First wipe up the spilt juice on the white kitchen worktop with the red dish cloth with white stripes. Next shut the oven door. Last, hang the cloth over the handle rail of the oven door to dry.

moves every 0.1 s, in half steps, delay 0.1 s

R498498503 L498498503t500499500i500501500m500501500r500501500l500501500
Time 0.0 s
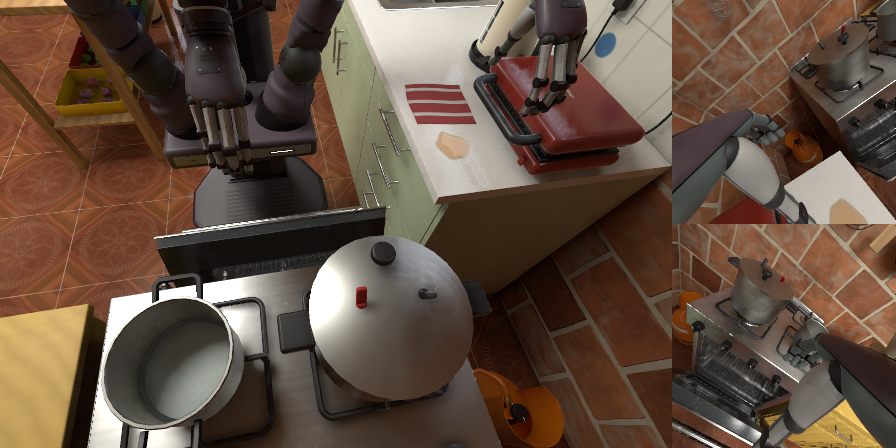C558 R464603352500600500520500402114t515476637i521609641m504609641r487610636l472611618e377554422 L578588377500600500480500598114t515524637i521391641m504391640r487390636l472389618e513557465

L492510529500502500500t500489502i500512500m500512500r500512500l501510503
L486530568503506500500t500488502l500512502
L478548604503510500500t500484501i500511500m500512500r500512500l500514501
L475558622504512501500t500487500i500512500m500512500r500512500l500511500
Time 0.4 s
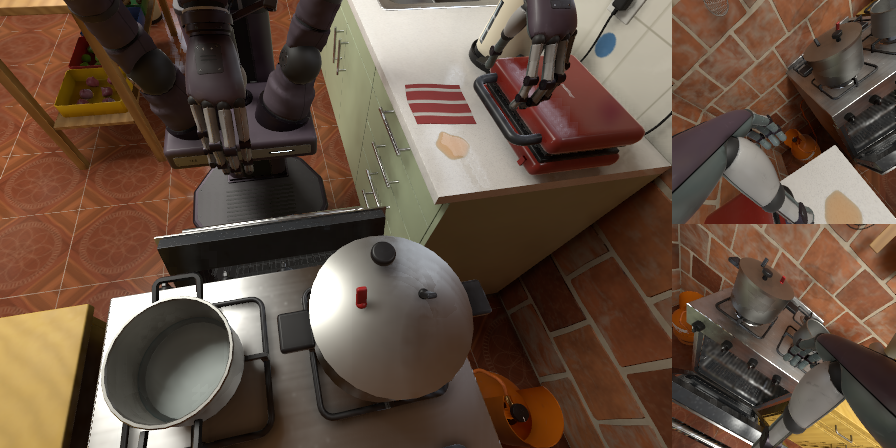C558 R464603352500600500520500402114t515476637i521609641m504609641r487610636l472611618e377554422 L577591383500600501482499598096t515513639i521402641m504402640r487401636l472401621e512556468

L474560624504514501500t500488500i500512500m500512500r500512500l500512500
L474560624504514501500t500493500i500512500m500512500r500512500l500510500
L474560624504514501500t500496500i500505500m500505500r500505500l500505500
L475560626504512501500t500496500i500505500m500505500r500505500l500503500
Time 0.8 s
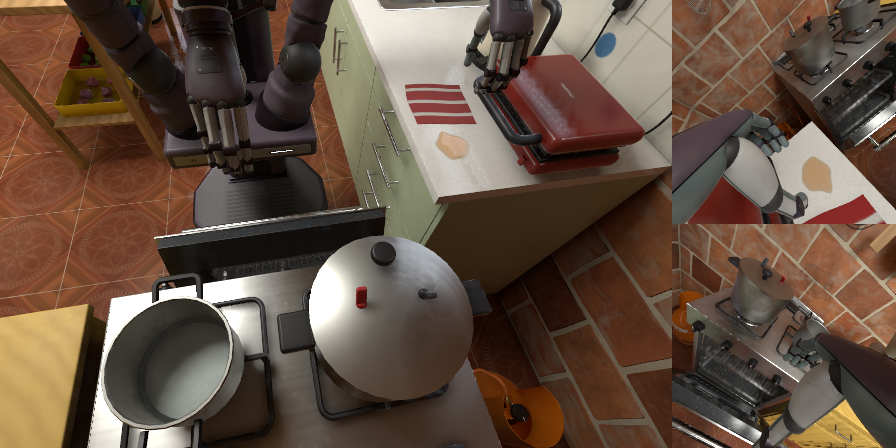C558 R464603352500600500520500402114t515476637i521609641m504609641r487610636l472611618e377554422 L573602404500600503490497599067t515499640i521417641m504417641r488416636l472416621e504556484

L476562620504512501500t500497500
L481564611506514502500t500499500i500502500m500501500
L489572592504512501500t500491500i500506499m500503499
L499582570t500498500i500503500m500502500
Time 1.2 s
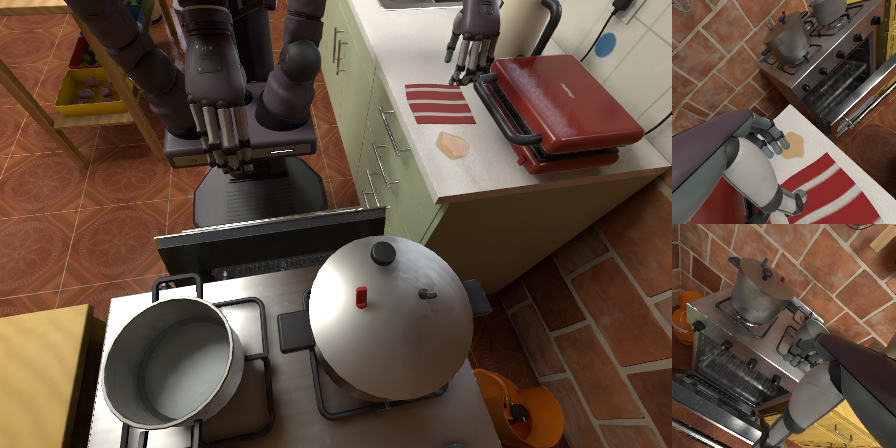C558 R464603352500600500520500402114t515476637i521609641m504609641r487610636l472611618e377554421 L569613425500600505497495600061t515496640i521420641m504420641r488420636l472417621e497558497

L509594546t500492500i500505500m500503500
L519602525t500504500i500497500m500499500
L518584513
L511550505
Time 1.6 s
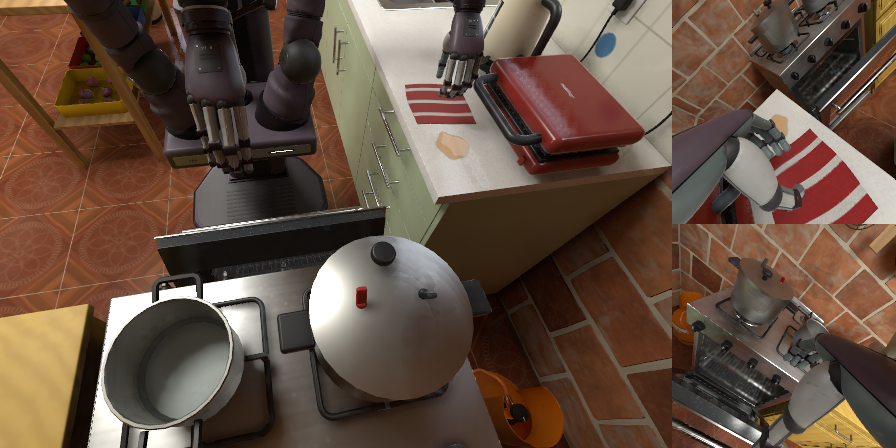C558 R464603352500600500520500402114t515476637i521609641m504609641r487610636l472611618e377554422 L571629432500600506500494600054t515492640i521423640m504422640r488420636l472417621e496560501

hold
Lt500501500
hold
hold
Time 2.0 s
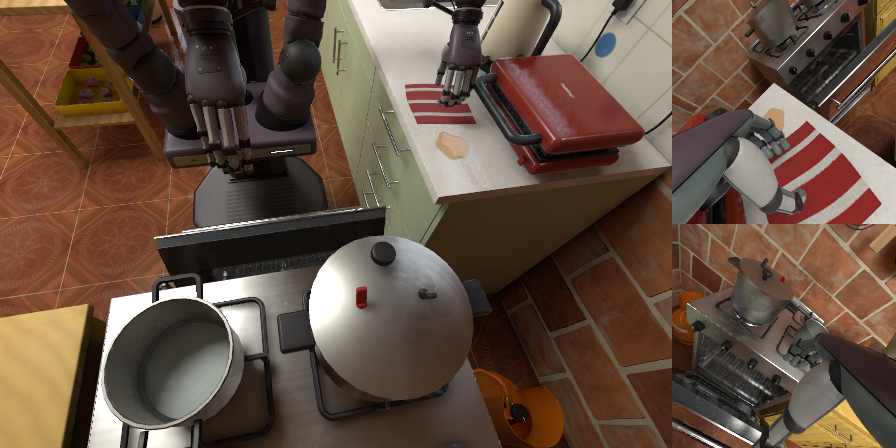C558 R464603352500600500520500402114t515476637i521609641m504609641r487610636l472611618e377554422 L572634433500600506500494600059t515495640i521421640m504421640r488420636l472417621e498560500

hold
hold
L497496500
hold
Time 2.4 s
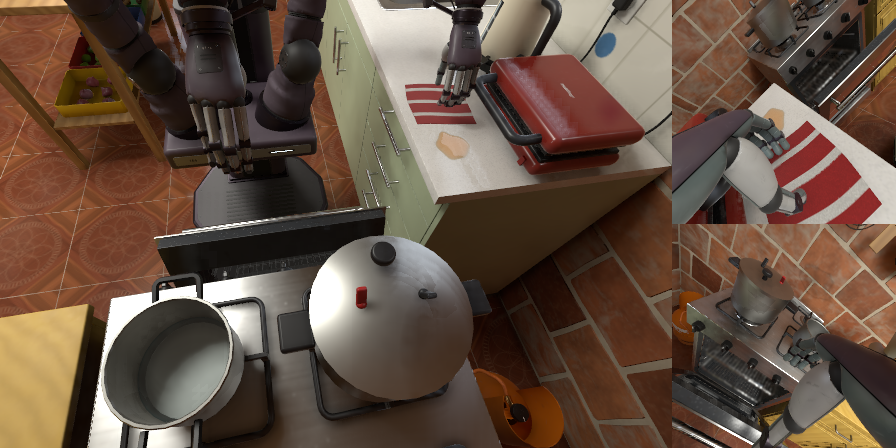C558 R464603352500600500520500402114t515476637i521609641m504609641r487610636l472611618e377554422 L572633433500600506500494600059t515495640i521421640m504421640r488420636l472417621e498560500

hold
hold
L498512503500506500500
L499526504500510500500
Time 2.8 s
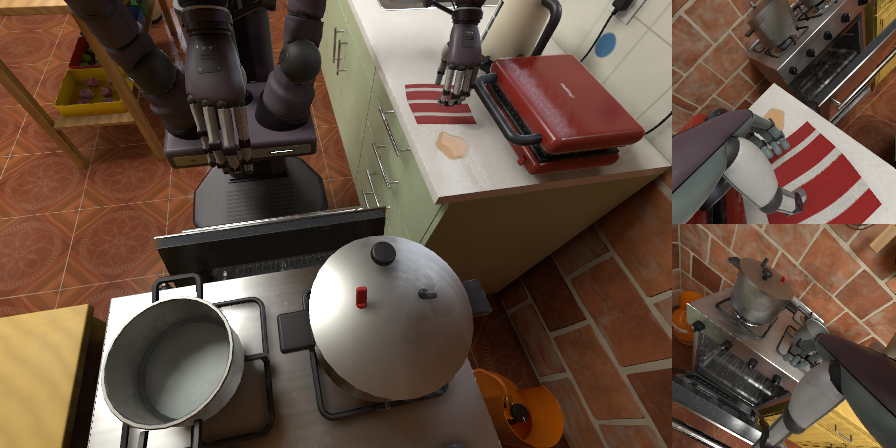C558 R464603352500600500520500402114t515476637i521609641m504609641r487610636l472611618e377554422 L572634433500600506500494600059t515495640i521421640m504421640r488420636l472417621e498560500

L501538506502514501500
L502538504500514500500
L502526504
hold
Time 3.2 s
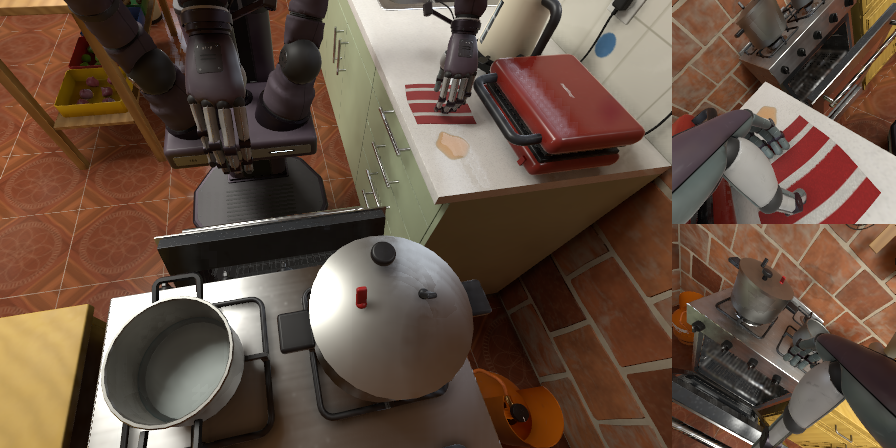C558 R464603352500600500520500402114t515476637i521609641m504609641r487610636l472611618e377554422 L572640434500600507507493600059t515495640i521421640m504421640r488420636l472417621e500560499

hold
Li500500501
hold
hold
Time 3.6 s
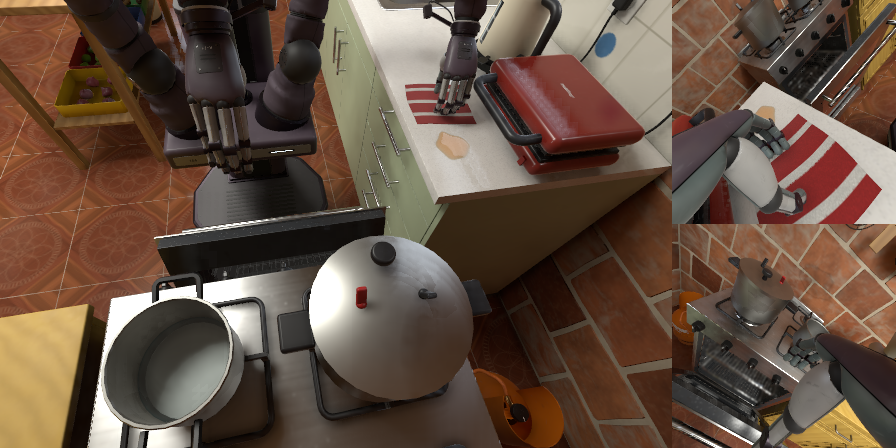C558 R464603352500600500520500402114t515476637i521609641m504609641r487610636l472611618e377554422 L573640434501600506508494599059t515495640i521421640m504421640r488420636l472417621e501560499

L498504503493500500500
L498506506487500501500i500499500
L498506506487500501500
hold
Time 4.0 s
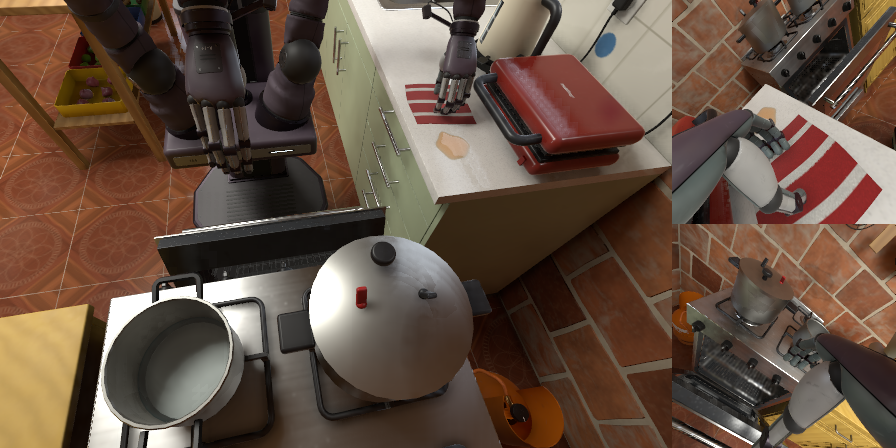C558 R464603352500600500520500402114t515476637i521609641m504609641r487610636l472611618e377554422 L573641434500600501508499600059t515495640i521421640m504421640r488420636l472417621e501561500

hold
hold
Lt500495500i500505500m500504500r500505500l500505500
hold
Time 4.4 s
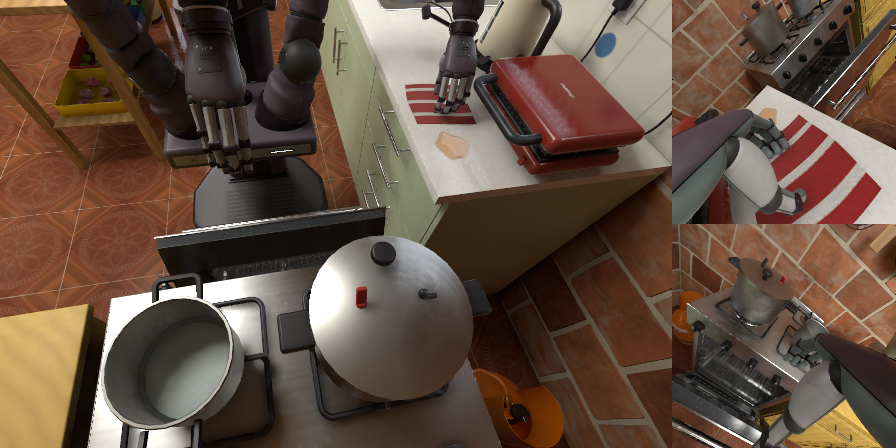C558 R464603352500600500520500402114t515476637i521609641m504609641r487610636l472611618e377554422 L573641434500600499508501600059t515495640i521421640m504421640r488420636l472418621e501561501

Li500505500m500504500r500505500l500505500
Li500505500m500504500r500505500l500505500
Li500505500m500504500r500505500l500505500
Lt500497500i500505500m500504500r500505500l500505500
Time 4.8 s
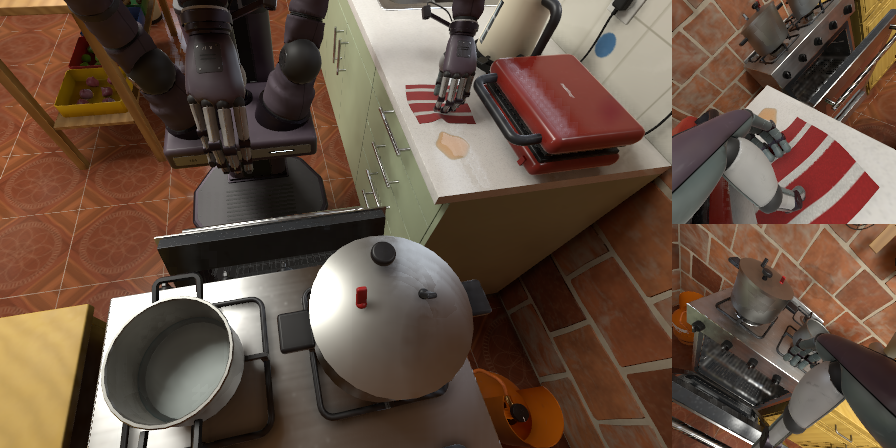C558 R464603352500600500520500402114t515476637i521609641m504609641r487610636l472611618e377554422 L573641434500600499508501600050t515492640i521427640m504427640r488427636l472425621e501561501

Lt500496500i500505500m500504500r500505500l500505500
Lt500495500i500505500m500504500r500505500l500505500
Lt500495500i500505500m500504500r500505500l500505500
Lt500495500i500505500m500504500r500505500l500505500
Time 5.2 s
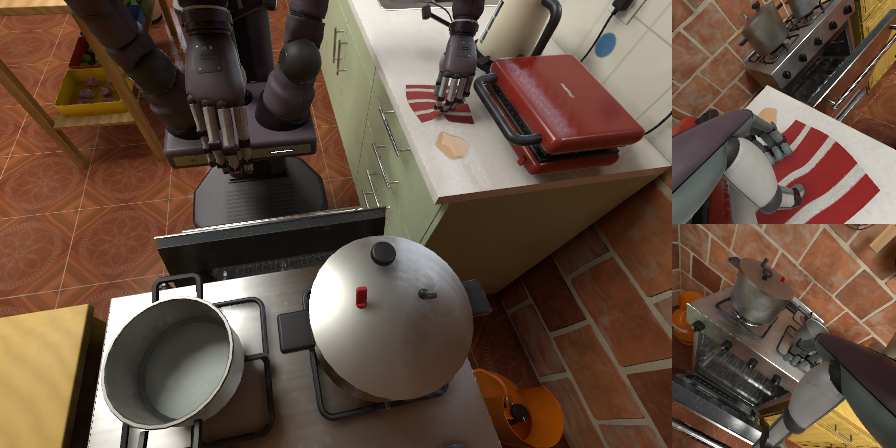C558 R464603352500600500520500402114t515476637i521609641m504609641r487610636l472611618e377554422 L573641434500600499508501600041t515489639i521434640m504432640r488434636l472432621e501561501

Lt500495500i500505500m500504500r500505500l500505500
Lt500495500i500505500m500504500r500505500l500505500
Lt500495500i500505500m500504500r500505500l500505500
Lt500495500i500505500m500504500r500505500l500505500
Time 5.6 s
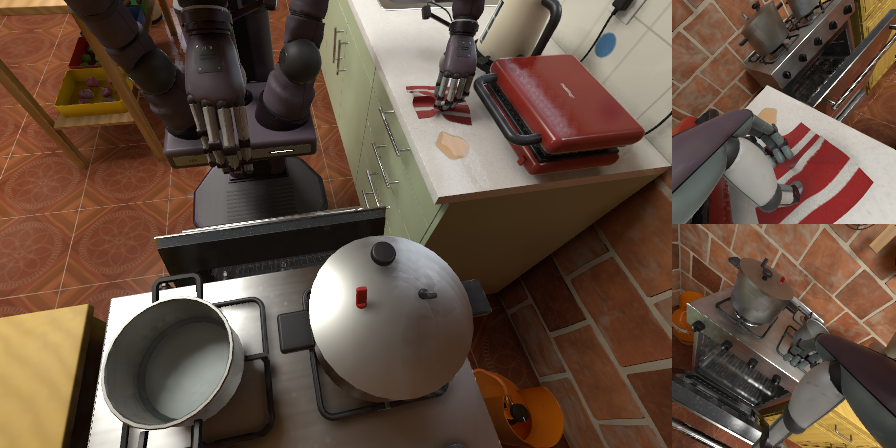C558 R464603352500600500520500402114t515476637i521609641m504609641r487610636l472611618e377554422 L573641434500600499508501600032t515485639i521440640m504437640r488440636l472438621e501561501

Lt500494500i500505500m500504500r500505500l500505500
Lt500494500i500505500m500504500r500505500l500505500
Lt500494500i500505500m500504500r500505500l500505500
Lt500494500i500505500m500505500r500505500l500505500
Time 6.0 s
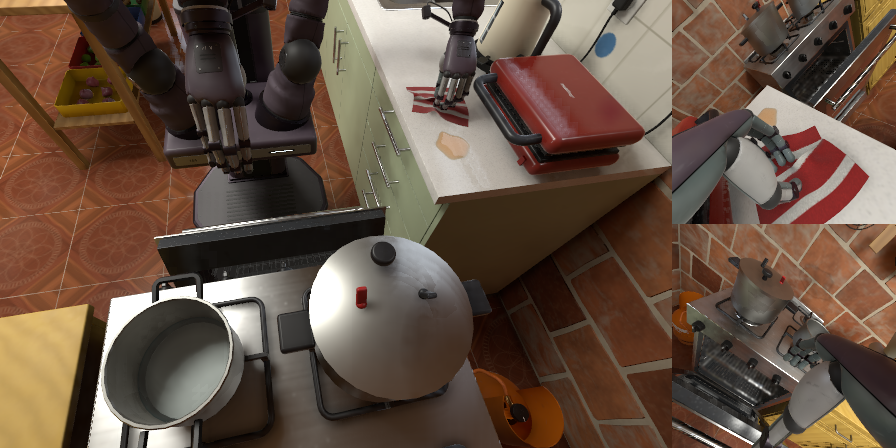C558 R464603352500600500520500402114t515476637i521609641m504609641r487610636l472611618e377554422 L573641434500600499508501600023t515482640i521445641m504442640r488447636l472445621e501561501

Lt500498500i500505500m500505500r500505500l500505500
L497504500i500506500m500505500r500505500l500505500
Li500506500m500505500r500505500l500506500
Li500507500m500506500r500505500
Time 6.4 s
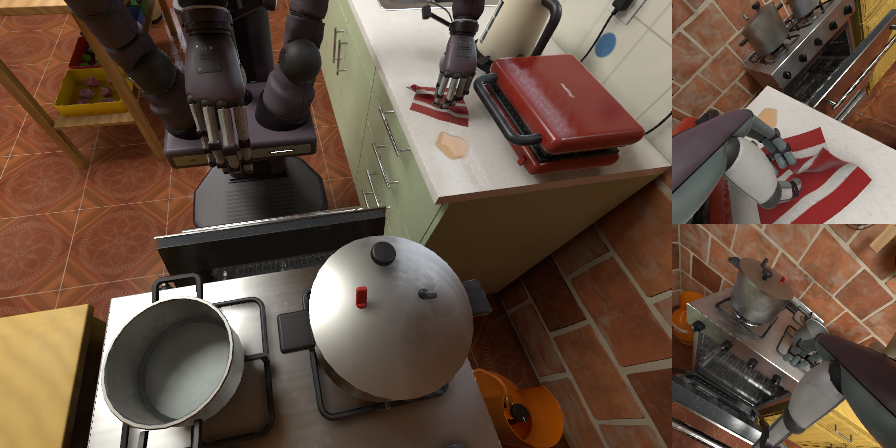C558 R464603352500600500520500402114t515476637i521609641m504609641r487610636l472611618e377554422 L573640434500600499508501600017t515481640i521451641m504447641r487453636l472451621e501561501

Li500506500m500505500
Lm500505500
Lm500505500
Lm500505500
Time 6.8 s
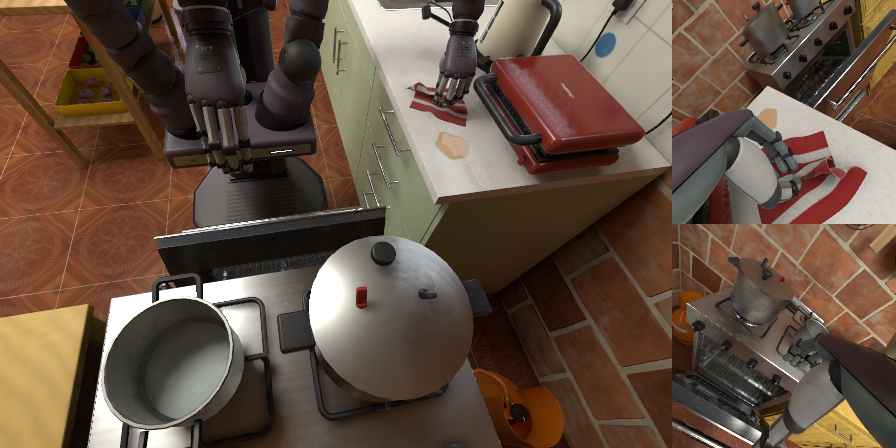C558 R464603352500600500520500402114t515476637i521609641m504609641r487610636l472611618e377554422 L573641434500600499508501600010t515481640i521458641m504454640r488458636l472455621e501561501

Lt500494499i500501499m500499500
Lt501483497i499506497m500501499
Lt502473493i498511494m500504497
Lt503470491i497513493m500507497
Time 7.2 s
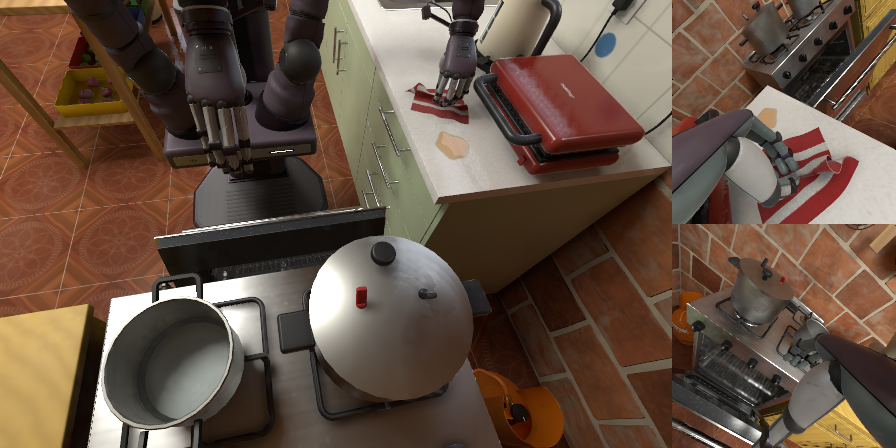C558 R464603352500600500520500402114t515476637i521609641m504609641r487610636l472611618e377554422 L573641434500600499508501600001t514474639i521460640m504456639r488458636l472455621e501561501

hold
Lt503473491m501506498
Li497514492m501506497
Lt504473490m501507497
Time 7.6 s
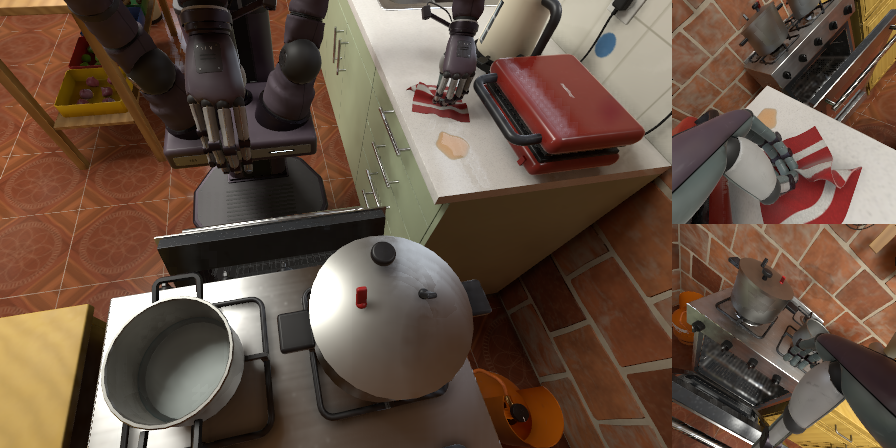C558 R464603352500600500520500402114t515476637i521609641m504609641r487610636l472611618e377554422 L573641434500600499508501600000t514471639i521459640m504458639r488458636l472455621e501561501

hold
Lt503473490
hold
hold
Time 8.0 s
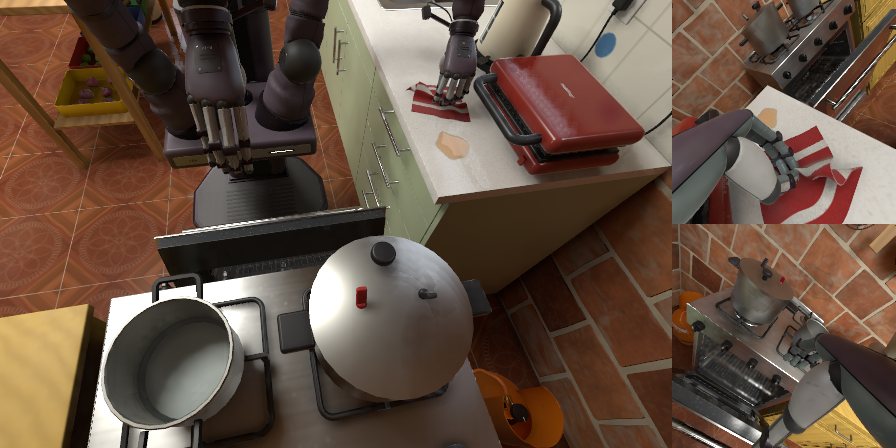C558 R464603352500600500520500402114t515476637i521609641m504609641r487610636l472611618e377554422 L573641434500600499508501600000t515471639i522459640m505459639r488458636l472455621e501561501

L492502470
L489502436500498500500
R498500499 L486502409
L484500401500496500500
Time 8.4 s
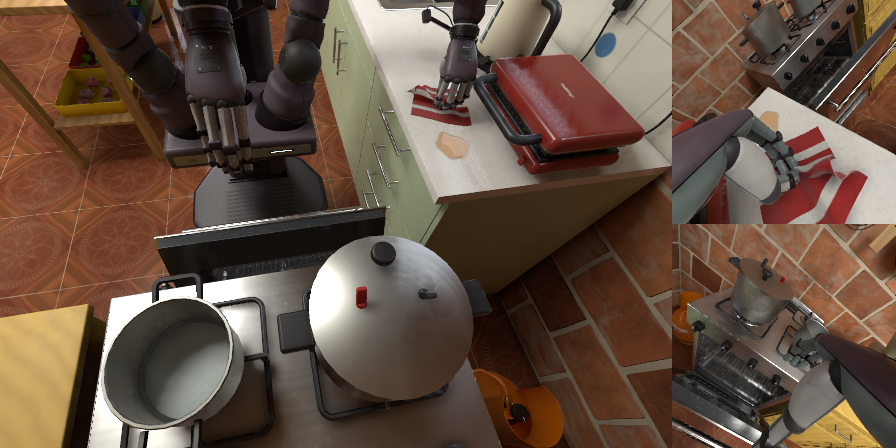C558 R464603353500600500520500402114t515476637i521609641m504609641r487610636l472611618e377554422 L572641428500600499508501600000t515471639i522459640m505459639r488458636l472455621e502561499

L484500398
L485500399t503472490
L489500402
L495500406500498500500
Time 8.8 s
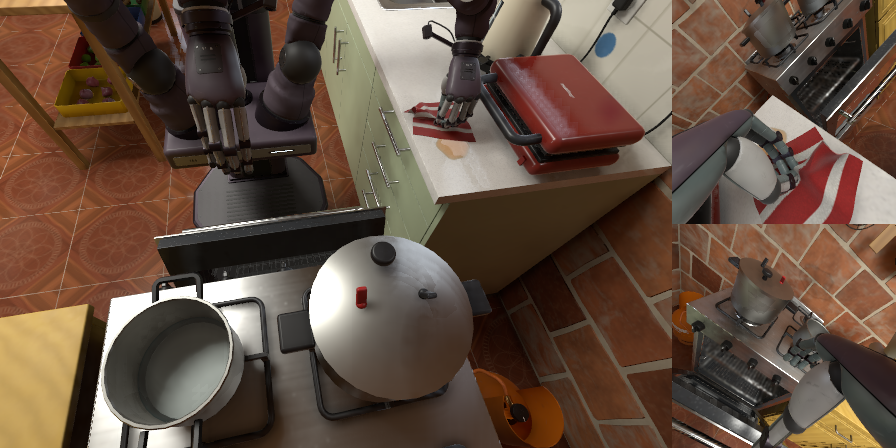C558 R464603352500600500520500402114t515476637i521609641m504609641r487610636l472611618e377554421 L570641411500600500506500600000t515471639i522458640m505459639r488458636l472455621e506559491

L502500411
L507500414
L511500418
L516500425
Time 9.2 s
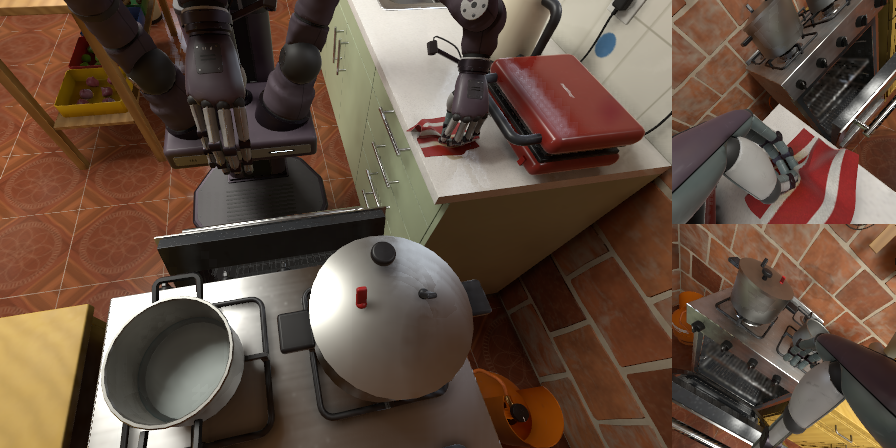C558 R464603352500600500520500402114t515476637i521609641m504609641r487610636l472611618e377554421 L571641396500600500506500600000t515470639i522458640m505459639r488458636l472455621e511557480

L524500456
L530500492
L521500532
L506500561m500507497
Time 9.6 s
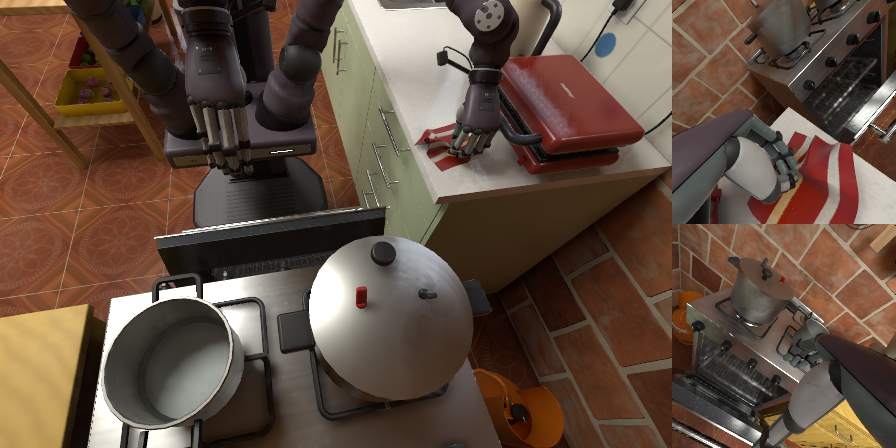C558 R464603352500600500520500402114t515476637i521609641m504609641r487610636l472611618e377554421 L576641389500600500506500600000t515470639i522458641m505459639r488458636l472455621e514557470

L492500577
L482500581
L468500563
Rt500505502i500494500m500494500r500494500l501496502 L459500537
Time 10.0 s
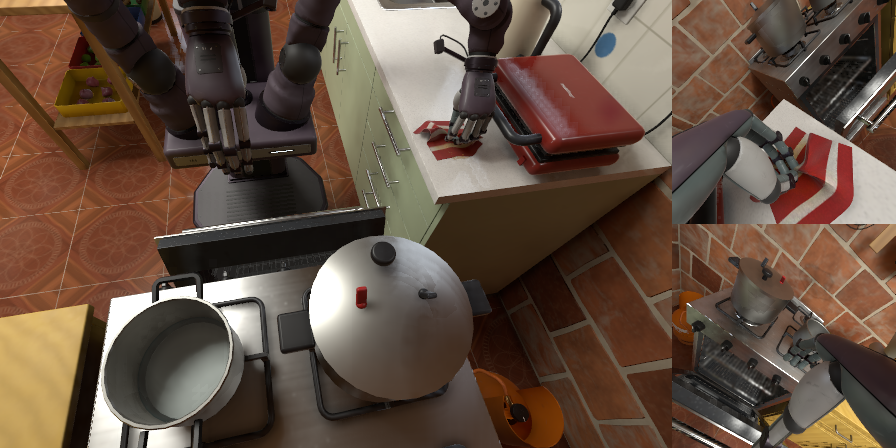C558 R464603352500600500520500402114t515476637i521609641m504609641r487610636l472611618e377554421 L575640400500600499506501600000t515470639i522458641m504459640r488458636l472455621e512557478

Rt500511502i500488500m500488500r500488500l501490502 L466500496
Rt500511502i500488500m500488500r500488500l500490502 L483500461
Rt500513500i500488500m500488500r500488500l500488500 L497502434
Rt500512500i500488500m500488500r500488500l500488500 L508500423
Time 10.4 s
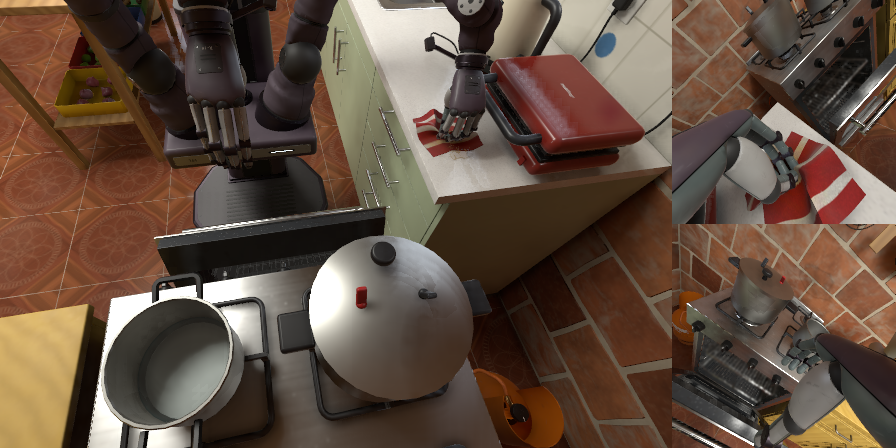C558 R464603352500600500520500402095t515487640i521596641m504597641r488597636l473600621e377554421 L570641399500600500506500600000t515470639i522458641m504460639r488458636l472455621e509557483

Rt500511500i500488500m500488500r500488500l500489500 L512500420
Rt500511500i500488500m500488500r500488500l500489500 L517500424
Rt500511500i500488500m500488500r500488500l500489500 L529500445
Rt500510500i500488500m500488500r500488500l500489500 L542500471
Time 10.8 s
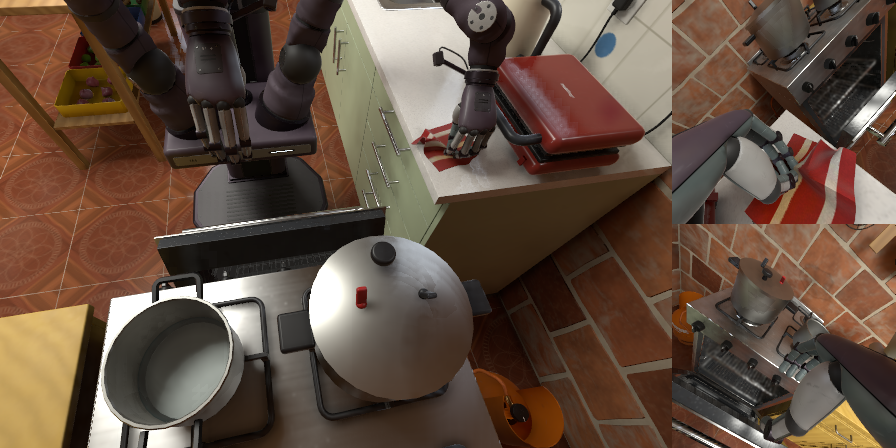C558 R464603352500600500520500402063t515503640i521580641m504581641r488581636l473584621e377554421 L573641386500600500506500600000t515470639i522458641m504460639r488458636l472455621e513557471

Rt500507500i500488500m500488500r500488500l500488500 L539500510
Rt500505500i500488500m500488500r500488500l500488500 L524500542
Rt500505500i500488500m500488500r500488500l500488500 L506500568
Rt500506500i500487500m500488500r500488500l500488500 L494500581t503472490
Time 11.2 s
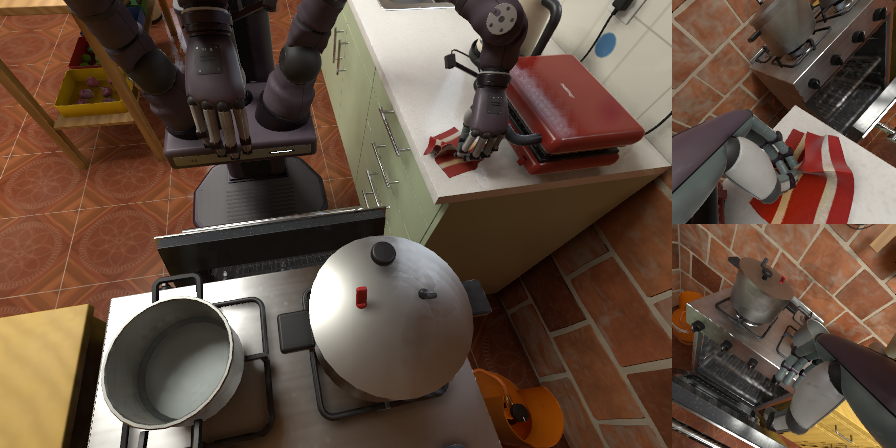C558 R464603352500600500520500402038t515512640i521564641m504565641r487565636l473568621e377554421 L579641387500600500506500600000t515470639i522458641m504460640r488458636l472455621e516558466

Rt500508500i500494500m500495500r500495500l500495500 L488500587
Rt500511500i500495500m500494500r500495500l500494500 L480500584
Rt500512500r500497500 L467500567
Rt500503499i500496499m500498499 L457500548500500500500
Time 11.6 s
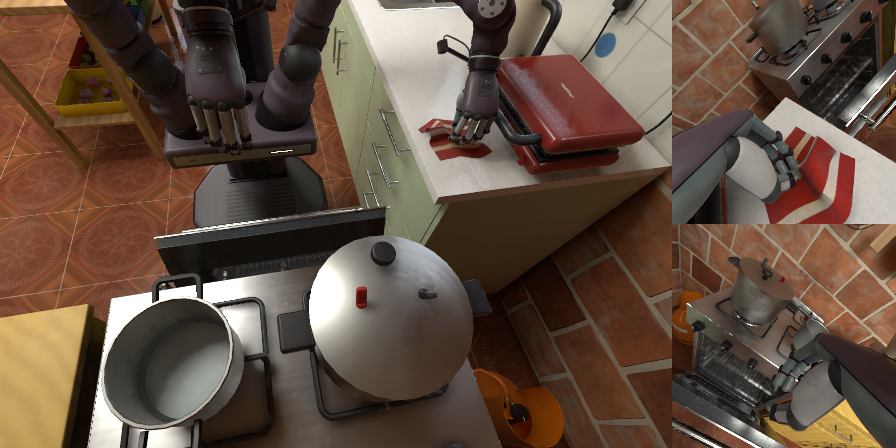C558 R464603352500600500520500402017t515523640i521555641m504555641r487556636l473558621e377554421 L577640401500600499506501600000t515470639i522458641m504459640r488458636l472455621e512557476

Rt501510497i499493497m500496498 L464500526
Rt500504499i500498499m500499499
Rt500510498i500497499m500497499
Rt501514496i500495498m500497499
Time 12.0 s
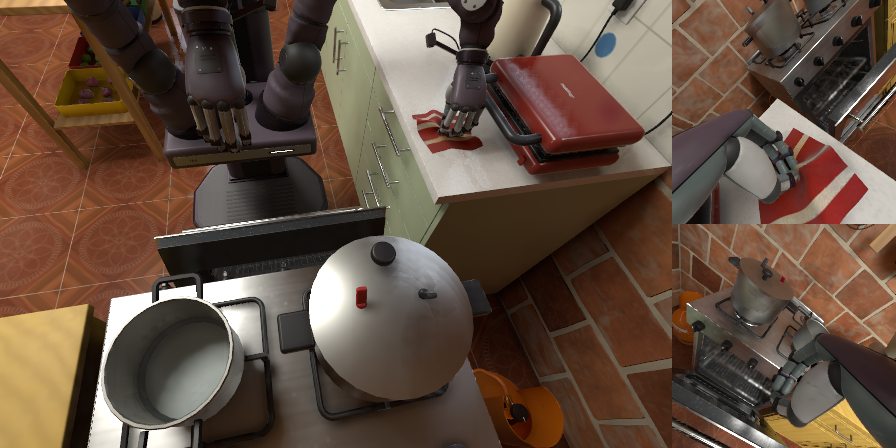C558 R464603352500600500520500402004t516532638i521549639m504552639r487554636l473556621e377554421 L572640405501600499506501600000t515470639i522458641m504459640r488458636l472455621e508557484

Rt499498501i500504501m500502501
Ri500505502
hold
hold
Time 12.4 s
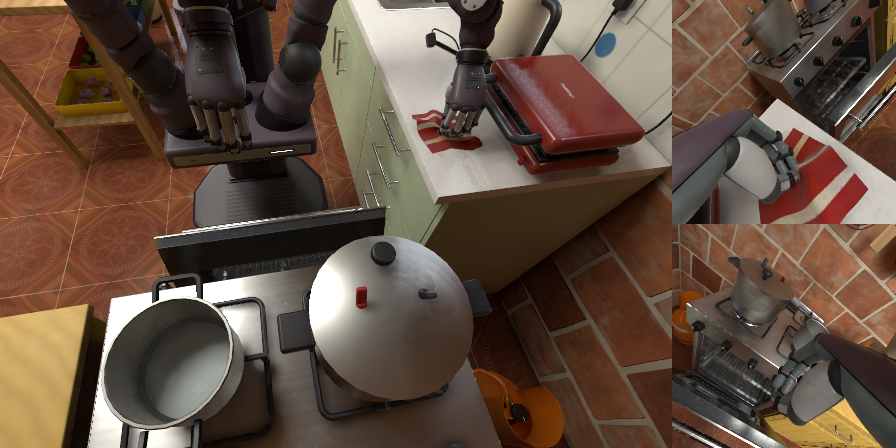C558 R464603352500600500520500402006t515532639i521553640m504553640r487554636l473556621e377554421 L572640405501600499506501600000t515470639i522458641m504459640r488458636l472455621e508557484

R496496502
R495496504
hold
R496498502
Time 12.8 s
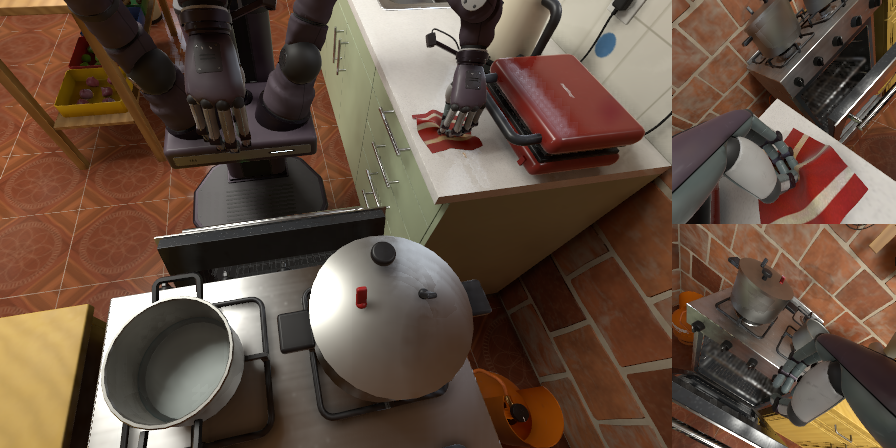C558 R464602352500600500520500402007t514531639i521553641m504553640r487554636l473556621e377554422 L572641405501600499506501600000t515470639i522458641m504460640r488458636l472455621e508557484

L496500502
hold
hold
L500500476
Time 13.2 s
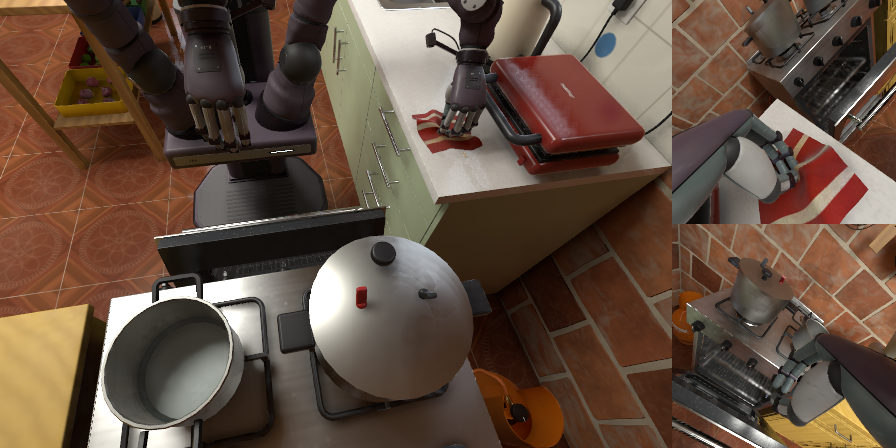C558 R464602352500600500520500402007t514531639i521553641m504553640r487554636l473556621e377554422 L572641405501600499506500600000t515470639i522458641m504460640r488458636l472455621e508557484

L504500446
L508500423
L511500415
L512500413
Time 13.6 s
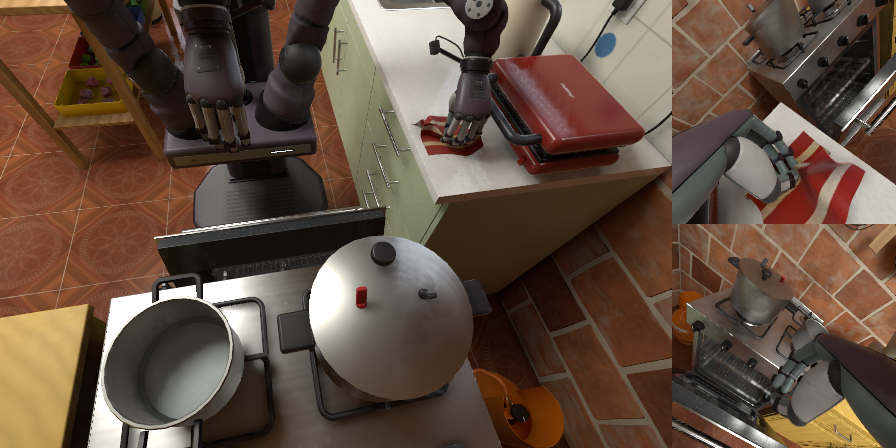C558 R464602352500600500520500402007t514531639i521553641m504553640r487554636l473556621e377554422 L573641396500600500506500600000t515470639i522458641m504460640r488458636l472455621e511557479

L513500416
L518500422
L523500436
L532500469
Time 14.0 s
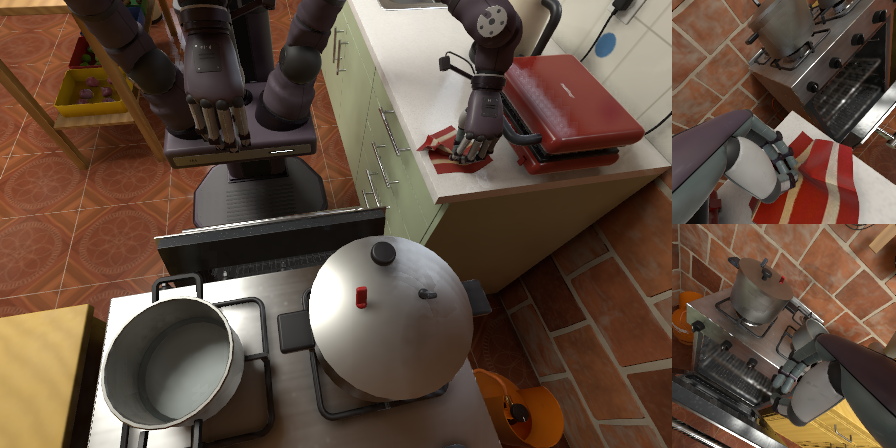C558 R464602352500600500520500402007t514531639i521553641m504553640r487554636l473556621e377554422 L576641382500600500506500600000t515470639i522458641m504460640r488458636l472455621e515558466

L535500505
L525500544
L507500571
L489500585
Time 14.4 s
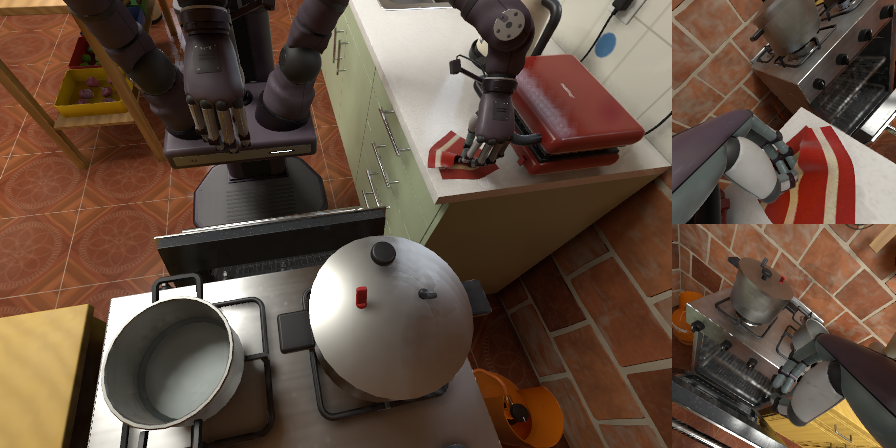C558 R464602352500600500520500402007t514531639i521553641m504553640r487554636l473556621e377554422 L581641383500600500506500600000t515470639i522458641m504460640r488458636l472455621e517559461

L481500589
L480500588
R495506504 L478500587
R487536518500496500500 L475492580500498500500
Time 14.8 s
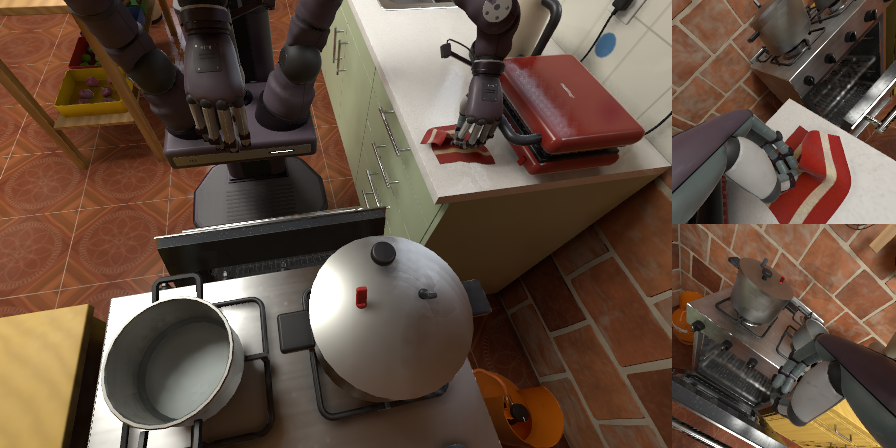C558 R464602352500600500520500402007t514531639i521553641m504553640r487554636l473556621e377554422 L578640397501600499506501600000t515470639i522458641m504459640r487458636l472455621e513557473

R475570536500492500500 L472478571499494502500
R468594549500488500500 L464450548497488500500
R462602554498488499500 L457422523494484501500
R464606555498488499500 L449406506496480499500
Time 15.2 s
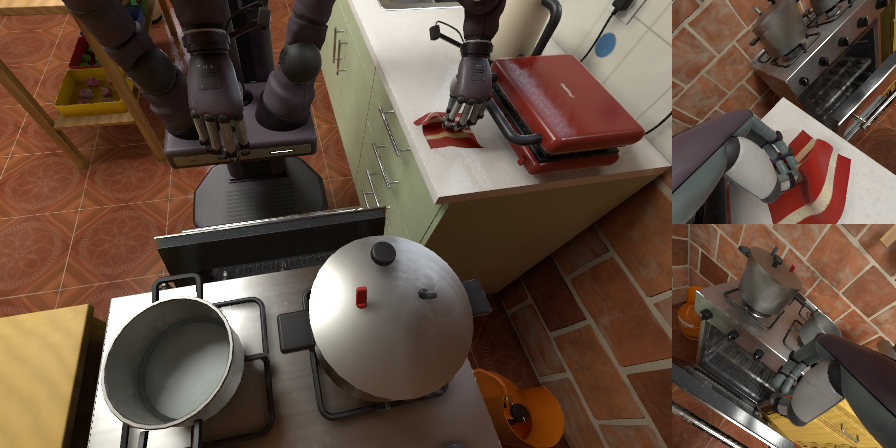C558 R460614358500600500525500403007t514531639i521553641m504553640r487554636l473556621e372554425 L573636408500600498501502600000t515470639i522458641m504459640r487458636l472455621e507557485

R464606555500488500500 L443406494494478501500
R465608554501486498500 L431418481494476501500
R465608554501486498500 L418432467492476501500
R463606552500488500500 L402450451489474502500e431498522
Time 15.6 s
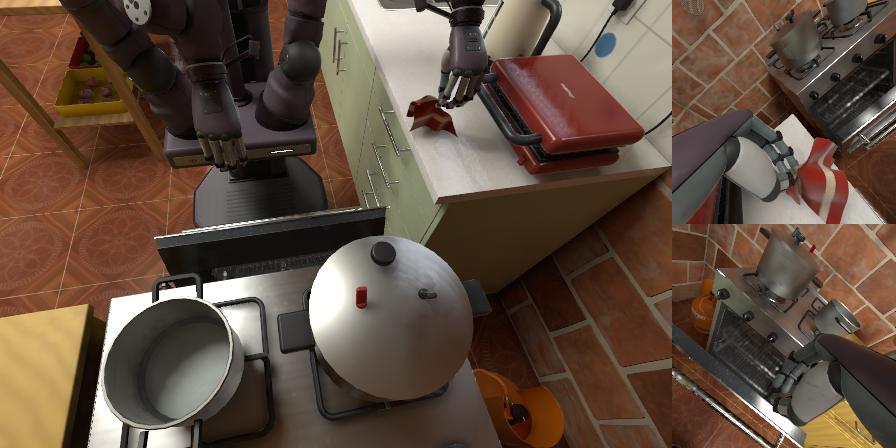C558 R454633367500600500532500405007t514531639i521553641m504553640r487554636l473556621e365554430 L563621406500600494488506599000t514467639i522457641m504461639r487458636l472455621e497558495

R465606554500488500500 L392464439488474504500
R465606554500488500500 L383474433488474504500
R465608554500488500500 L380478430488476504500t504475490
R465608554500488500500 L380480430488476504500
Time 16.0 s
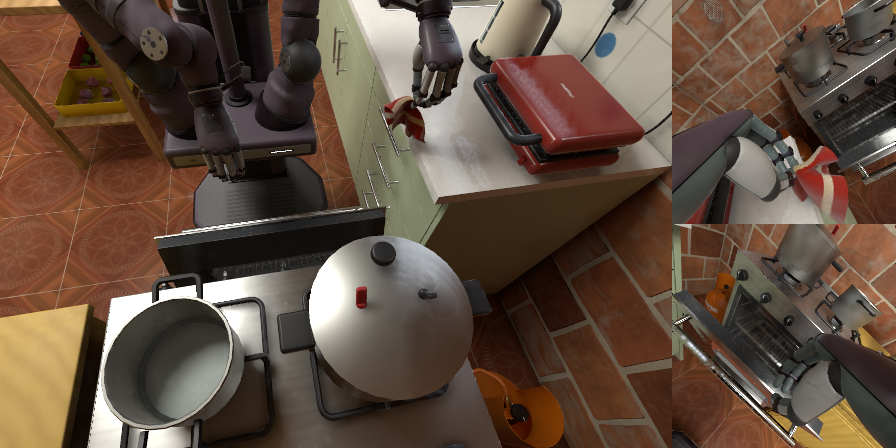C558 R448652376500600500539500408007t514531639i521553641m504553640r487554636l473556621e362554432 L545615395500599488473512595000t514467639i523457641m504461639r487458636l472455621e485557498

R467600550500488500500 L388480433488476504500
R476570537 L421486452490482503500
R488536521 L458494476
R497510508500498500500
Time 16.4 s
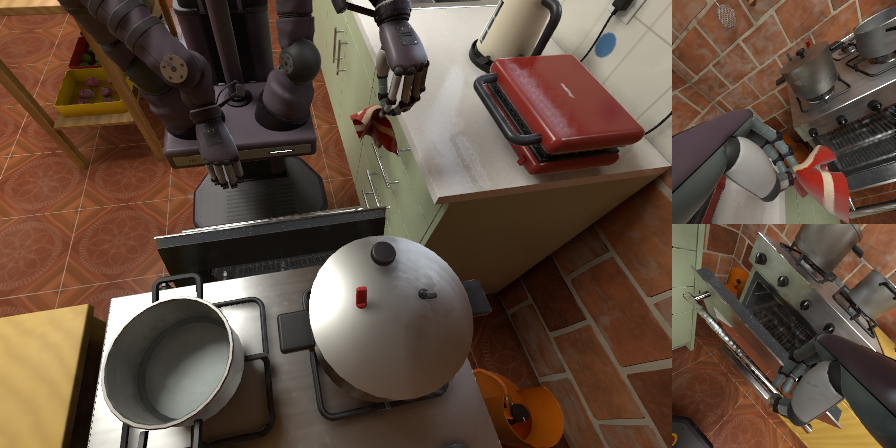C558 R443667384500600500545499410007t514531639i521553641m504553640r487554636l473556621e364554430 L528612384501598482460517590000t514466638i523457641m504461639r487458636l472455621e472557496

hold
hold
hold
hold
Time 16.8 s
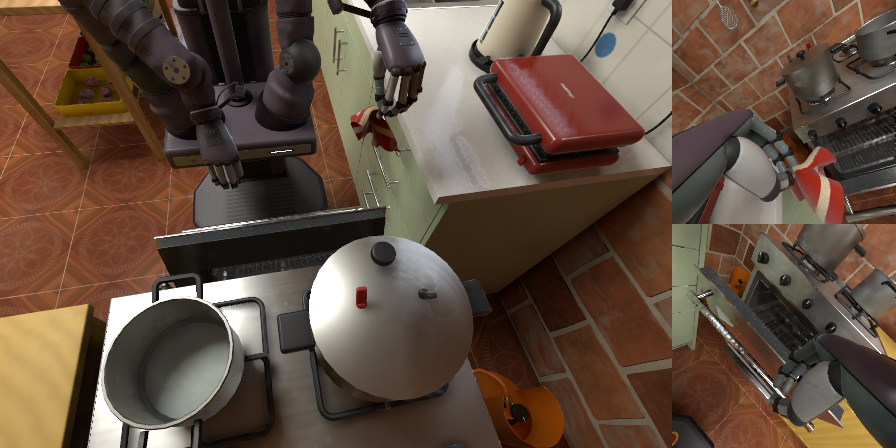C558 R443668384500600500545500411007t514531639i521553641m504553640r487554636l473556621e364554430 L527612383501598481460517590000t514466638i523457641m504461639r487458636l472455621e472557496

hold
R501500498 L502498501
hold
hold
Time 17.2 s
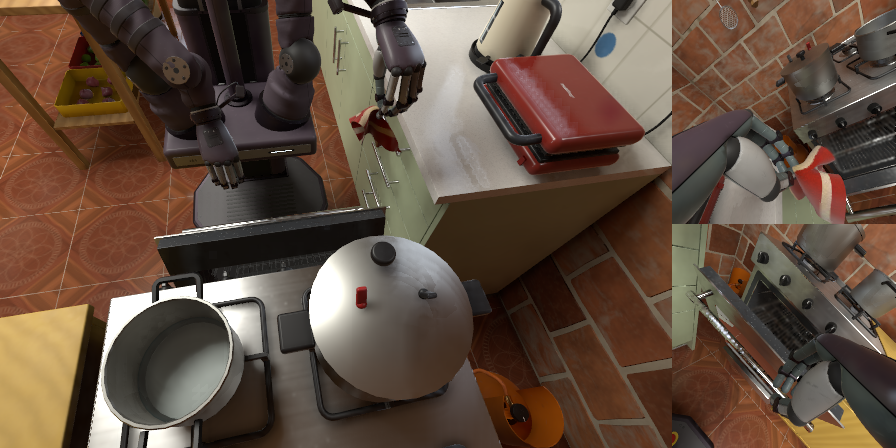C558 R443668384500600500545500411007t514531639i521553641m504553640r487554636l473556621e364554430 L528612383501598481460517590000t514466638i523457641m504461639r487458636l472455621e472557496

hold
hold
hold
hold
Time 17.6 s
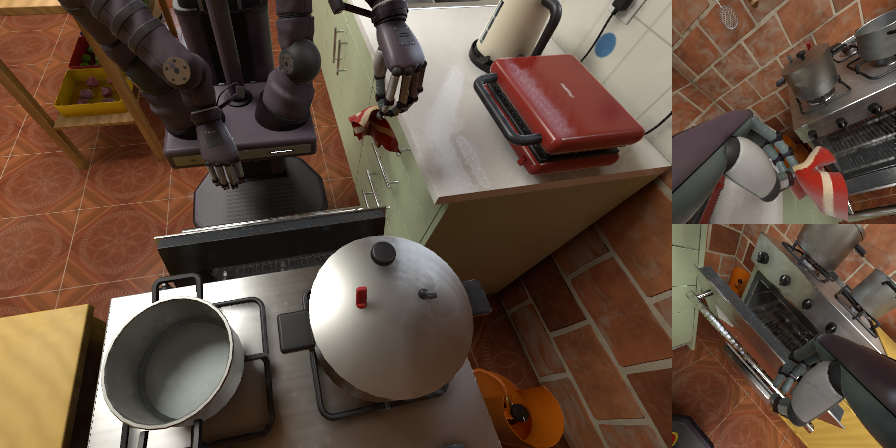C558 R443668384500600500545500411007t514531639i521553641m504553640r487554636l473556621e365554430 L528612383501598481460517590000t514466638i523457641m504461639r487458636l472455621e472557496

hold
hold
hold
hold
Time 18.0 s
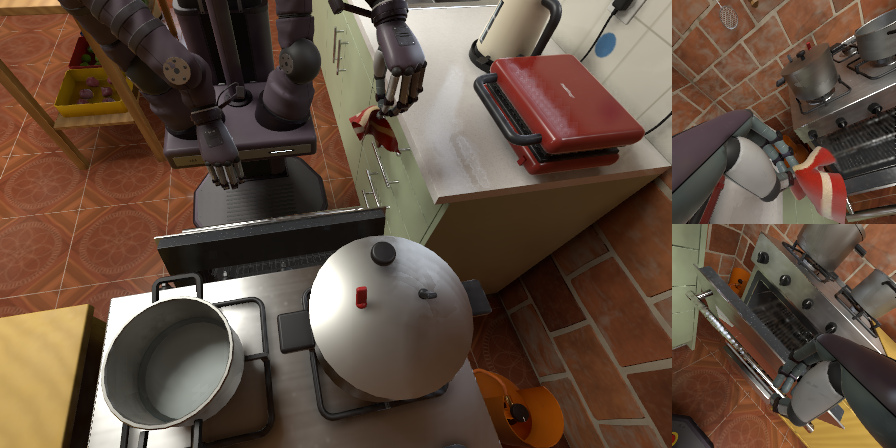C558 R443668384500600500545500411007t514531639i521553641m504553640r487554636l473556621e365554430 L528612383501598481460517590000t514466638i523457641m504461639r487458636l472455621e472557496

hold
hold
hold
hold
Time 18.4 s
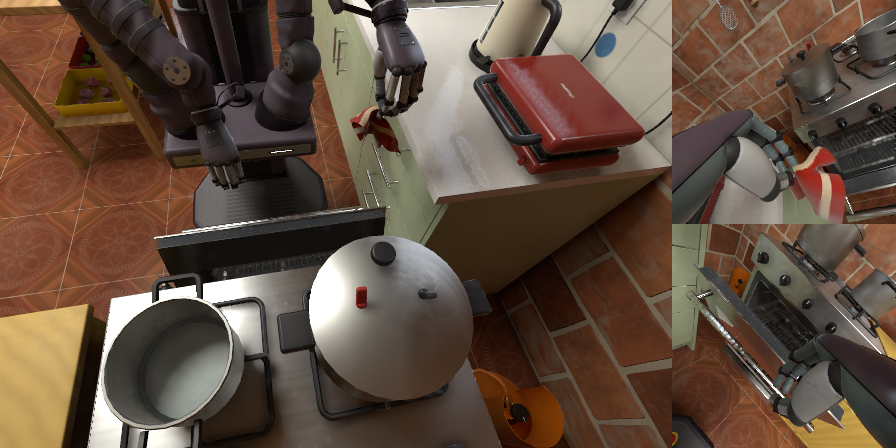C558 R443668384500600500545500411007t514531639i521553641m504553640r487554636l473556621e365554430 L528612383501598481460517590000t514466638i523457641m504461639r487458636l472455621e472557496

hold
hold
hold
hold
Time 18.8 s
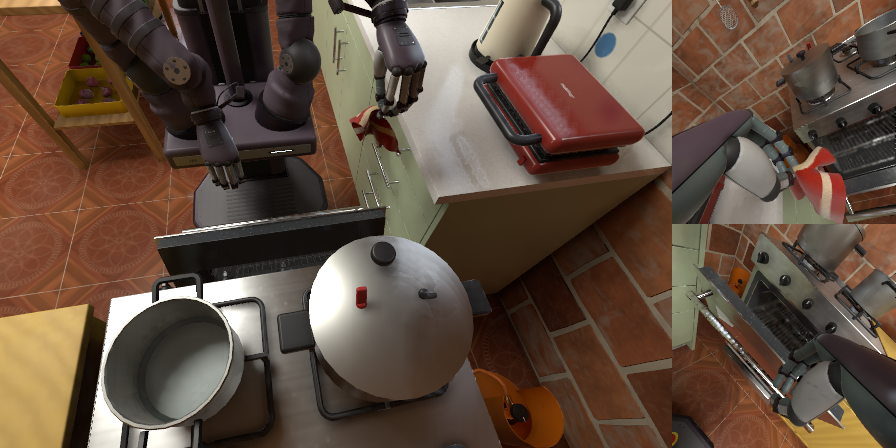C558 R443668384500600500545500411007t514531639i521553641m504553640r487554636l473556621e365554430 L528612383501598481460517590000t514466638i523457641m504461639r487458636l472455621e472557496

hold
hold
hold
hold
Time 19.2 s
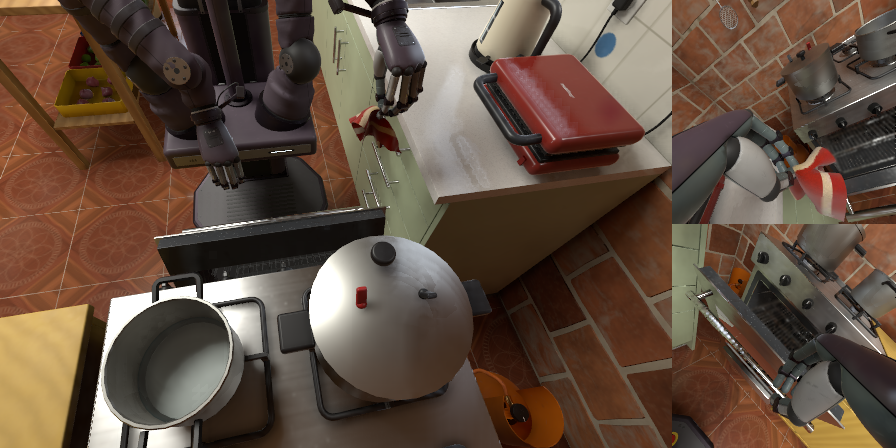C558 R443668384500600500545500411007t514531639i521553641m504553640r487554636l473556621e365554430 L528612383501598481460517590000t514466638i523457641m504461639r487458636l472455621e472557496

hold
hold
hold
hold
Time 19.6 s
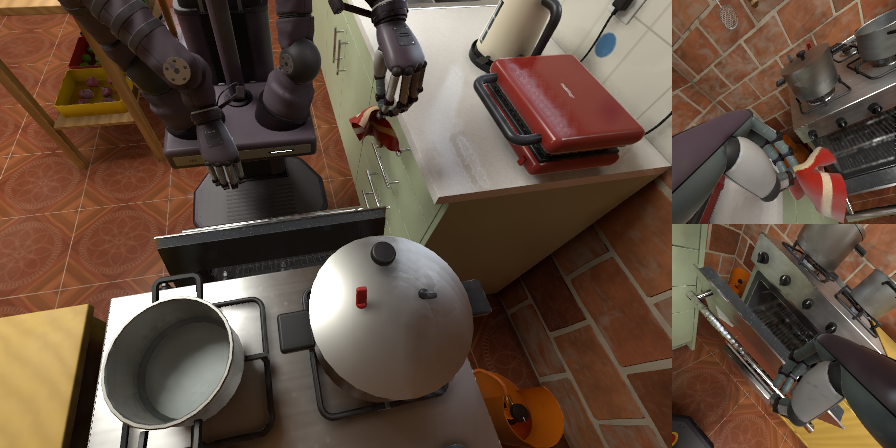C558 R443668384500600500545500411007t514531639i521553641m504553640r487554636l473556621e365554430 L528612383501598481460517590000t514466638i523457641m504461639r487458636l472455621e472557496

hold
hold
hold
hold
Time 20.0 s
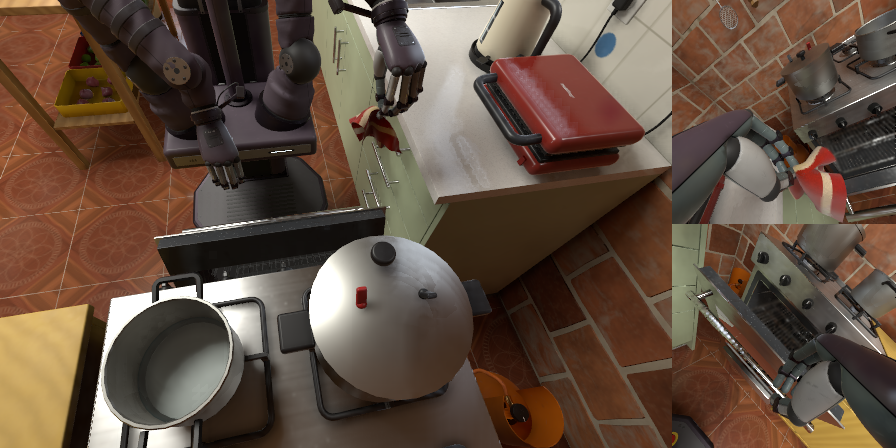C558 R443668384500600500545500411007t514531639i521553641m504553640r487554636l473556621e365554430 L528612383501598481460517590000t514466638i523457641m504461639r487458636l472455621e472557496

hold
hold
hold
hold
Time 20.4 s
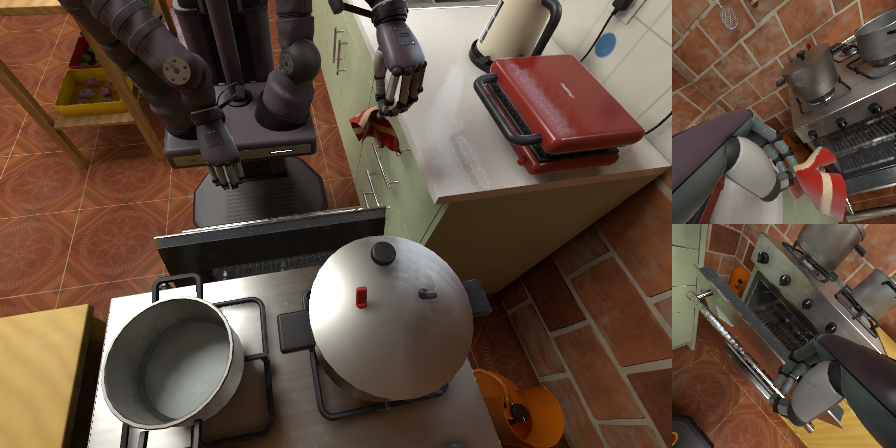C558 R443668384500600500545500411007t514531639i521553641m504553640r487554636l473556621e365554430 L528612383501598481460517590000t514466638i523457641m504461639r487458636l472455621e472557496

hold
hold
hold
hold
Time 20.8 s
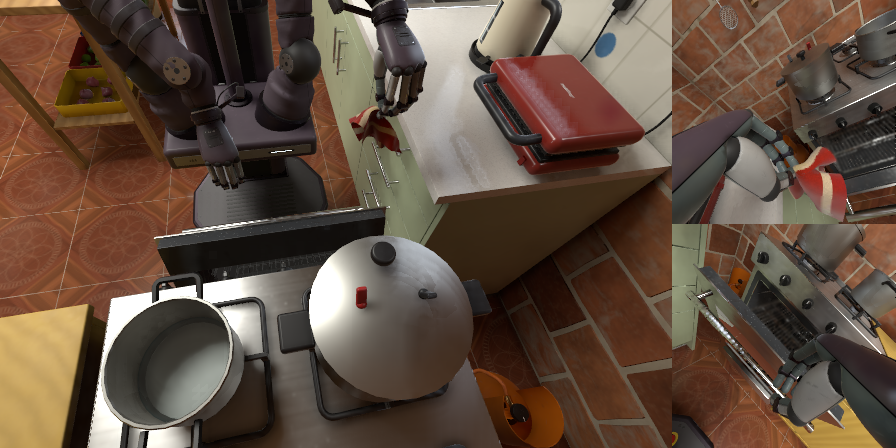C558 R443668384500600500545500411007t514531639i521553641m504553640r487554636l473556621e365554430 L528612383501598481460517590000t514466638i523457641m504461639r487458636l472455621e472557496

hold
hold
hold
hold
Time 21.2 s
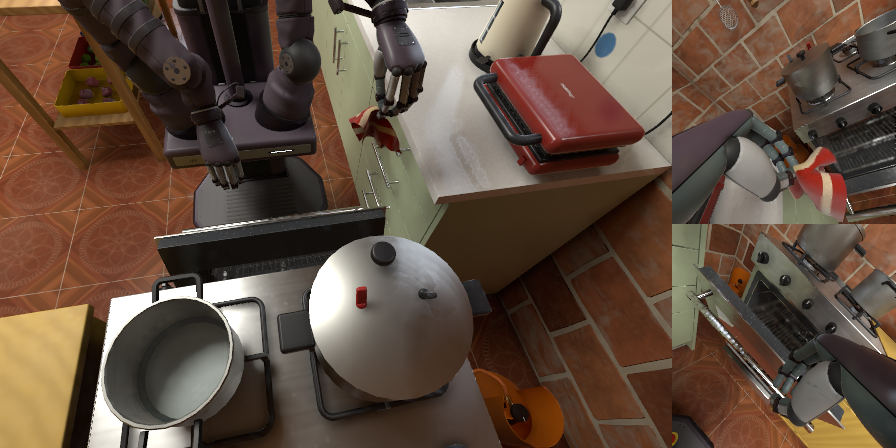C558 R443668384500600500545500411007t514531639i521553641m504553640r487554636l473556621e365554430 L528612383501598481460517590000t514466638i523457641m504461639r487458636l472455621e472557496

hold
hold
hold
hold
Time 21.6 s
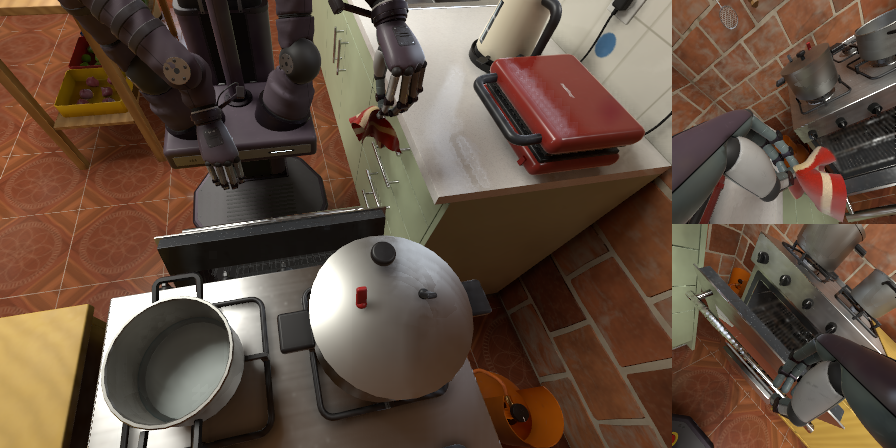C558 R443668384500600500545500411007t514531639i521553641m504553640r487554636l473556621e365554430 L528612383501598481460517590000t514466638i523457641m504461639r487458636l472455621e472557496

hold
hold
hold
hold
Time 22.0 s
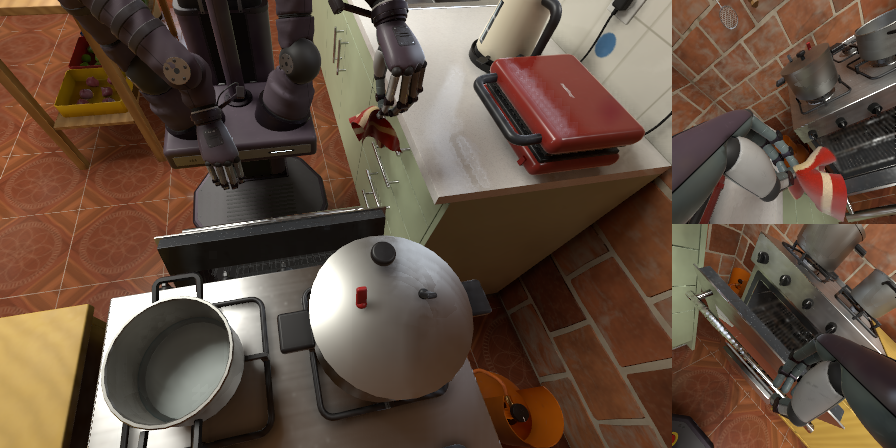C558 R443668384500600500545500411007t514531639i521553641m504553640r487554636l473556621e365554430 L528612383501598481460517590000t514466638i523457641m504461639r487458636l472455621e472557496

hold
hold
hold
hold
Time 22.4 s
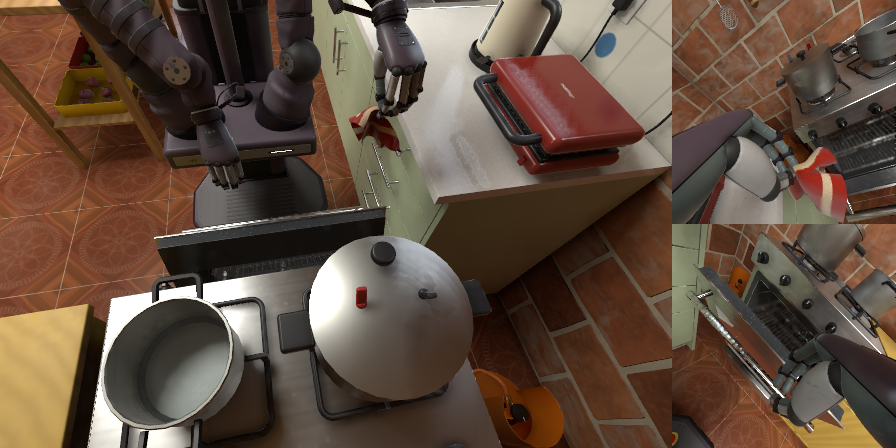C558 R443668384500600500545500411007t514531639i521553641m504553640r487554636l473556621e365554430 L528612383501598481460517590000t514466638i523457641m504461639r487458636l472455621e472557496

hold
hold
hold
hold
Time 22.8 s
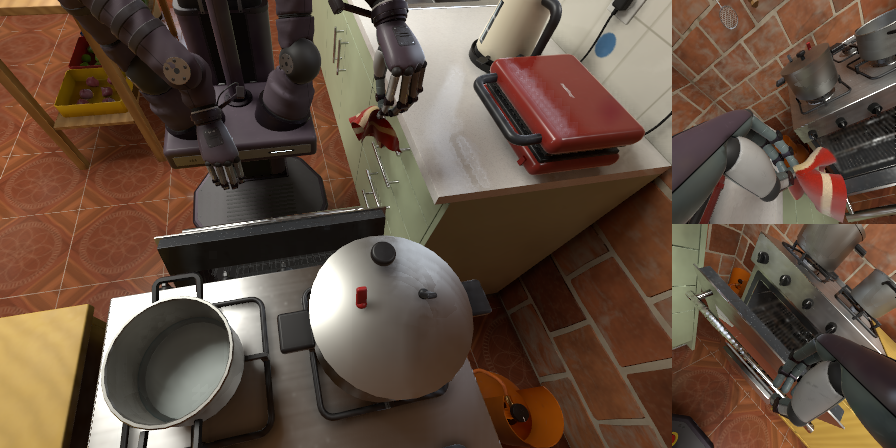C558 R443668384500600500545500411007t514531639i521553641m504553640r487554636l473556621e365554430 L528612383501598481460517590000t514466638i523457641m504461639r487458636l472455621e472557496

hold
hold
hold
hold
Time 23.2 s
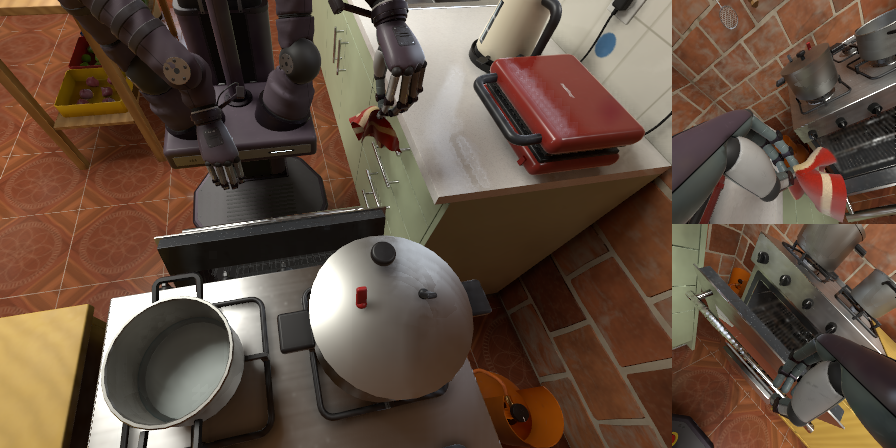C558 R443668384500600500545500411007t514531639i521553641m504553640r487554636l473556621e365554430 L528612383501598481460517590000t514465638i523457641m504461639r487458636l472455621e472557496

hold
hold
hold
hold
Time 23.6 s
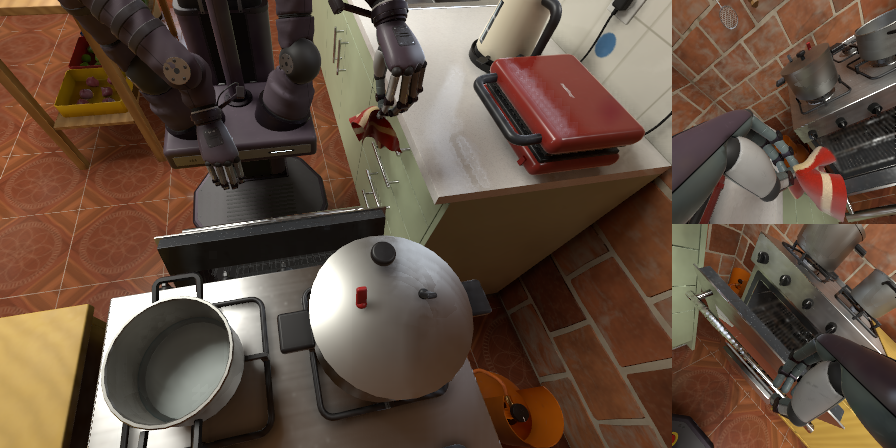C558 R443668384500600500545500411007t514531639i521553641m504553640r487554636l473556621e365554430 L528612383501598481460517590000t514465638i523457641m504461639r487458636l472455621e472557496

hold
hold
hold
hold
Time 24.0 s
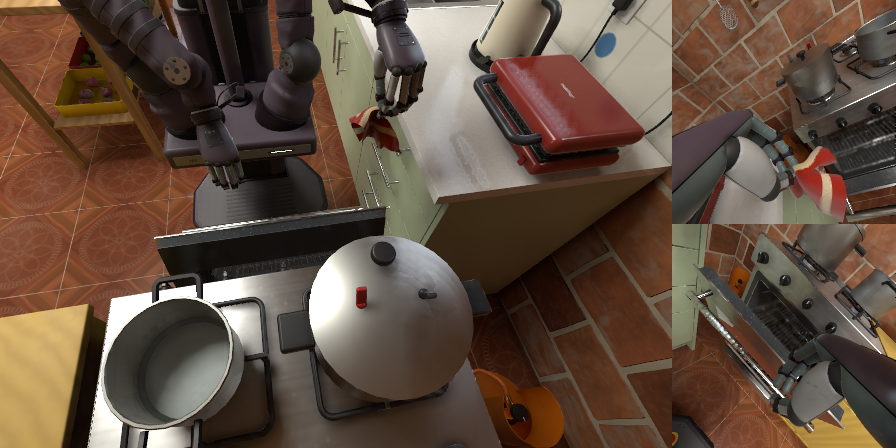C558 R443668384500600500545500411007t514531639i521553641m504553640r487554636l473556621e365554430 L528612383501598481460517590000t514465638i523457641m504461639r487458636l472455621e472557496

hold
R500544500
R500588500
R499622502
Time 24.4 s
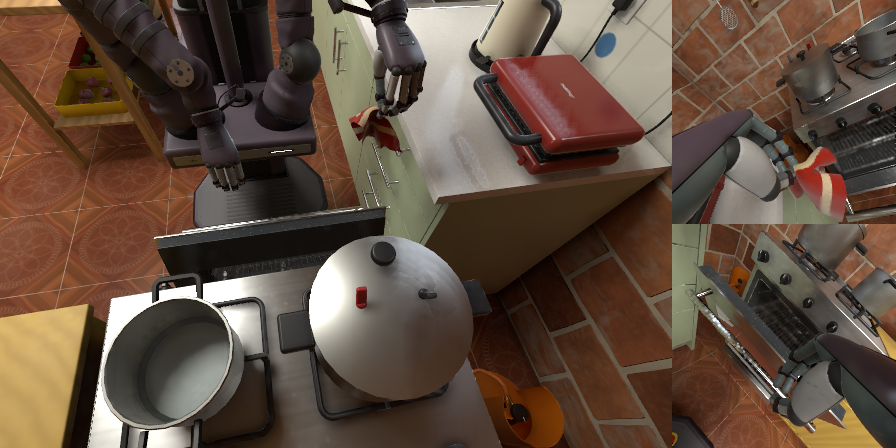C558 R443671384500600500545500411007t514531639i521553641m504553640r487554636l473556621e366554429 L527612384501598481460517590000t514465638i523457641m504461639r487458636l472455621e472557496

R500628500
R501624498
R503612495
R505576496 Le510502507
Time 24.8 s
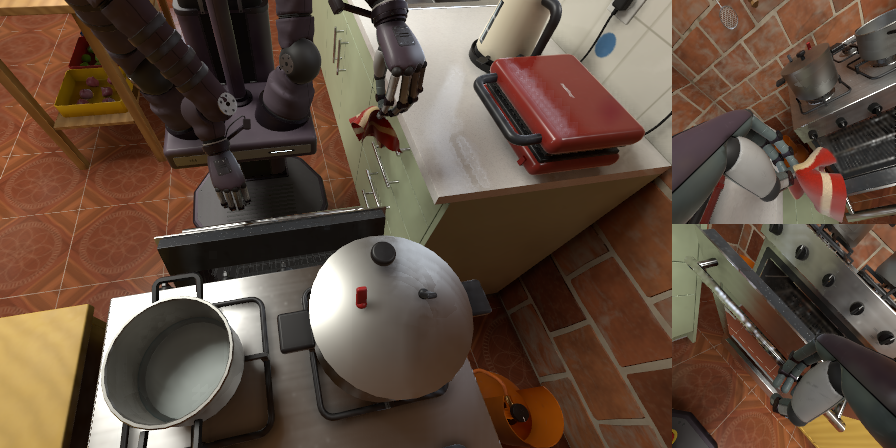C558 R443693383499600500545501411007t514531639i521553641m504553640r487554636l473556621e387556413 L528612383501598481460517590000t514465638i523457641m504461639r487458636l472455621e472557496

Le526504516
Le536506523
Le542508524
Le543510525
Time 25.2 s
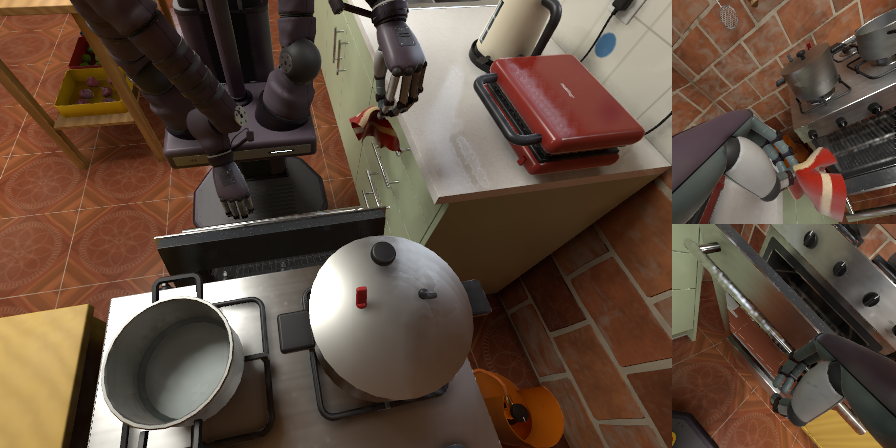C558 R444700383500600500545500411007t514531639i521553641m504553640r487554636l473556621e398561405 L528612383500598481460517590000t514465638i523457641m504461639r487458636l472455621e475557499

Le543512523
R503500478e503500500 L491506489499490502500e517502504
R508500450 L476514471498474506500e479490478
R514492422 L464522457496462509500
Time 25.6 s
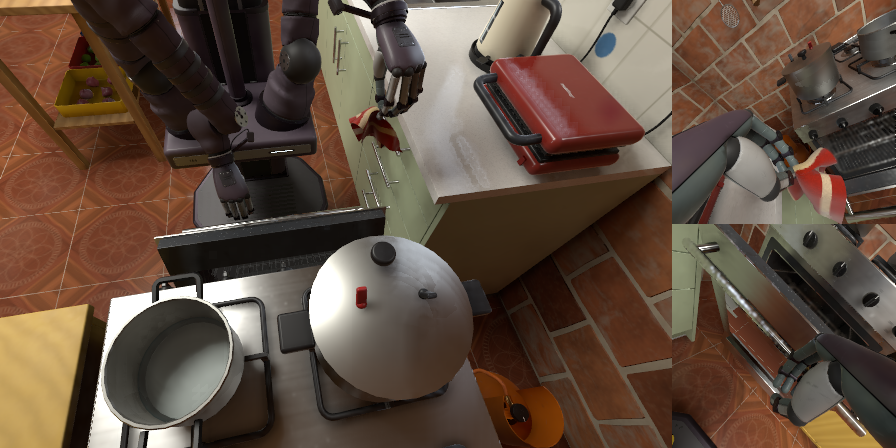C558 R444700381500600500545500411007t514531639i521553641m504553640r487554636l473556621e398561405 L527612383500598481457517589000t514465638i523457641m504461639r487458636l472455621e482559502

R515480405 L460526450495458511500
R518474391m499510505r499508503 L459528447495456511500
R518476388m499512506r499510504 L460528445495456514500
R518480388m499514507r498511504 L460528445495456514500
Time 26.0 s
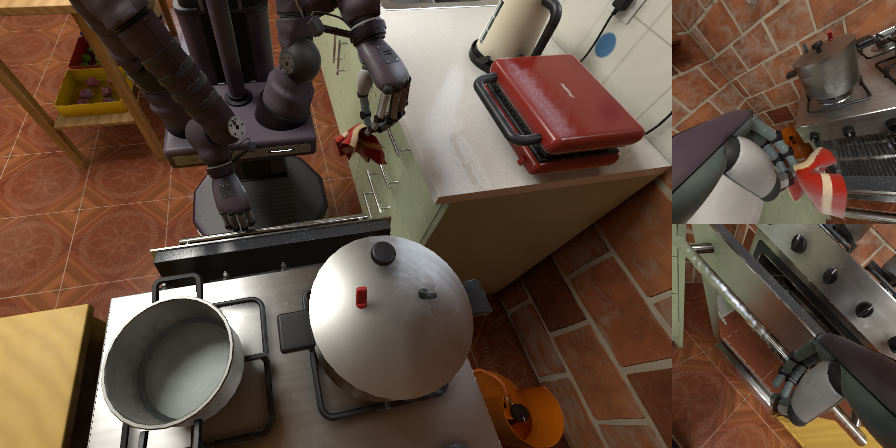C558 R447695367500600497545498411003t514531639i521553641m505544637r489546633l473556621e396561405 L521616374499598478436516575000t514465638i523457641m504461639r487458636l472455621e472555493

R517484385507500500500m499515506r498512504 L460528445495456514500
R518486388m499514505r498511503 L459528447495456514500
R518482391 L460530450494456513500
R492462421m499505501r500499500 L460534452494456513500
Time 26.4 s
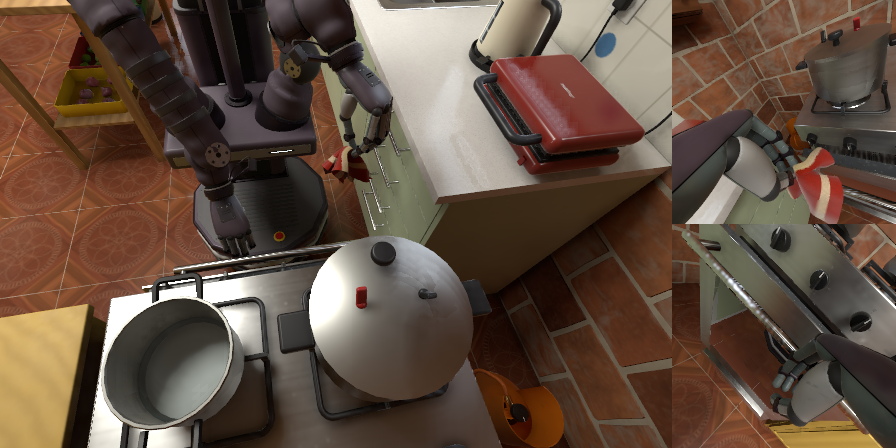C558 R451692349499600499545500411010t514531639i521553641m503559643r486559637l473556621e397562403 L514621365497597475417512555000t514465638i523457641m504461639r487458636l472455621e461554480

R455434463t501497501i500503500m500498498r501498499l500503500 L461536455493456510500e443508428
R422412499500498497500t501494501i500506500m501499497r501501499l500506500 L461540458491456509500e457508436
R407404518t500497500i500503500m501496497r501500499l500503500 L460544460489456509500e468508438
R403404520497498498500t500487500i500513500m500509499r500510499l500512500 L463548459487456508500e462516436
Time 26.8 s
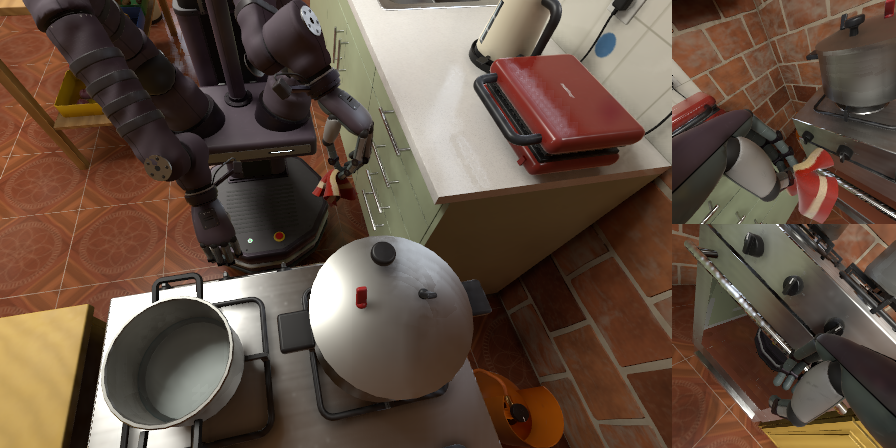C558 R441679342500600500545499411017t515527640i521558641m504559641r487559636l473561621e378560405 L507629355499595470404508528000t514465638i523457641m504461639r487458636l472455621e450556465

R401406519495500497500t500481500i500518500m500517500r500514500l500518500 L463550459487456508500e451524431
R424428515i500516500m500514500r500512500 L473540469489466505500
R456458511m500508500r500509500 L484522484
Re476502513
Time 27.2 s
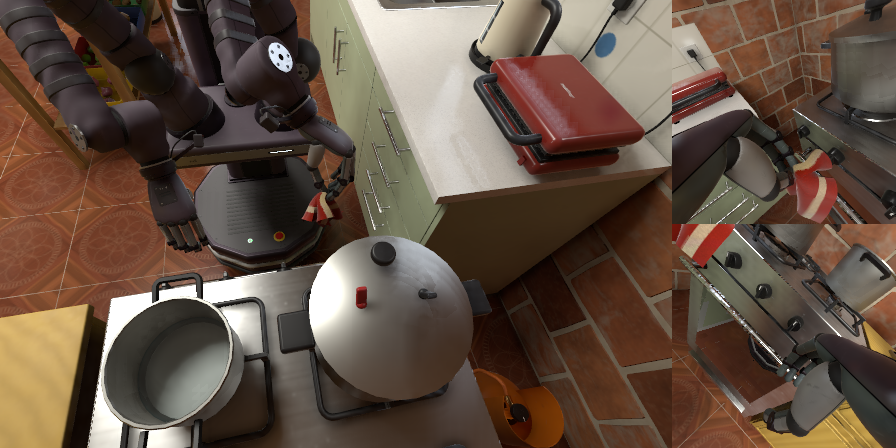C558 R428667344502600497545496411051t515509640i521575641m504574641r487573636l473578621e363558417 L502636349503593464400506507000t514465638i523457641m504461639r487458636l472455621e443559457

hold
R500498500499500502500e484508491 L502498501499500502500
Re485508490
hold
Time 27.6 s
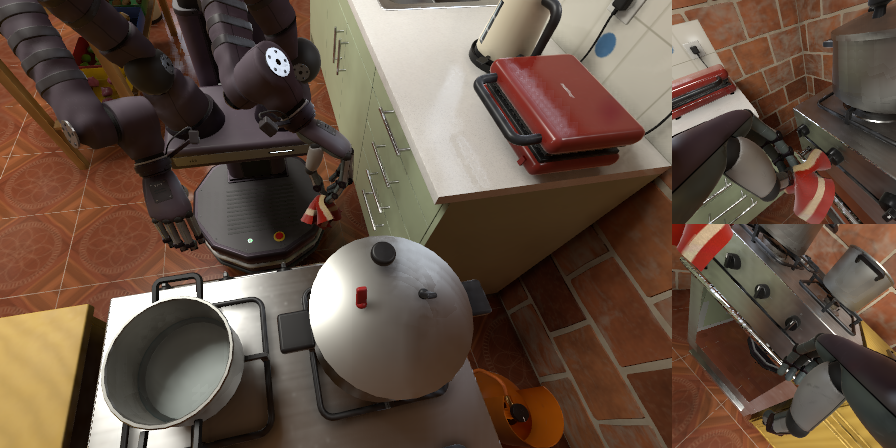C558 R427666344502600497545497411053t515508640i521576641m504576641r487577636l473579621e360558419 L502637349503593464400505506000t514465638i523457641m504461639r487458636l472455621e442560455

Re484508491 L500498503
hold
Re479510488
R500498503e479512488
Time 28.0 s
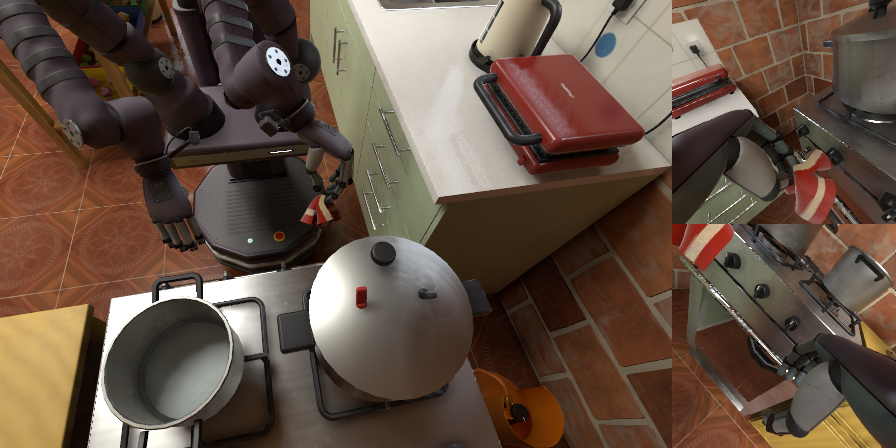C558 R427666344501600497545497411053t515508640i521576641m504576641r487577636l473579621e357560417 L502636349503593464400505506000t514465638i523457641m504461639r487458636l472455621e442560455

Re475514487
Re475514487
Re474516484
Re473518483
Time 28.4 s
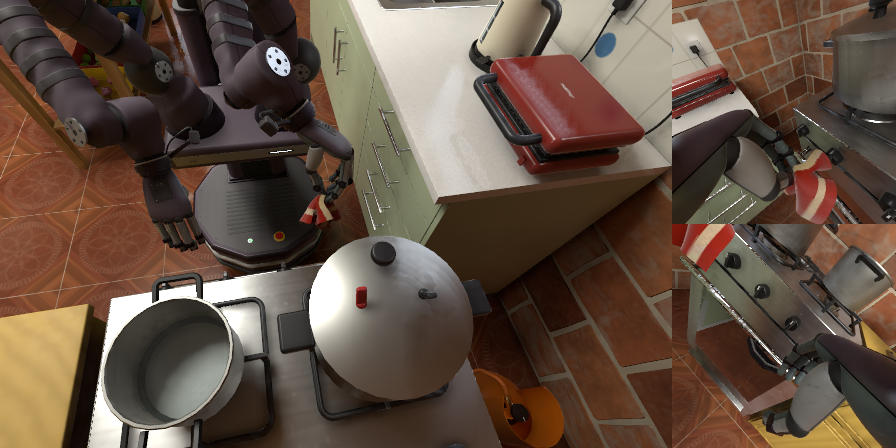C558 R427666344501600497545497411054t515508640i521576641m504576641r487577636l473579621e354562415 L502636349503593464400505506000t514465638i523457641m504461639r487458636l472455621e442560455

Re468522480
Re463526479
Re460532477
Re456538472
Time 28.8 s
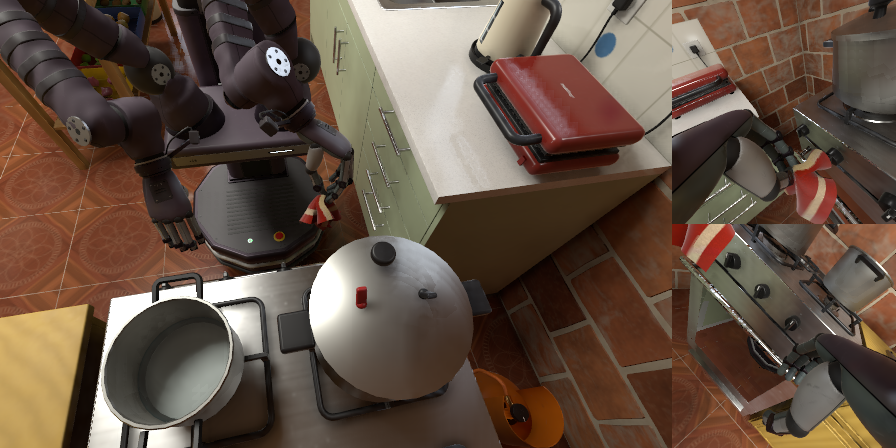C558 R427666344501600497545497411054t515508640i521576641m504576641r487577636l473579621e349565412 L502636349503593464400505506000t514465638i523457641m504461639r487458636l472455621e442559455

Re451544468
Re449550464
R500498503500500500500e447558460
R498496503t500496500i500504500m500504500r500504500l500505500e446562465 L500500500500498500500
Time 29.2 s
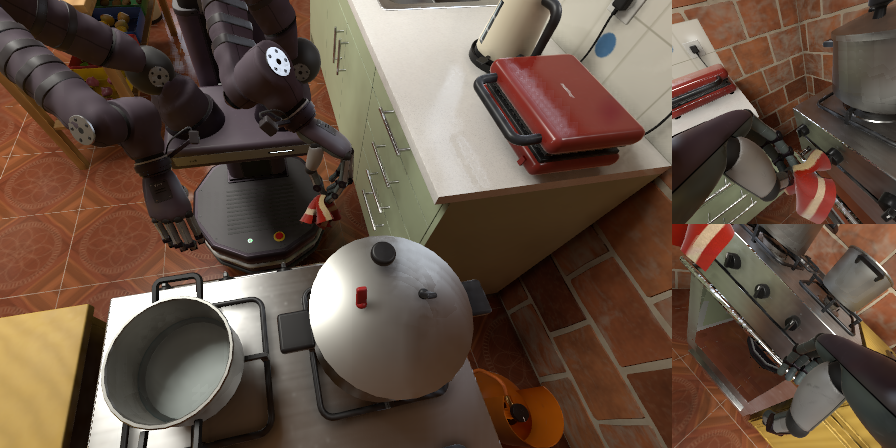C558 R427666344502600497545497411054t515508640i521576641m504576641r487577636l473579621e341572407 L502636349503593464400505506000t514465638i523457641m504461639r487458636l472455621e442560455

R474474506498500499500t500485500i500516500m500516500r500515500l500516500e436554501 L490512490496488502500
R445446508495500497500t500490500i500505500m500507500r500505500l500507500e418550543 L479528478494476505500
R419420511492500497500t500492500i500508500m500508500r500508500l500508499e409544578 L469542468491464506500
R408410513492500497500t500486500i500515500m500515500r500516500l500514499e408550589 L465548463490458508500
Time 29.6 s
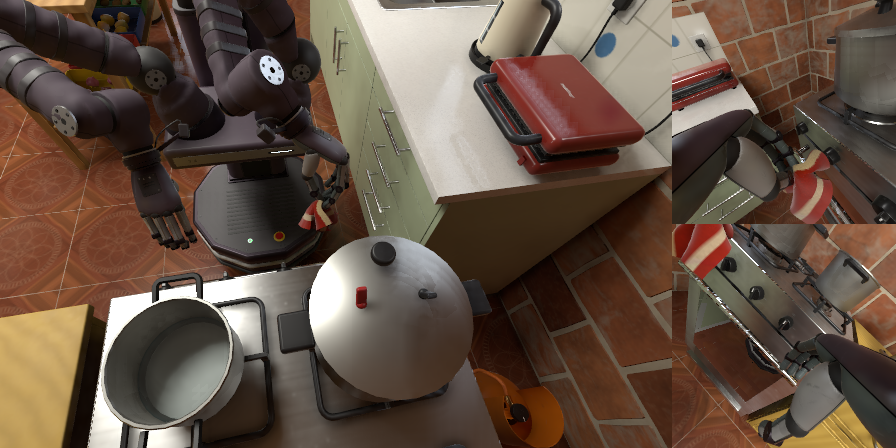C558 R422660345503600495545494411075t515496640i521586641m504587641r487586636l473589621e330581406 L500639346504592462400504497000t514465638i523457641m504461639r487458636l472455621e440561452

R425428513t500479498i500524500m500523500r500519500l500519498e431542571 L473540469491466506500
R457458509i500517499r500516499
Rr500509499 L498508496
R499494502r500505500
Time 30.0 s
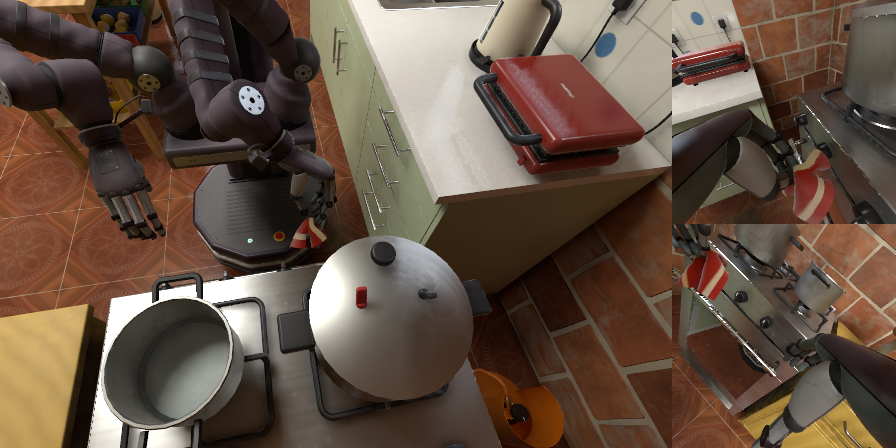C558 R410650346504600492545491411114t515476638i521609641m504609641r487607636l472609619e317589418 L496645341509591459402501479000t514465638i523457641m504461639r487458636l472455621e433567442

Rl500501500
hold
Rl500502499
hold
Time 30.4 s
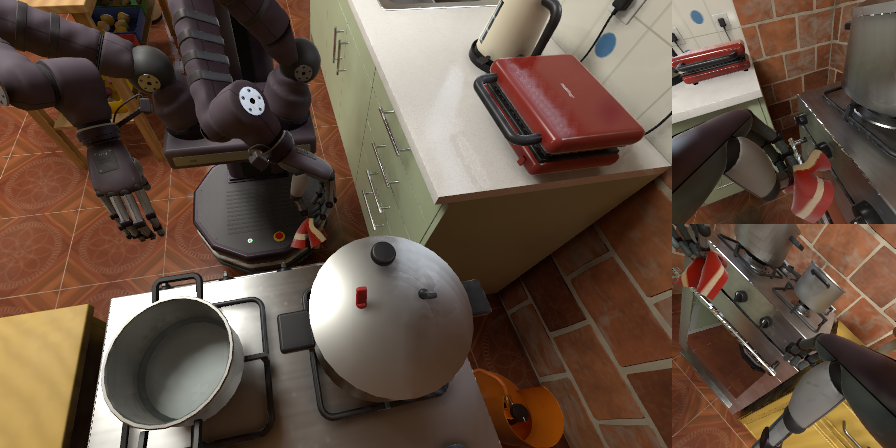C558 R410649346504600493545492411114t515475637i521609640m504609641r487610636l472610619e317589418 L495645341509591459402500479000t514465638i523457641m504461639r487458636l472455621e433567442

R505498503
L502500504
hold
hold
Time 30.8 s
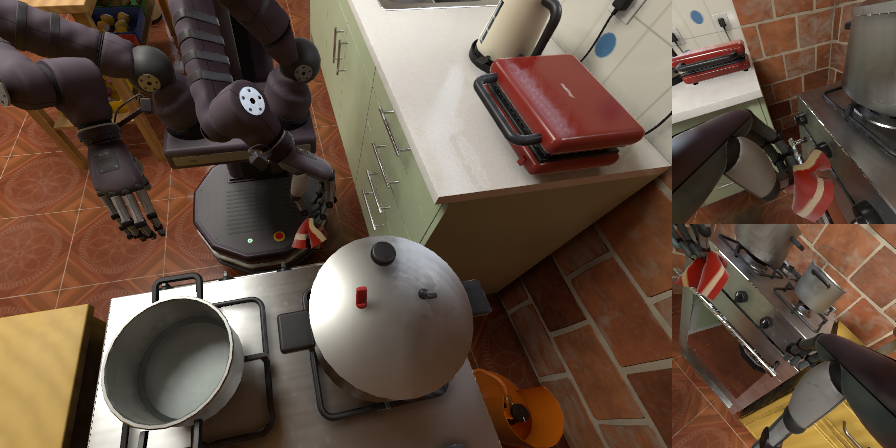C558 R410649346504600493545492411114t515475637i521609640m504609641r487610636l472611618e317589418 L496646341509591459402500479000t514465638i523457641m504461639r487458636l472455621e433567442

hold
L507528490
L512558479
L513578470
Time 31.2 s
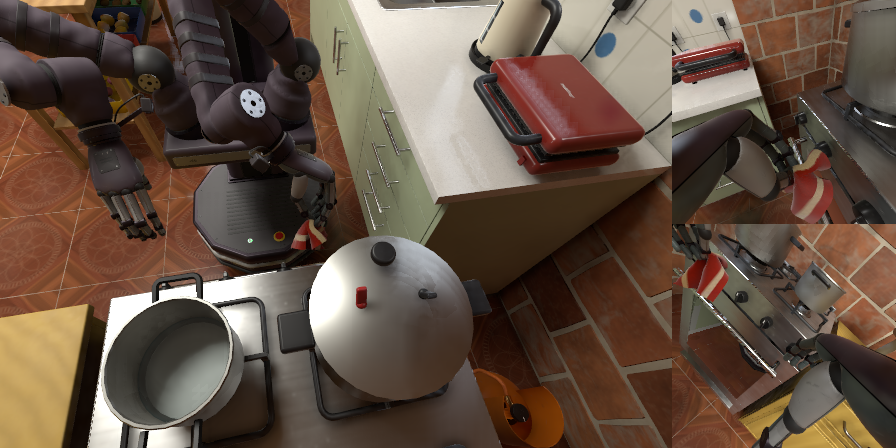C558 R410649346504600493545492411114t515475637i521609640m504609641r487610636l472611618e317589418 L496648340509591459402500479000t514465638i523457641m504461639r487458636l472455621e433568442

L510578468
L502574470e486538444
L492568473e486536451
L483558479e485532462
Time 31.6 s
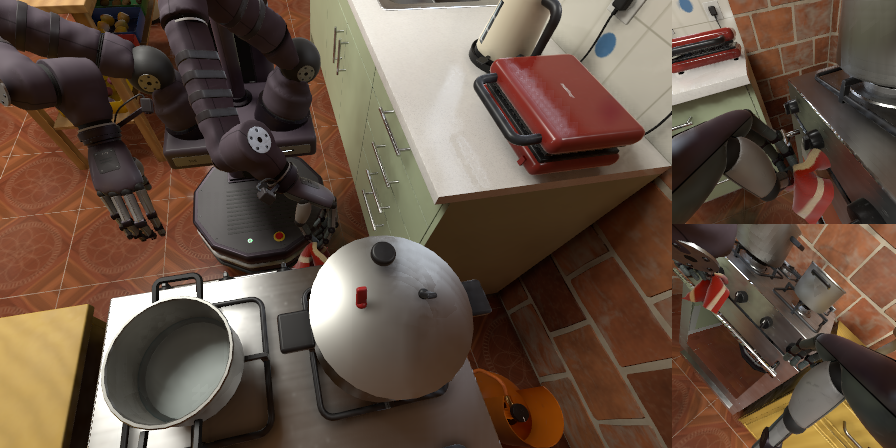C558 R410649346504600493545492411114t515475637i521609640m504609641r487610636l472611618e317589418 L497662334509591459402500479000t514465638i523457641m504461639r487458636l472455621e430574431

L478550487e484530474
L474546492
L470544491
L469544493
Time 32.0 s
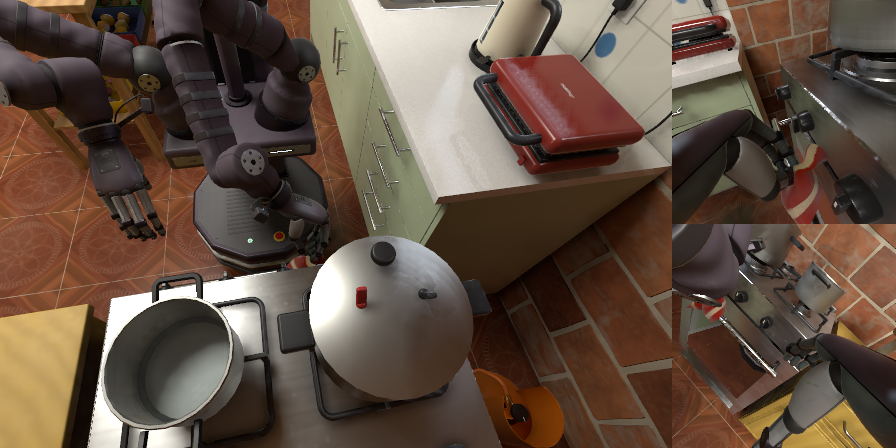C558 R410649346504600493545492411114t515475637i521609640m504609641r487610636l472611618e317589418 L493671332509591459402500479000t514465638i523457641m504461639r487458636l472455621e427580426

L469544493
L478532497
hold
hold
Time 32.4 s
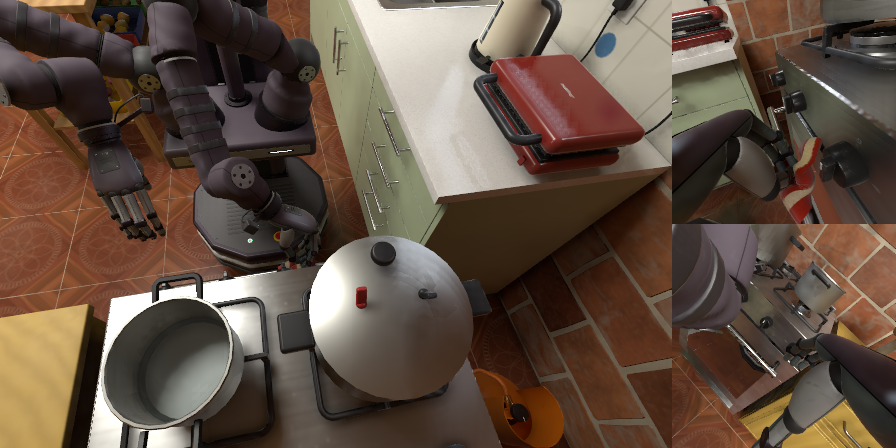C558 R410649346504600493545492411114t515475637i521609640m504609641r487610636l472611618e317589418 L488678330509591459402500479000t514465638i523457641m504461639r487458636l472455621e423585423

hold
hold
hold
L496498499t504478492i495516492
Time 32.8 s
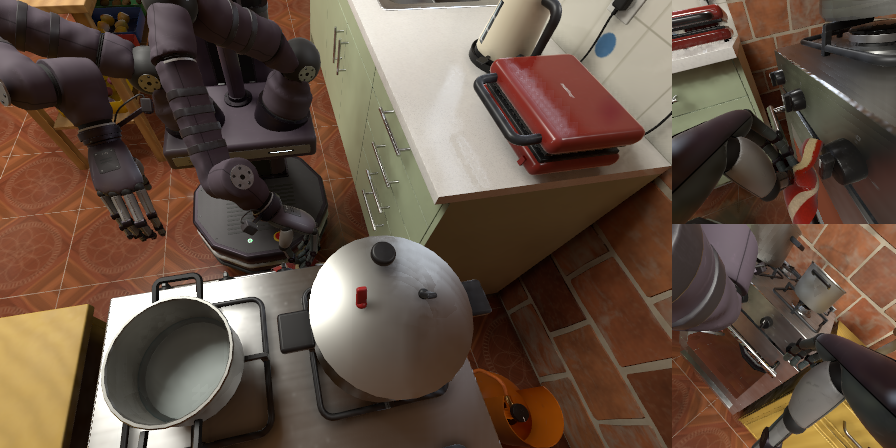C558 R410649346504600493545492411114t515475637i521609640m504609641r487610636l472611618e317589418 L488678330509591459402500479000t514465638i523457641m504461639r487458636l472455621e423585423

L490498500t503485495i497509494m500500498r500497500l500497500
L486498500t501503500i497493499m500486501r500488500l500491500
L484498498t501505501m500493500r500491500l500491500
L484498498t502520503i498481500m500483501r500485500l500483500
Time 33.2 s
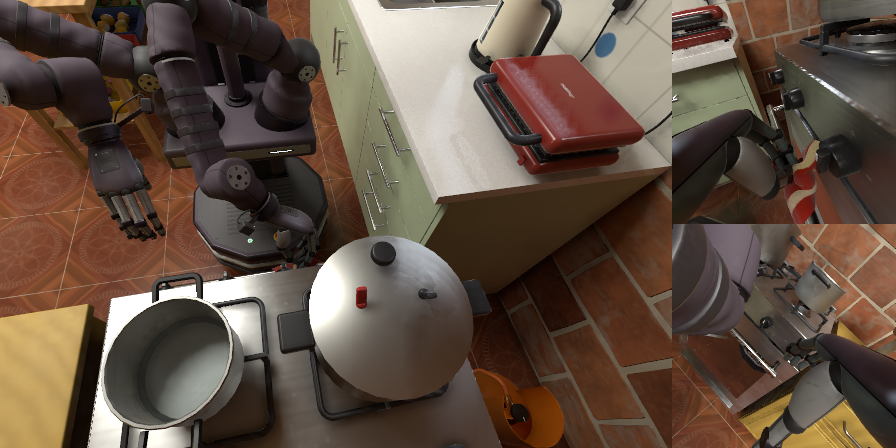C558 R410649346504600493545492411114t515475637i521609640m504609641r487610636l472611618e317589418 L486678330509591459402500479000t513463637i523452641m504453639r487450636l472449621e423585424

L484500498t502512503i498489500m500491501r500494500l500493500
L486500500t500516501i499483500m500483501r500487500l500490500
L484498498t500503500i500497500m500494500r500495500l500496500
L484498498t500512499i501488500m500486500r500486500l500487500
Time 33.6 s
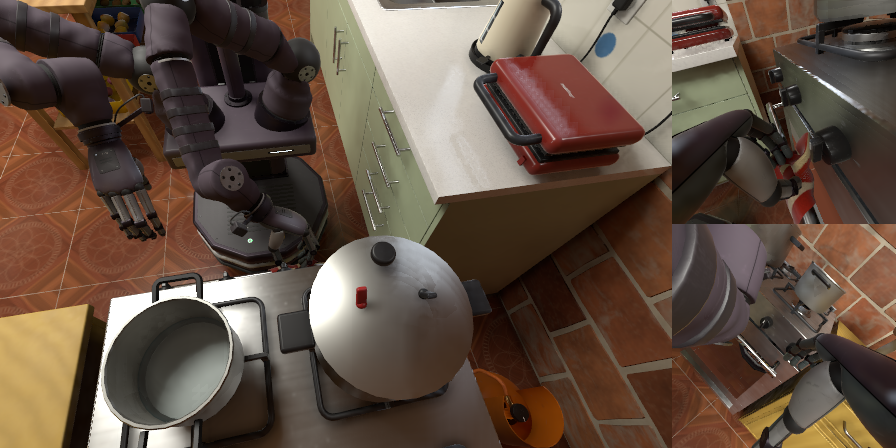C558 R410649346504600493545492411114t515475637i521609640m504609641r487610636l472611618e317589418 L483678329509591459402500479031t515481640i521434641m504437641r487437636l472436621e422586424

L485498497t500513500i500487500m500485500r500489500l501488500
L491498499t500512500r500488500l500488500
Li500495500r500493500l500491500
hold
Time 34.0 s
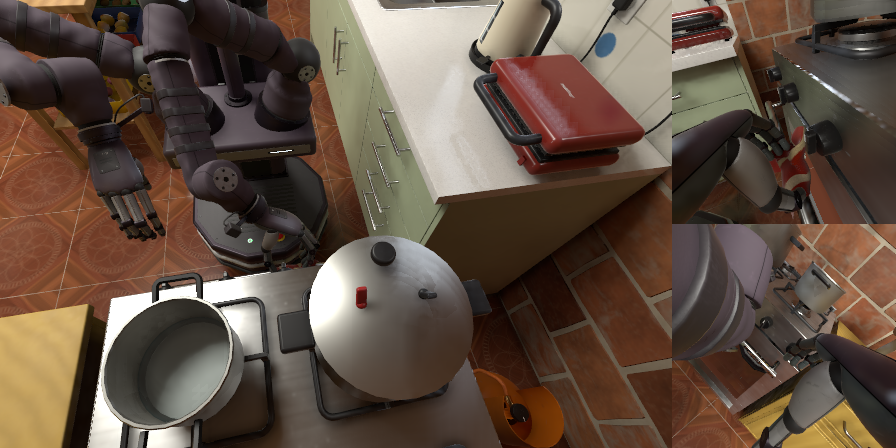C558 R410649346504600493545492411114t515475637i521609640m504609641r487610636l472611618e317589418 L481678328509591459402500479058t515494640i521421641m504421641r487423636l473421621e421587424

hold
L499488504
L500474507
L500452514e514468525
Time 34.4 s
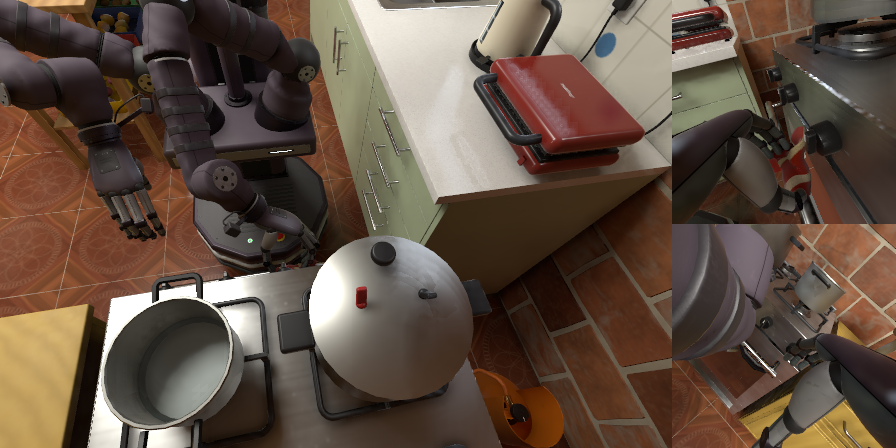C558 R410649346504600493545492411114t515475637i521609640m504609641r487610636l472611618e317589418 L481677329509591459402500479059t515495640i521421641m504421641r487420636l473417621e421586425

L500436524t500502500i500498500m500498500r500498500l500498500
L510426539503506500500
L522422552506514499500t500505500i500495500m500495500r500495500l500496500
L539422566508522499500
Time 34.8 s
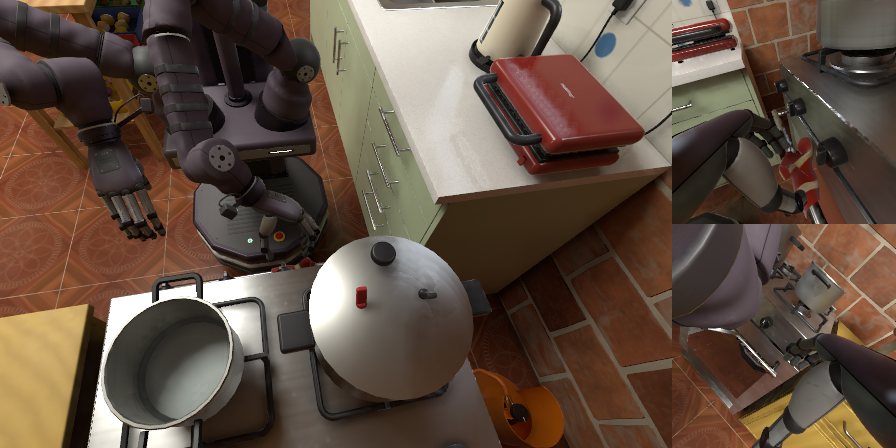C558 R410649346504600493545492411114t515475637i521609640m504609641r487610636l472611618e317589418 L481666333508591459402501481063t515497640i521419641m504419641r487419636l473415621e423580431

L549424576510528500500t500505500i500496500m500496500r500495500l500496499
L555426582512532501500t500504500i500496500m500496500r500496500l500496499e569422593
L558428585513534499500t500505500i500495500m500496500r500495500l500495500e585422599
L558428585513534499500t500505500i500495500m500495500r500495500l500495500e607422605
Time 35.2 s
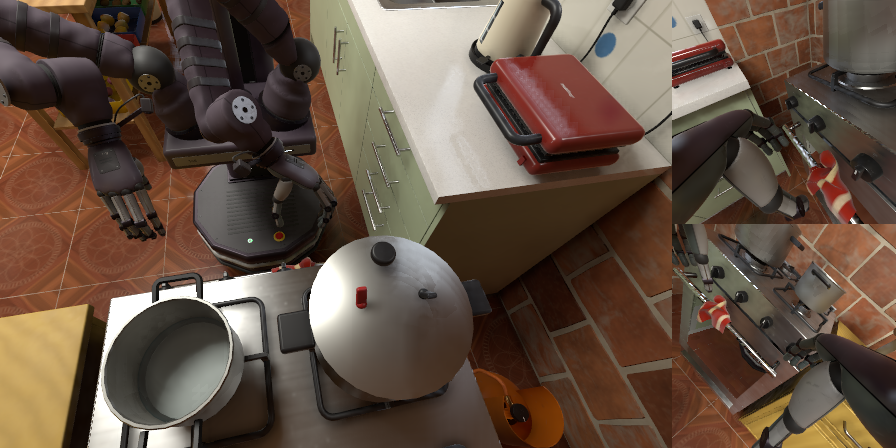C558 R410649346504600493545492411114t515475637i521609640m504609641r487610636l472611618e317589418 L488653346502593464400501498075t515503640i521413641m504413641r487412636l473410620e431568445

L558430585513534499500t500505500i500495500m500495500r500495500l500495500e614434609
L556430584513534499500t500505500i500495500m500495500r500495500l500495500e613450611
L554434580513532499500e597470605
L539454556510522500500e566486573
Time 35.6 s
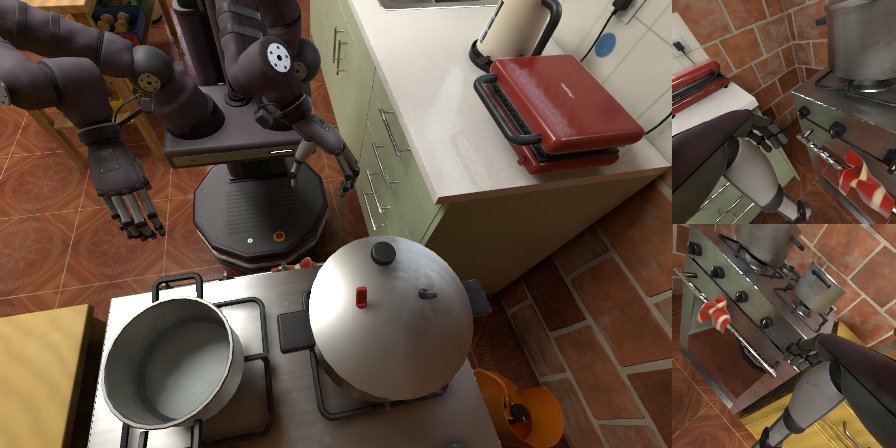C558 R410649346504600493545492411114t515475637i521609640m504609641r487610636l472611618e317589418 L498641361495596471402501519088t515510640i521406641m504407641r487406636l472403621e450556465

Le534496536
hold
hold
L502498501
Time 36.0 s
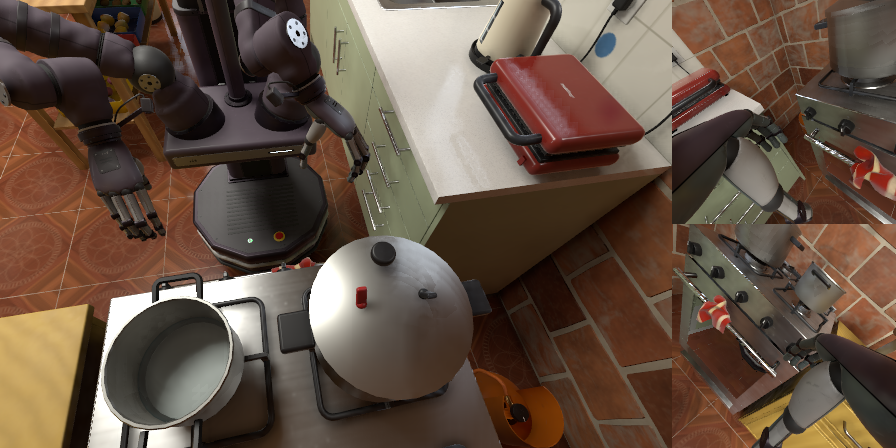C558 R410649346504600493545492411114t515475637i521609640m504609641r487610636l472611618e317589418 L501637366493597475403500526090t515511640i521406641m504406640r487405636l472402621e458554474

hold
hold
hold
hold
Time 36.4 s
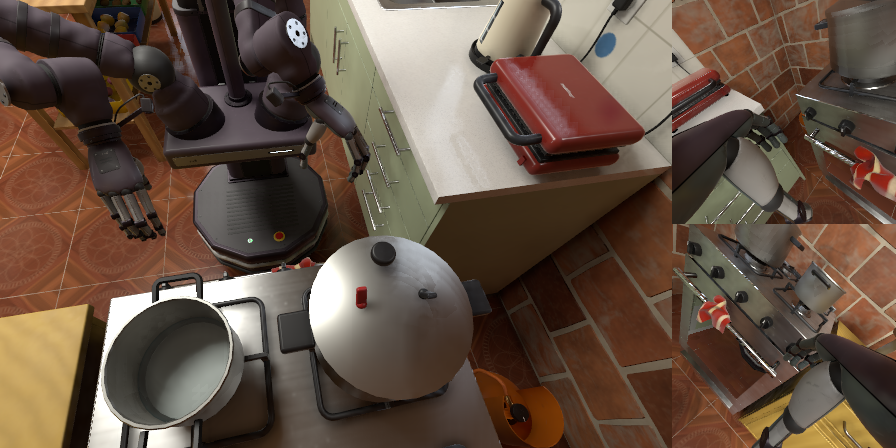C558 R410649346504600493545492411114t515475637i521609640m504609641r487610636l472611618e317589418 L501637366493597475403500526090t515511640i521406641m504406640r487405636l472402621e458554474

hold
hold
hold
hold
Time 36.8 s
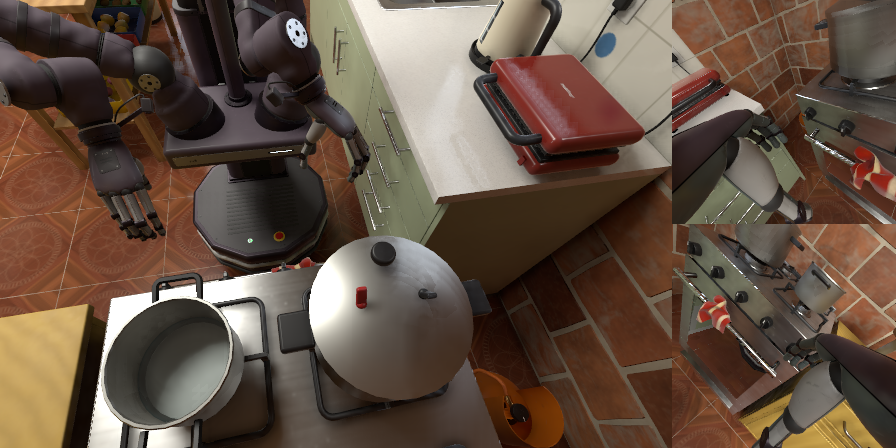C558 R410649346504600493545492411114t515475637i521609640m504609641r487610636l472611618e317589418 L501637366494597475403500526090t515511640i521406641m504406640r487405636l472402621e458554474

hold
hold
hold
hold
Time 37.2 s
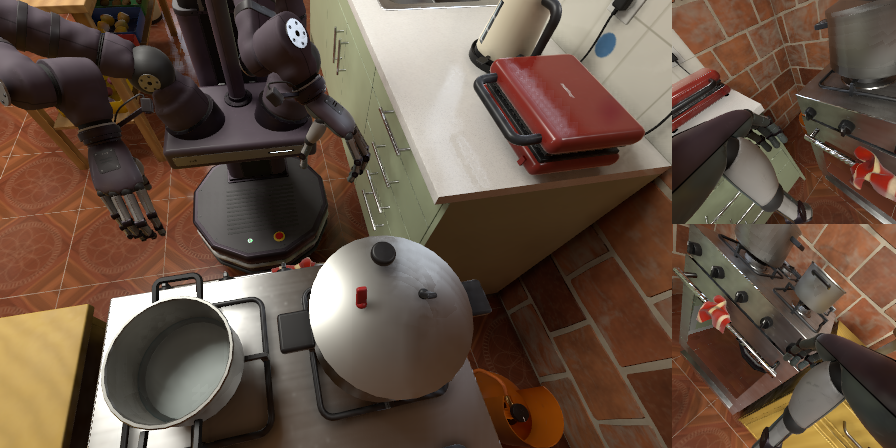C558 R410649346504600493545492411114t515475637i521609640m504609641r487610636l472611618e317589418 L501637366494597475403500526090t515511640i521406641m504406640r487405636l472402621e458554474

hold
hold
hold
hold
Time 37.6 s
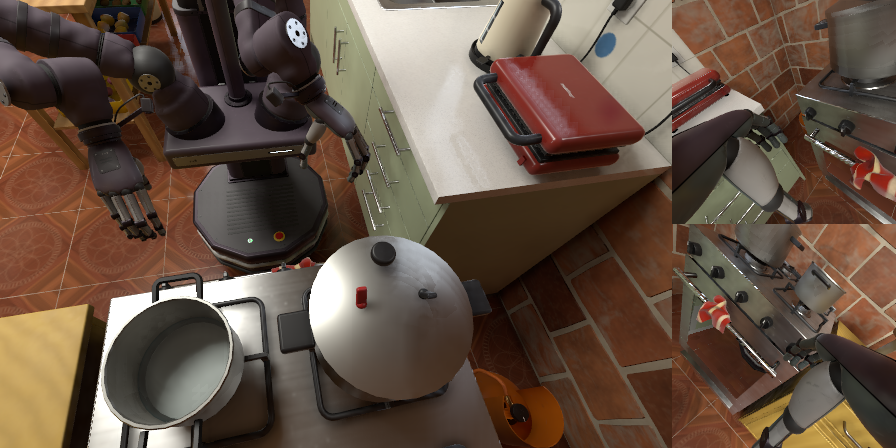C558 R410649346504600493545492411114t515475637i521609640m504609641r487610636l472611618e317589418 L501637366494597475403500526090t515511640i521406641m504406640r487405636l472402621e458554474

done
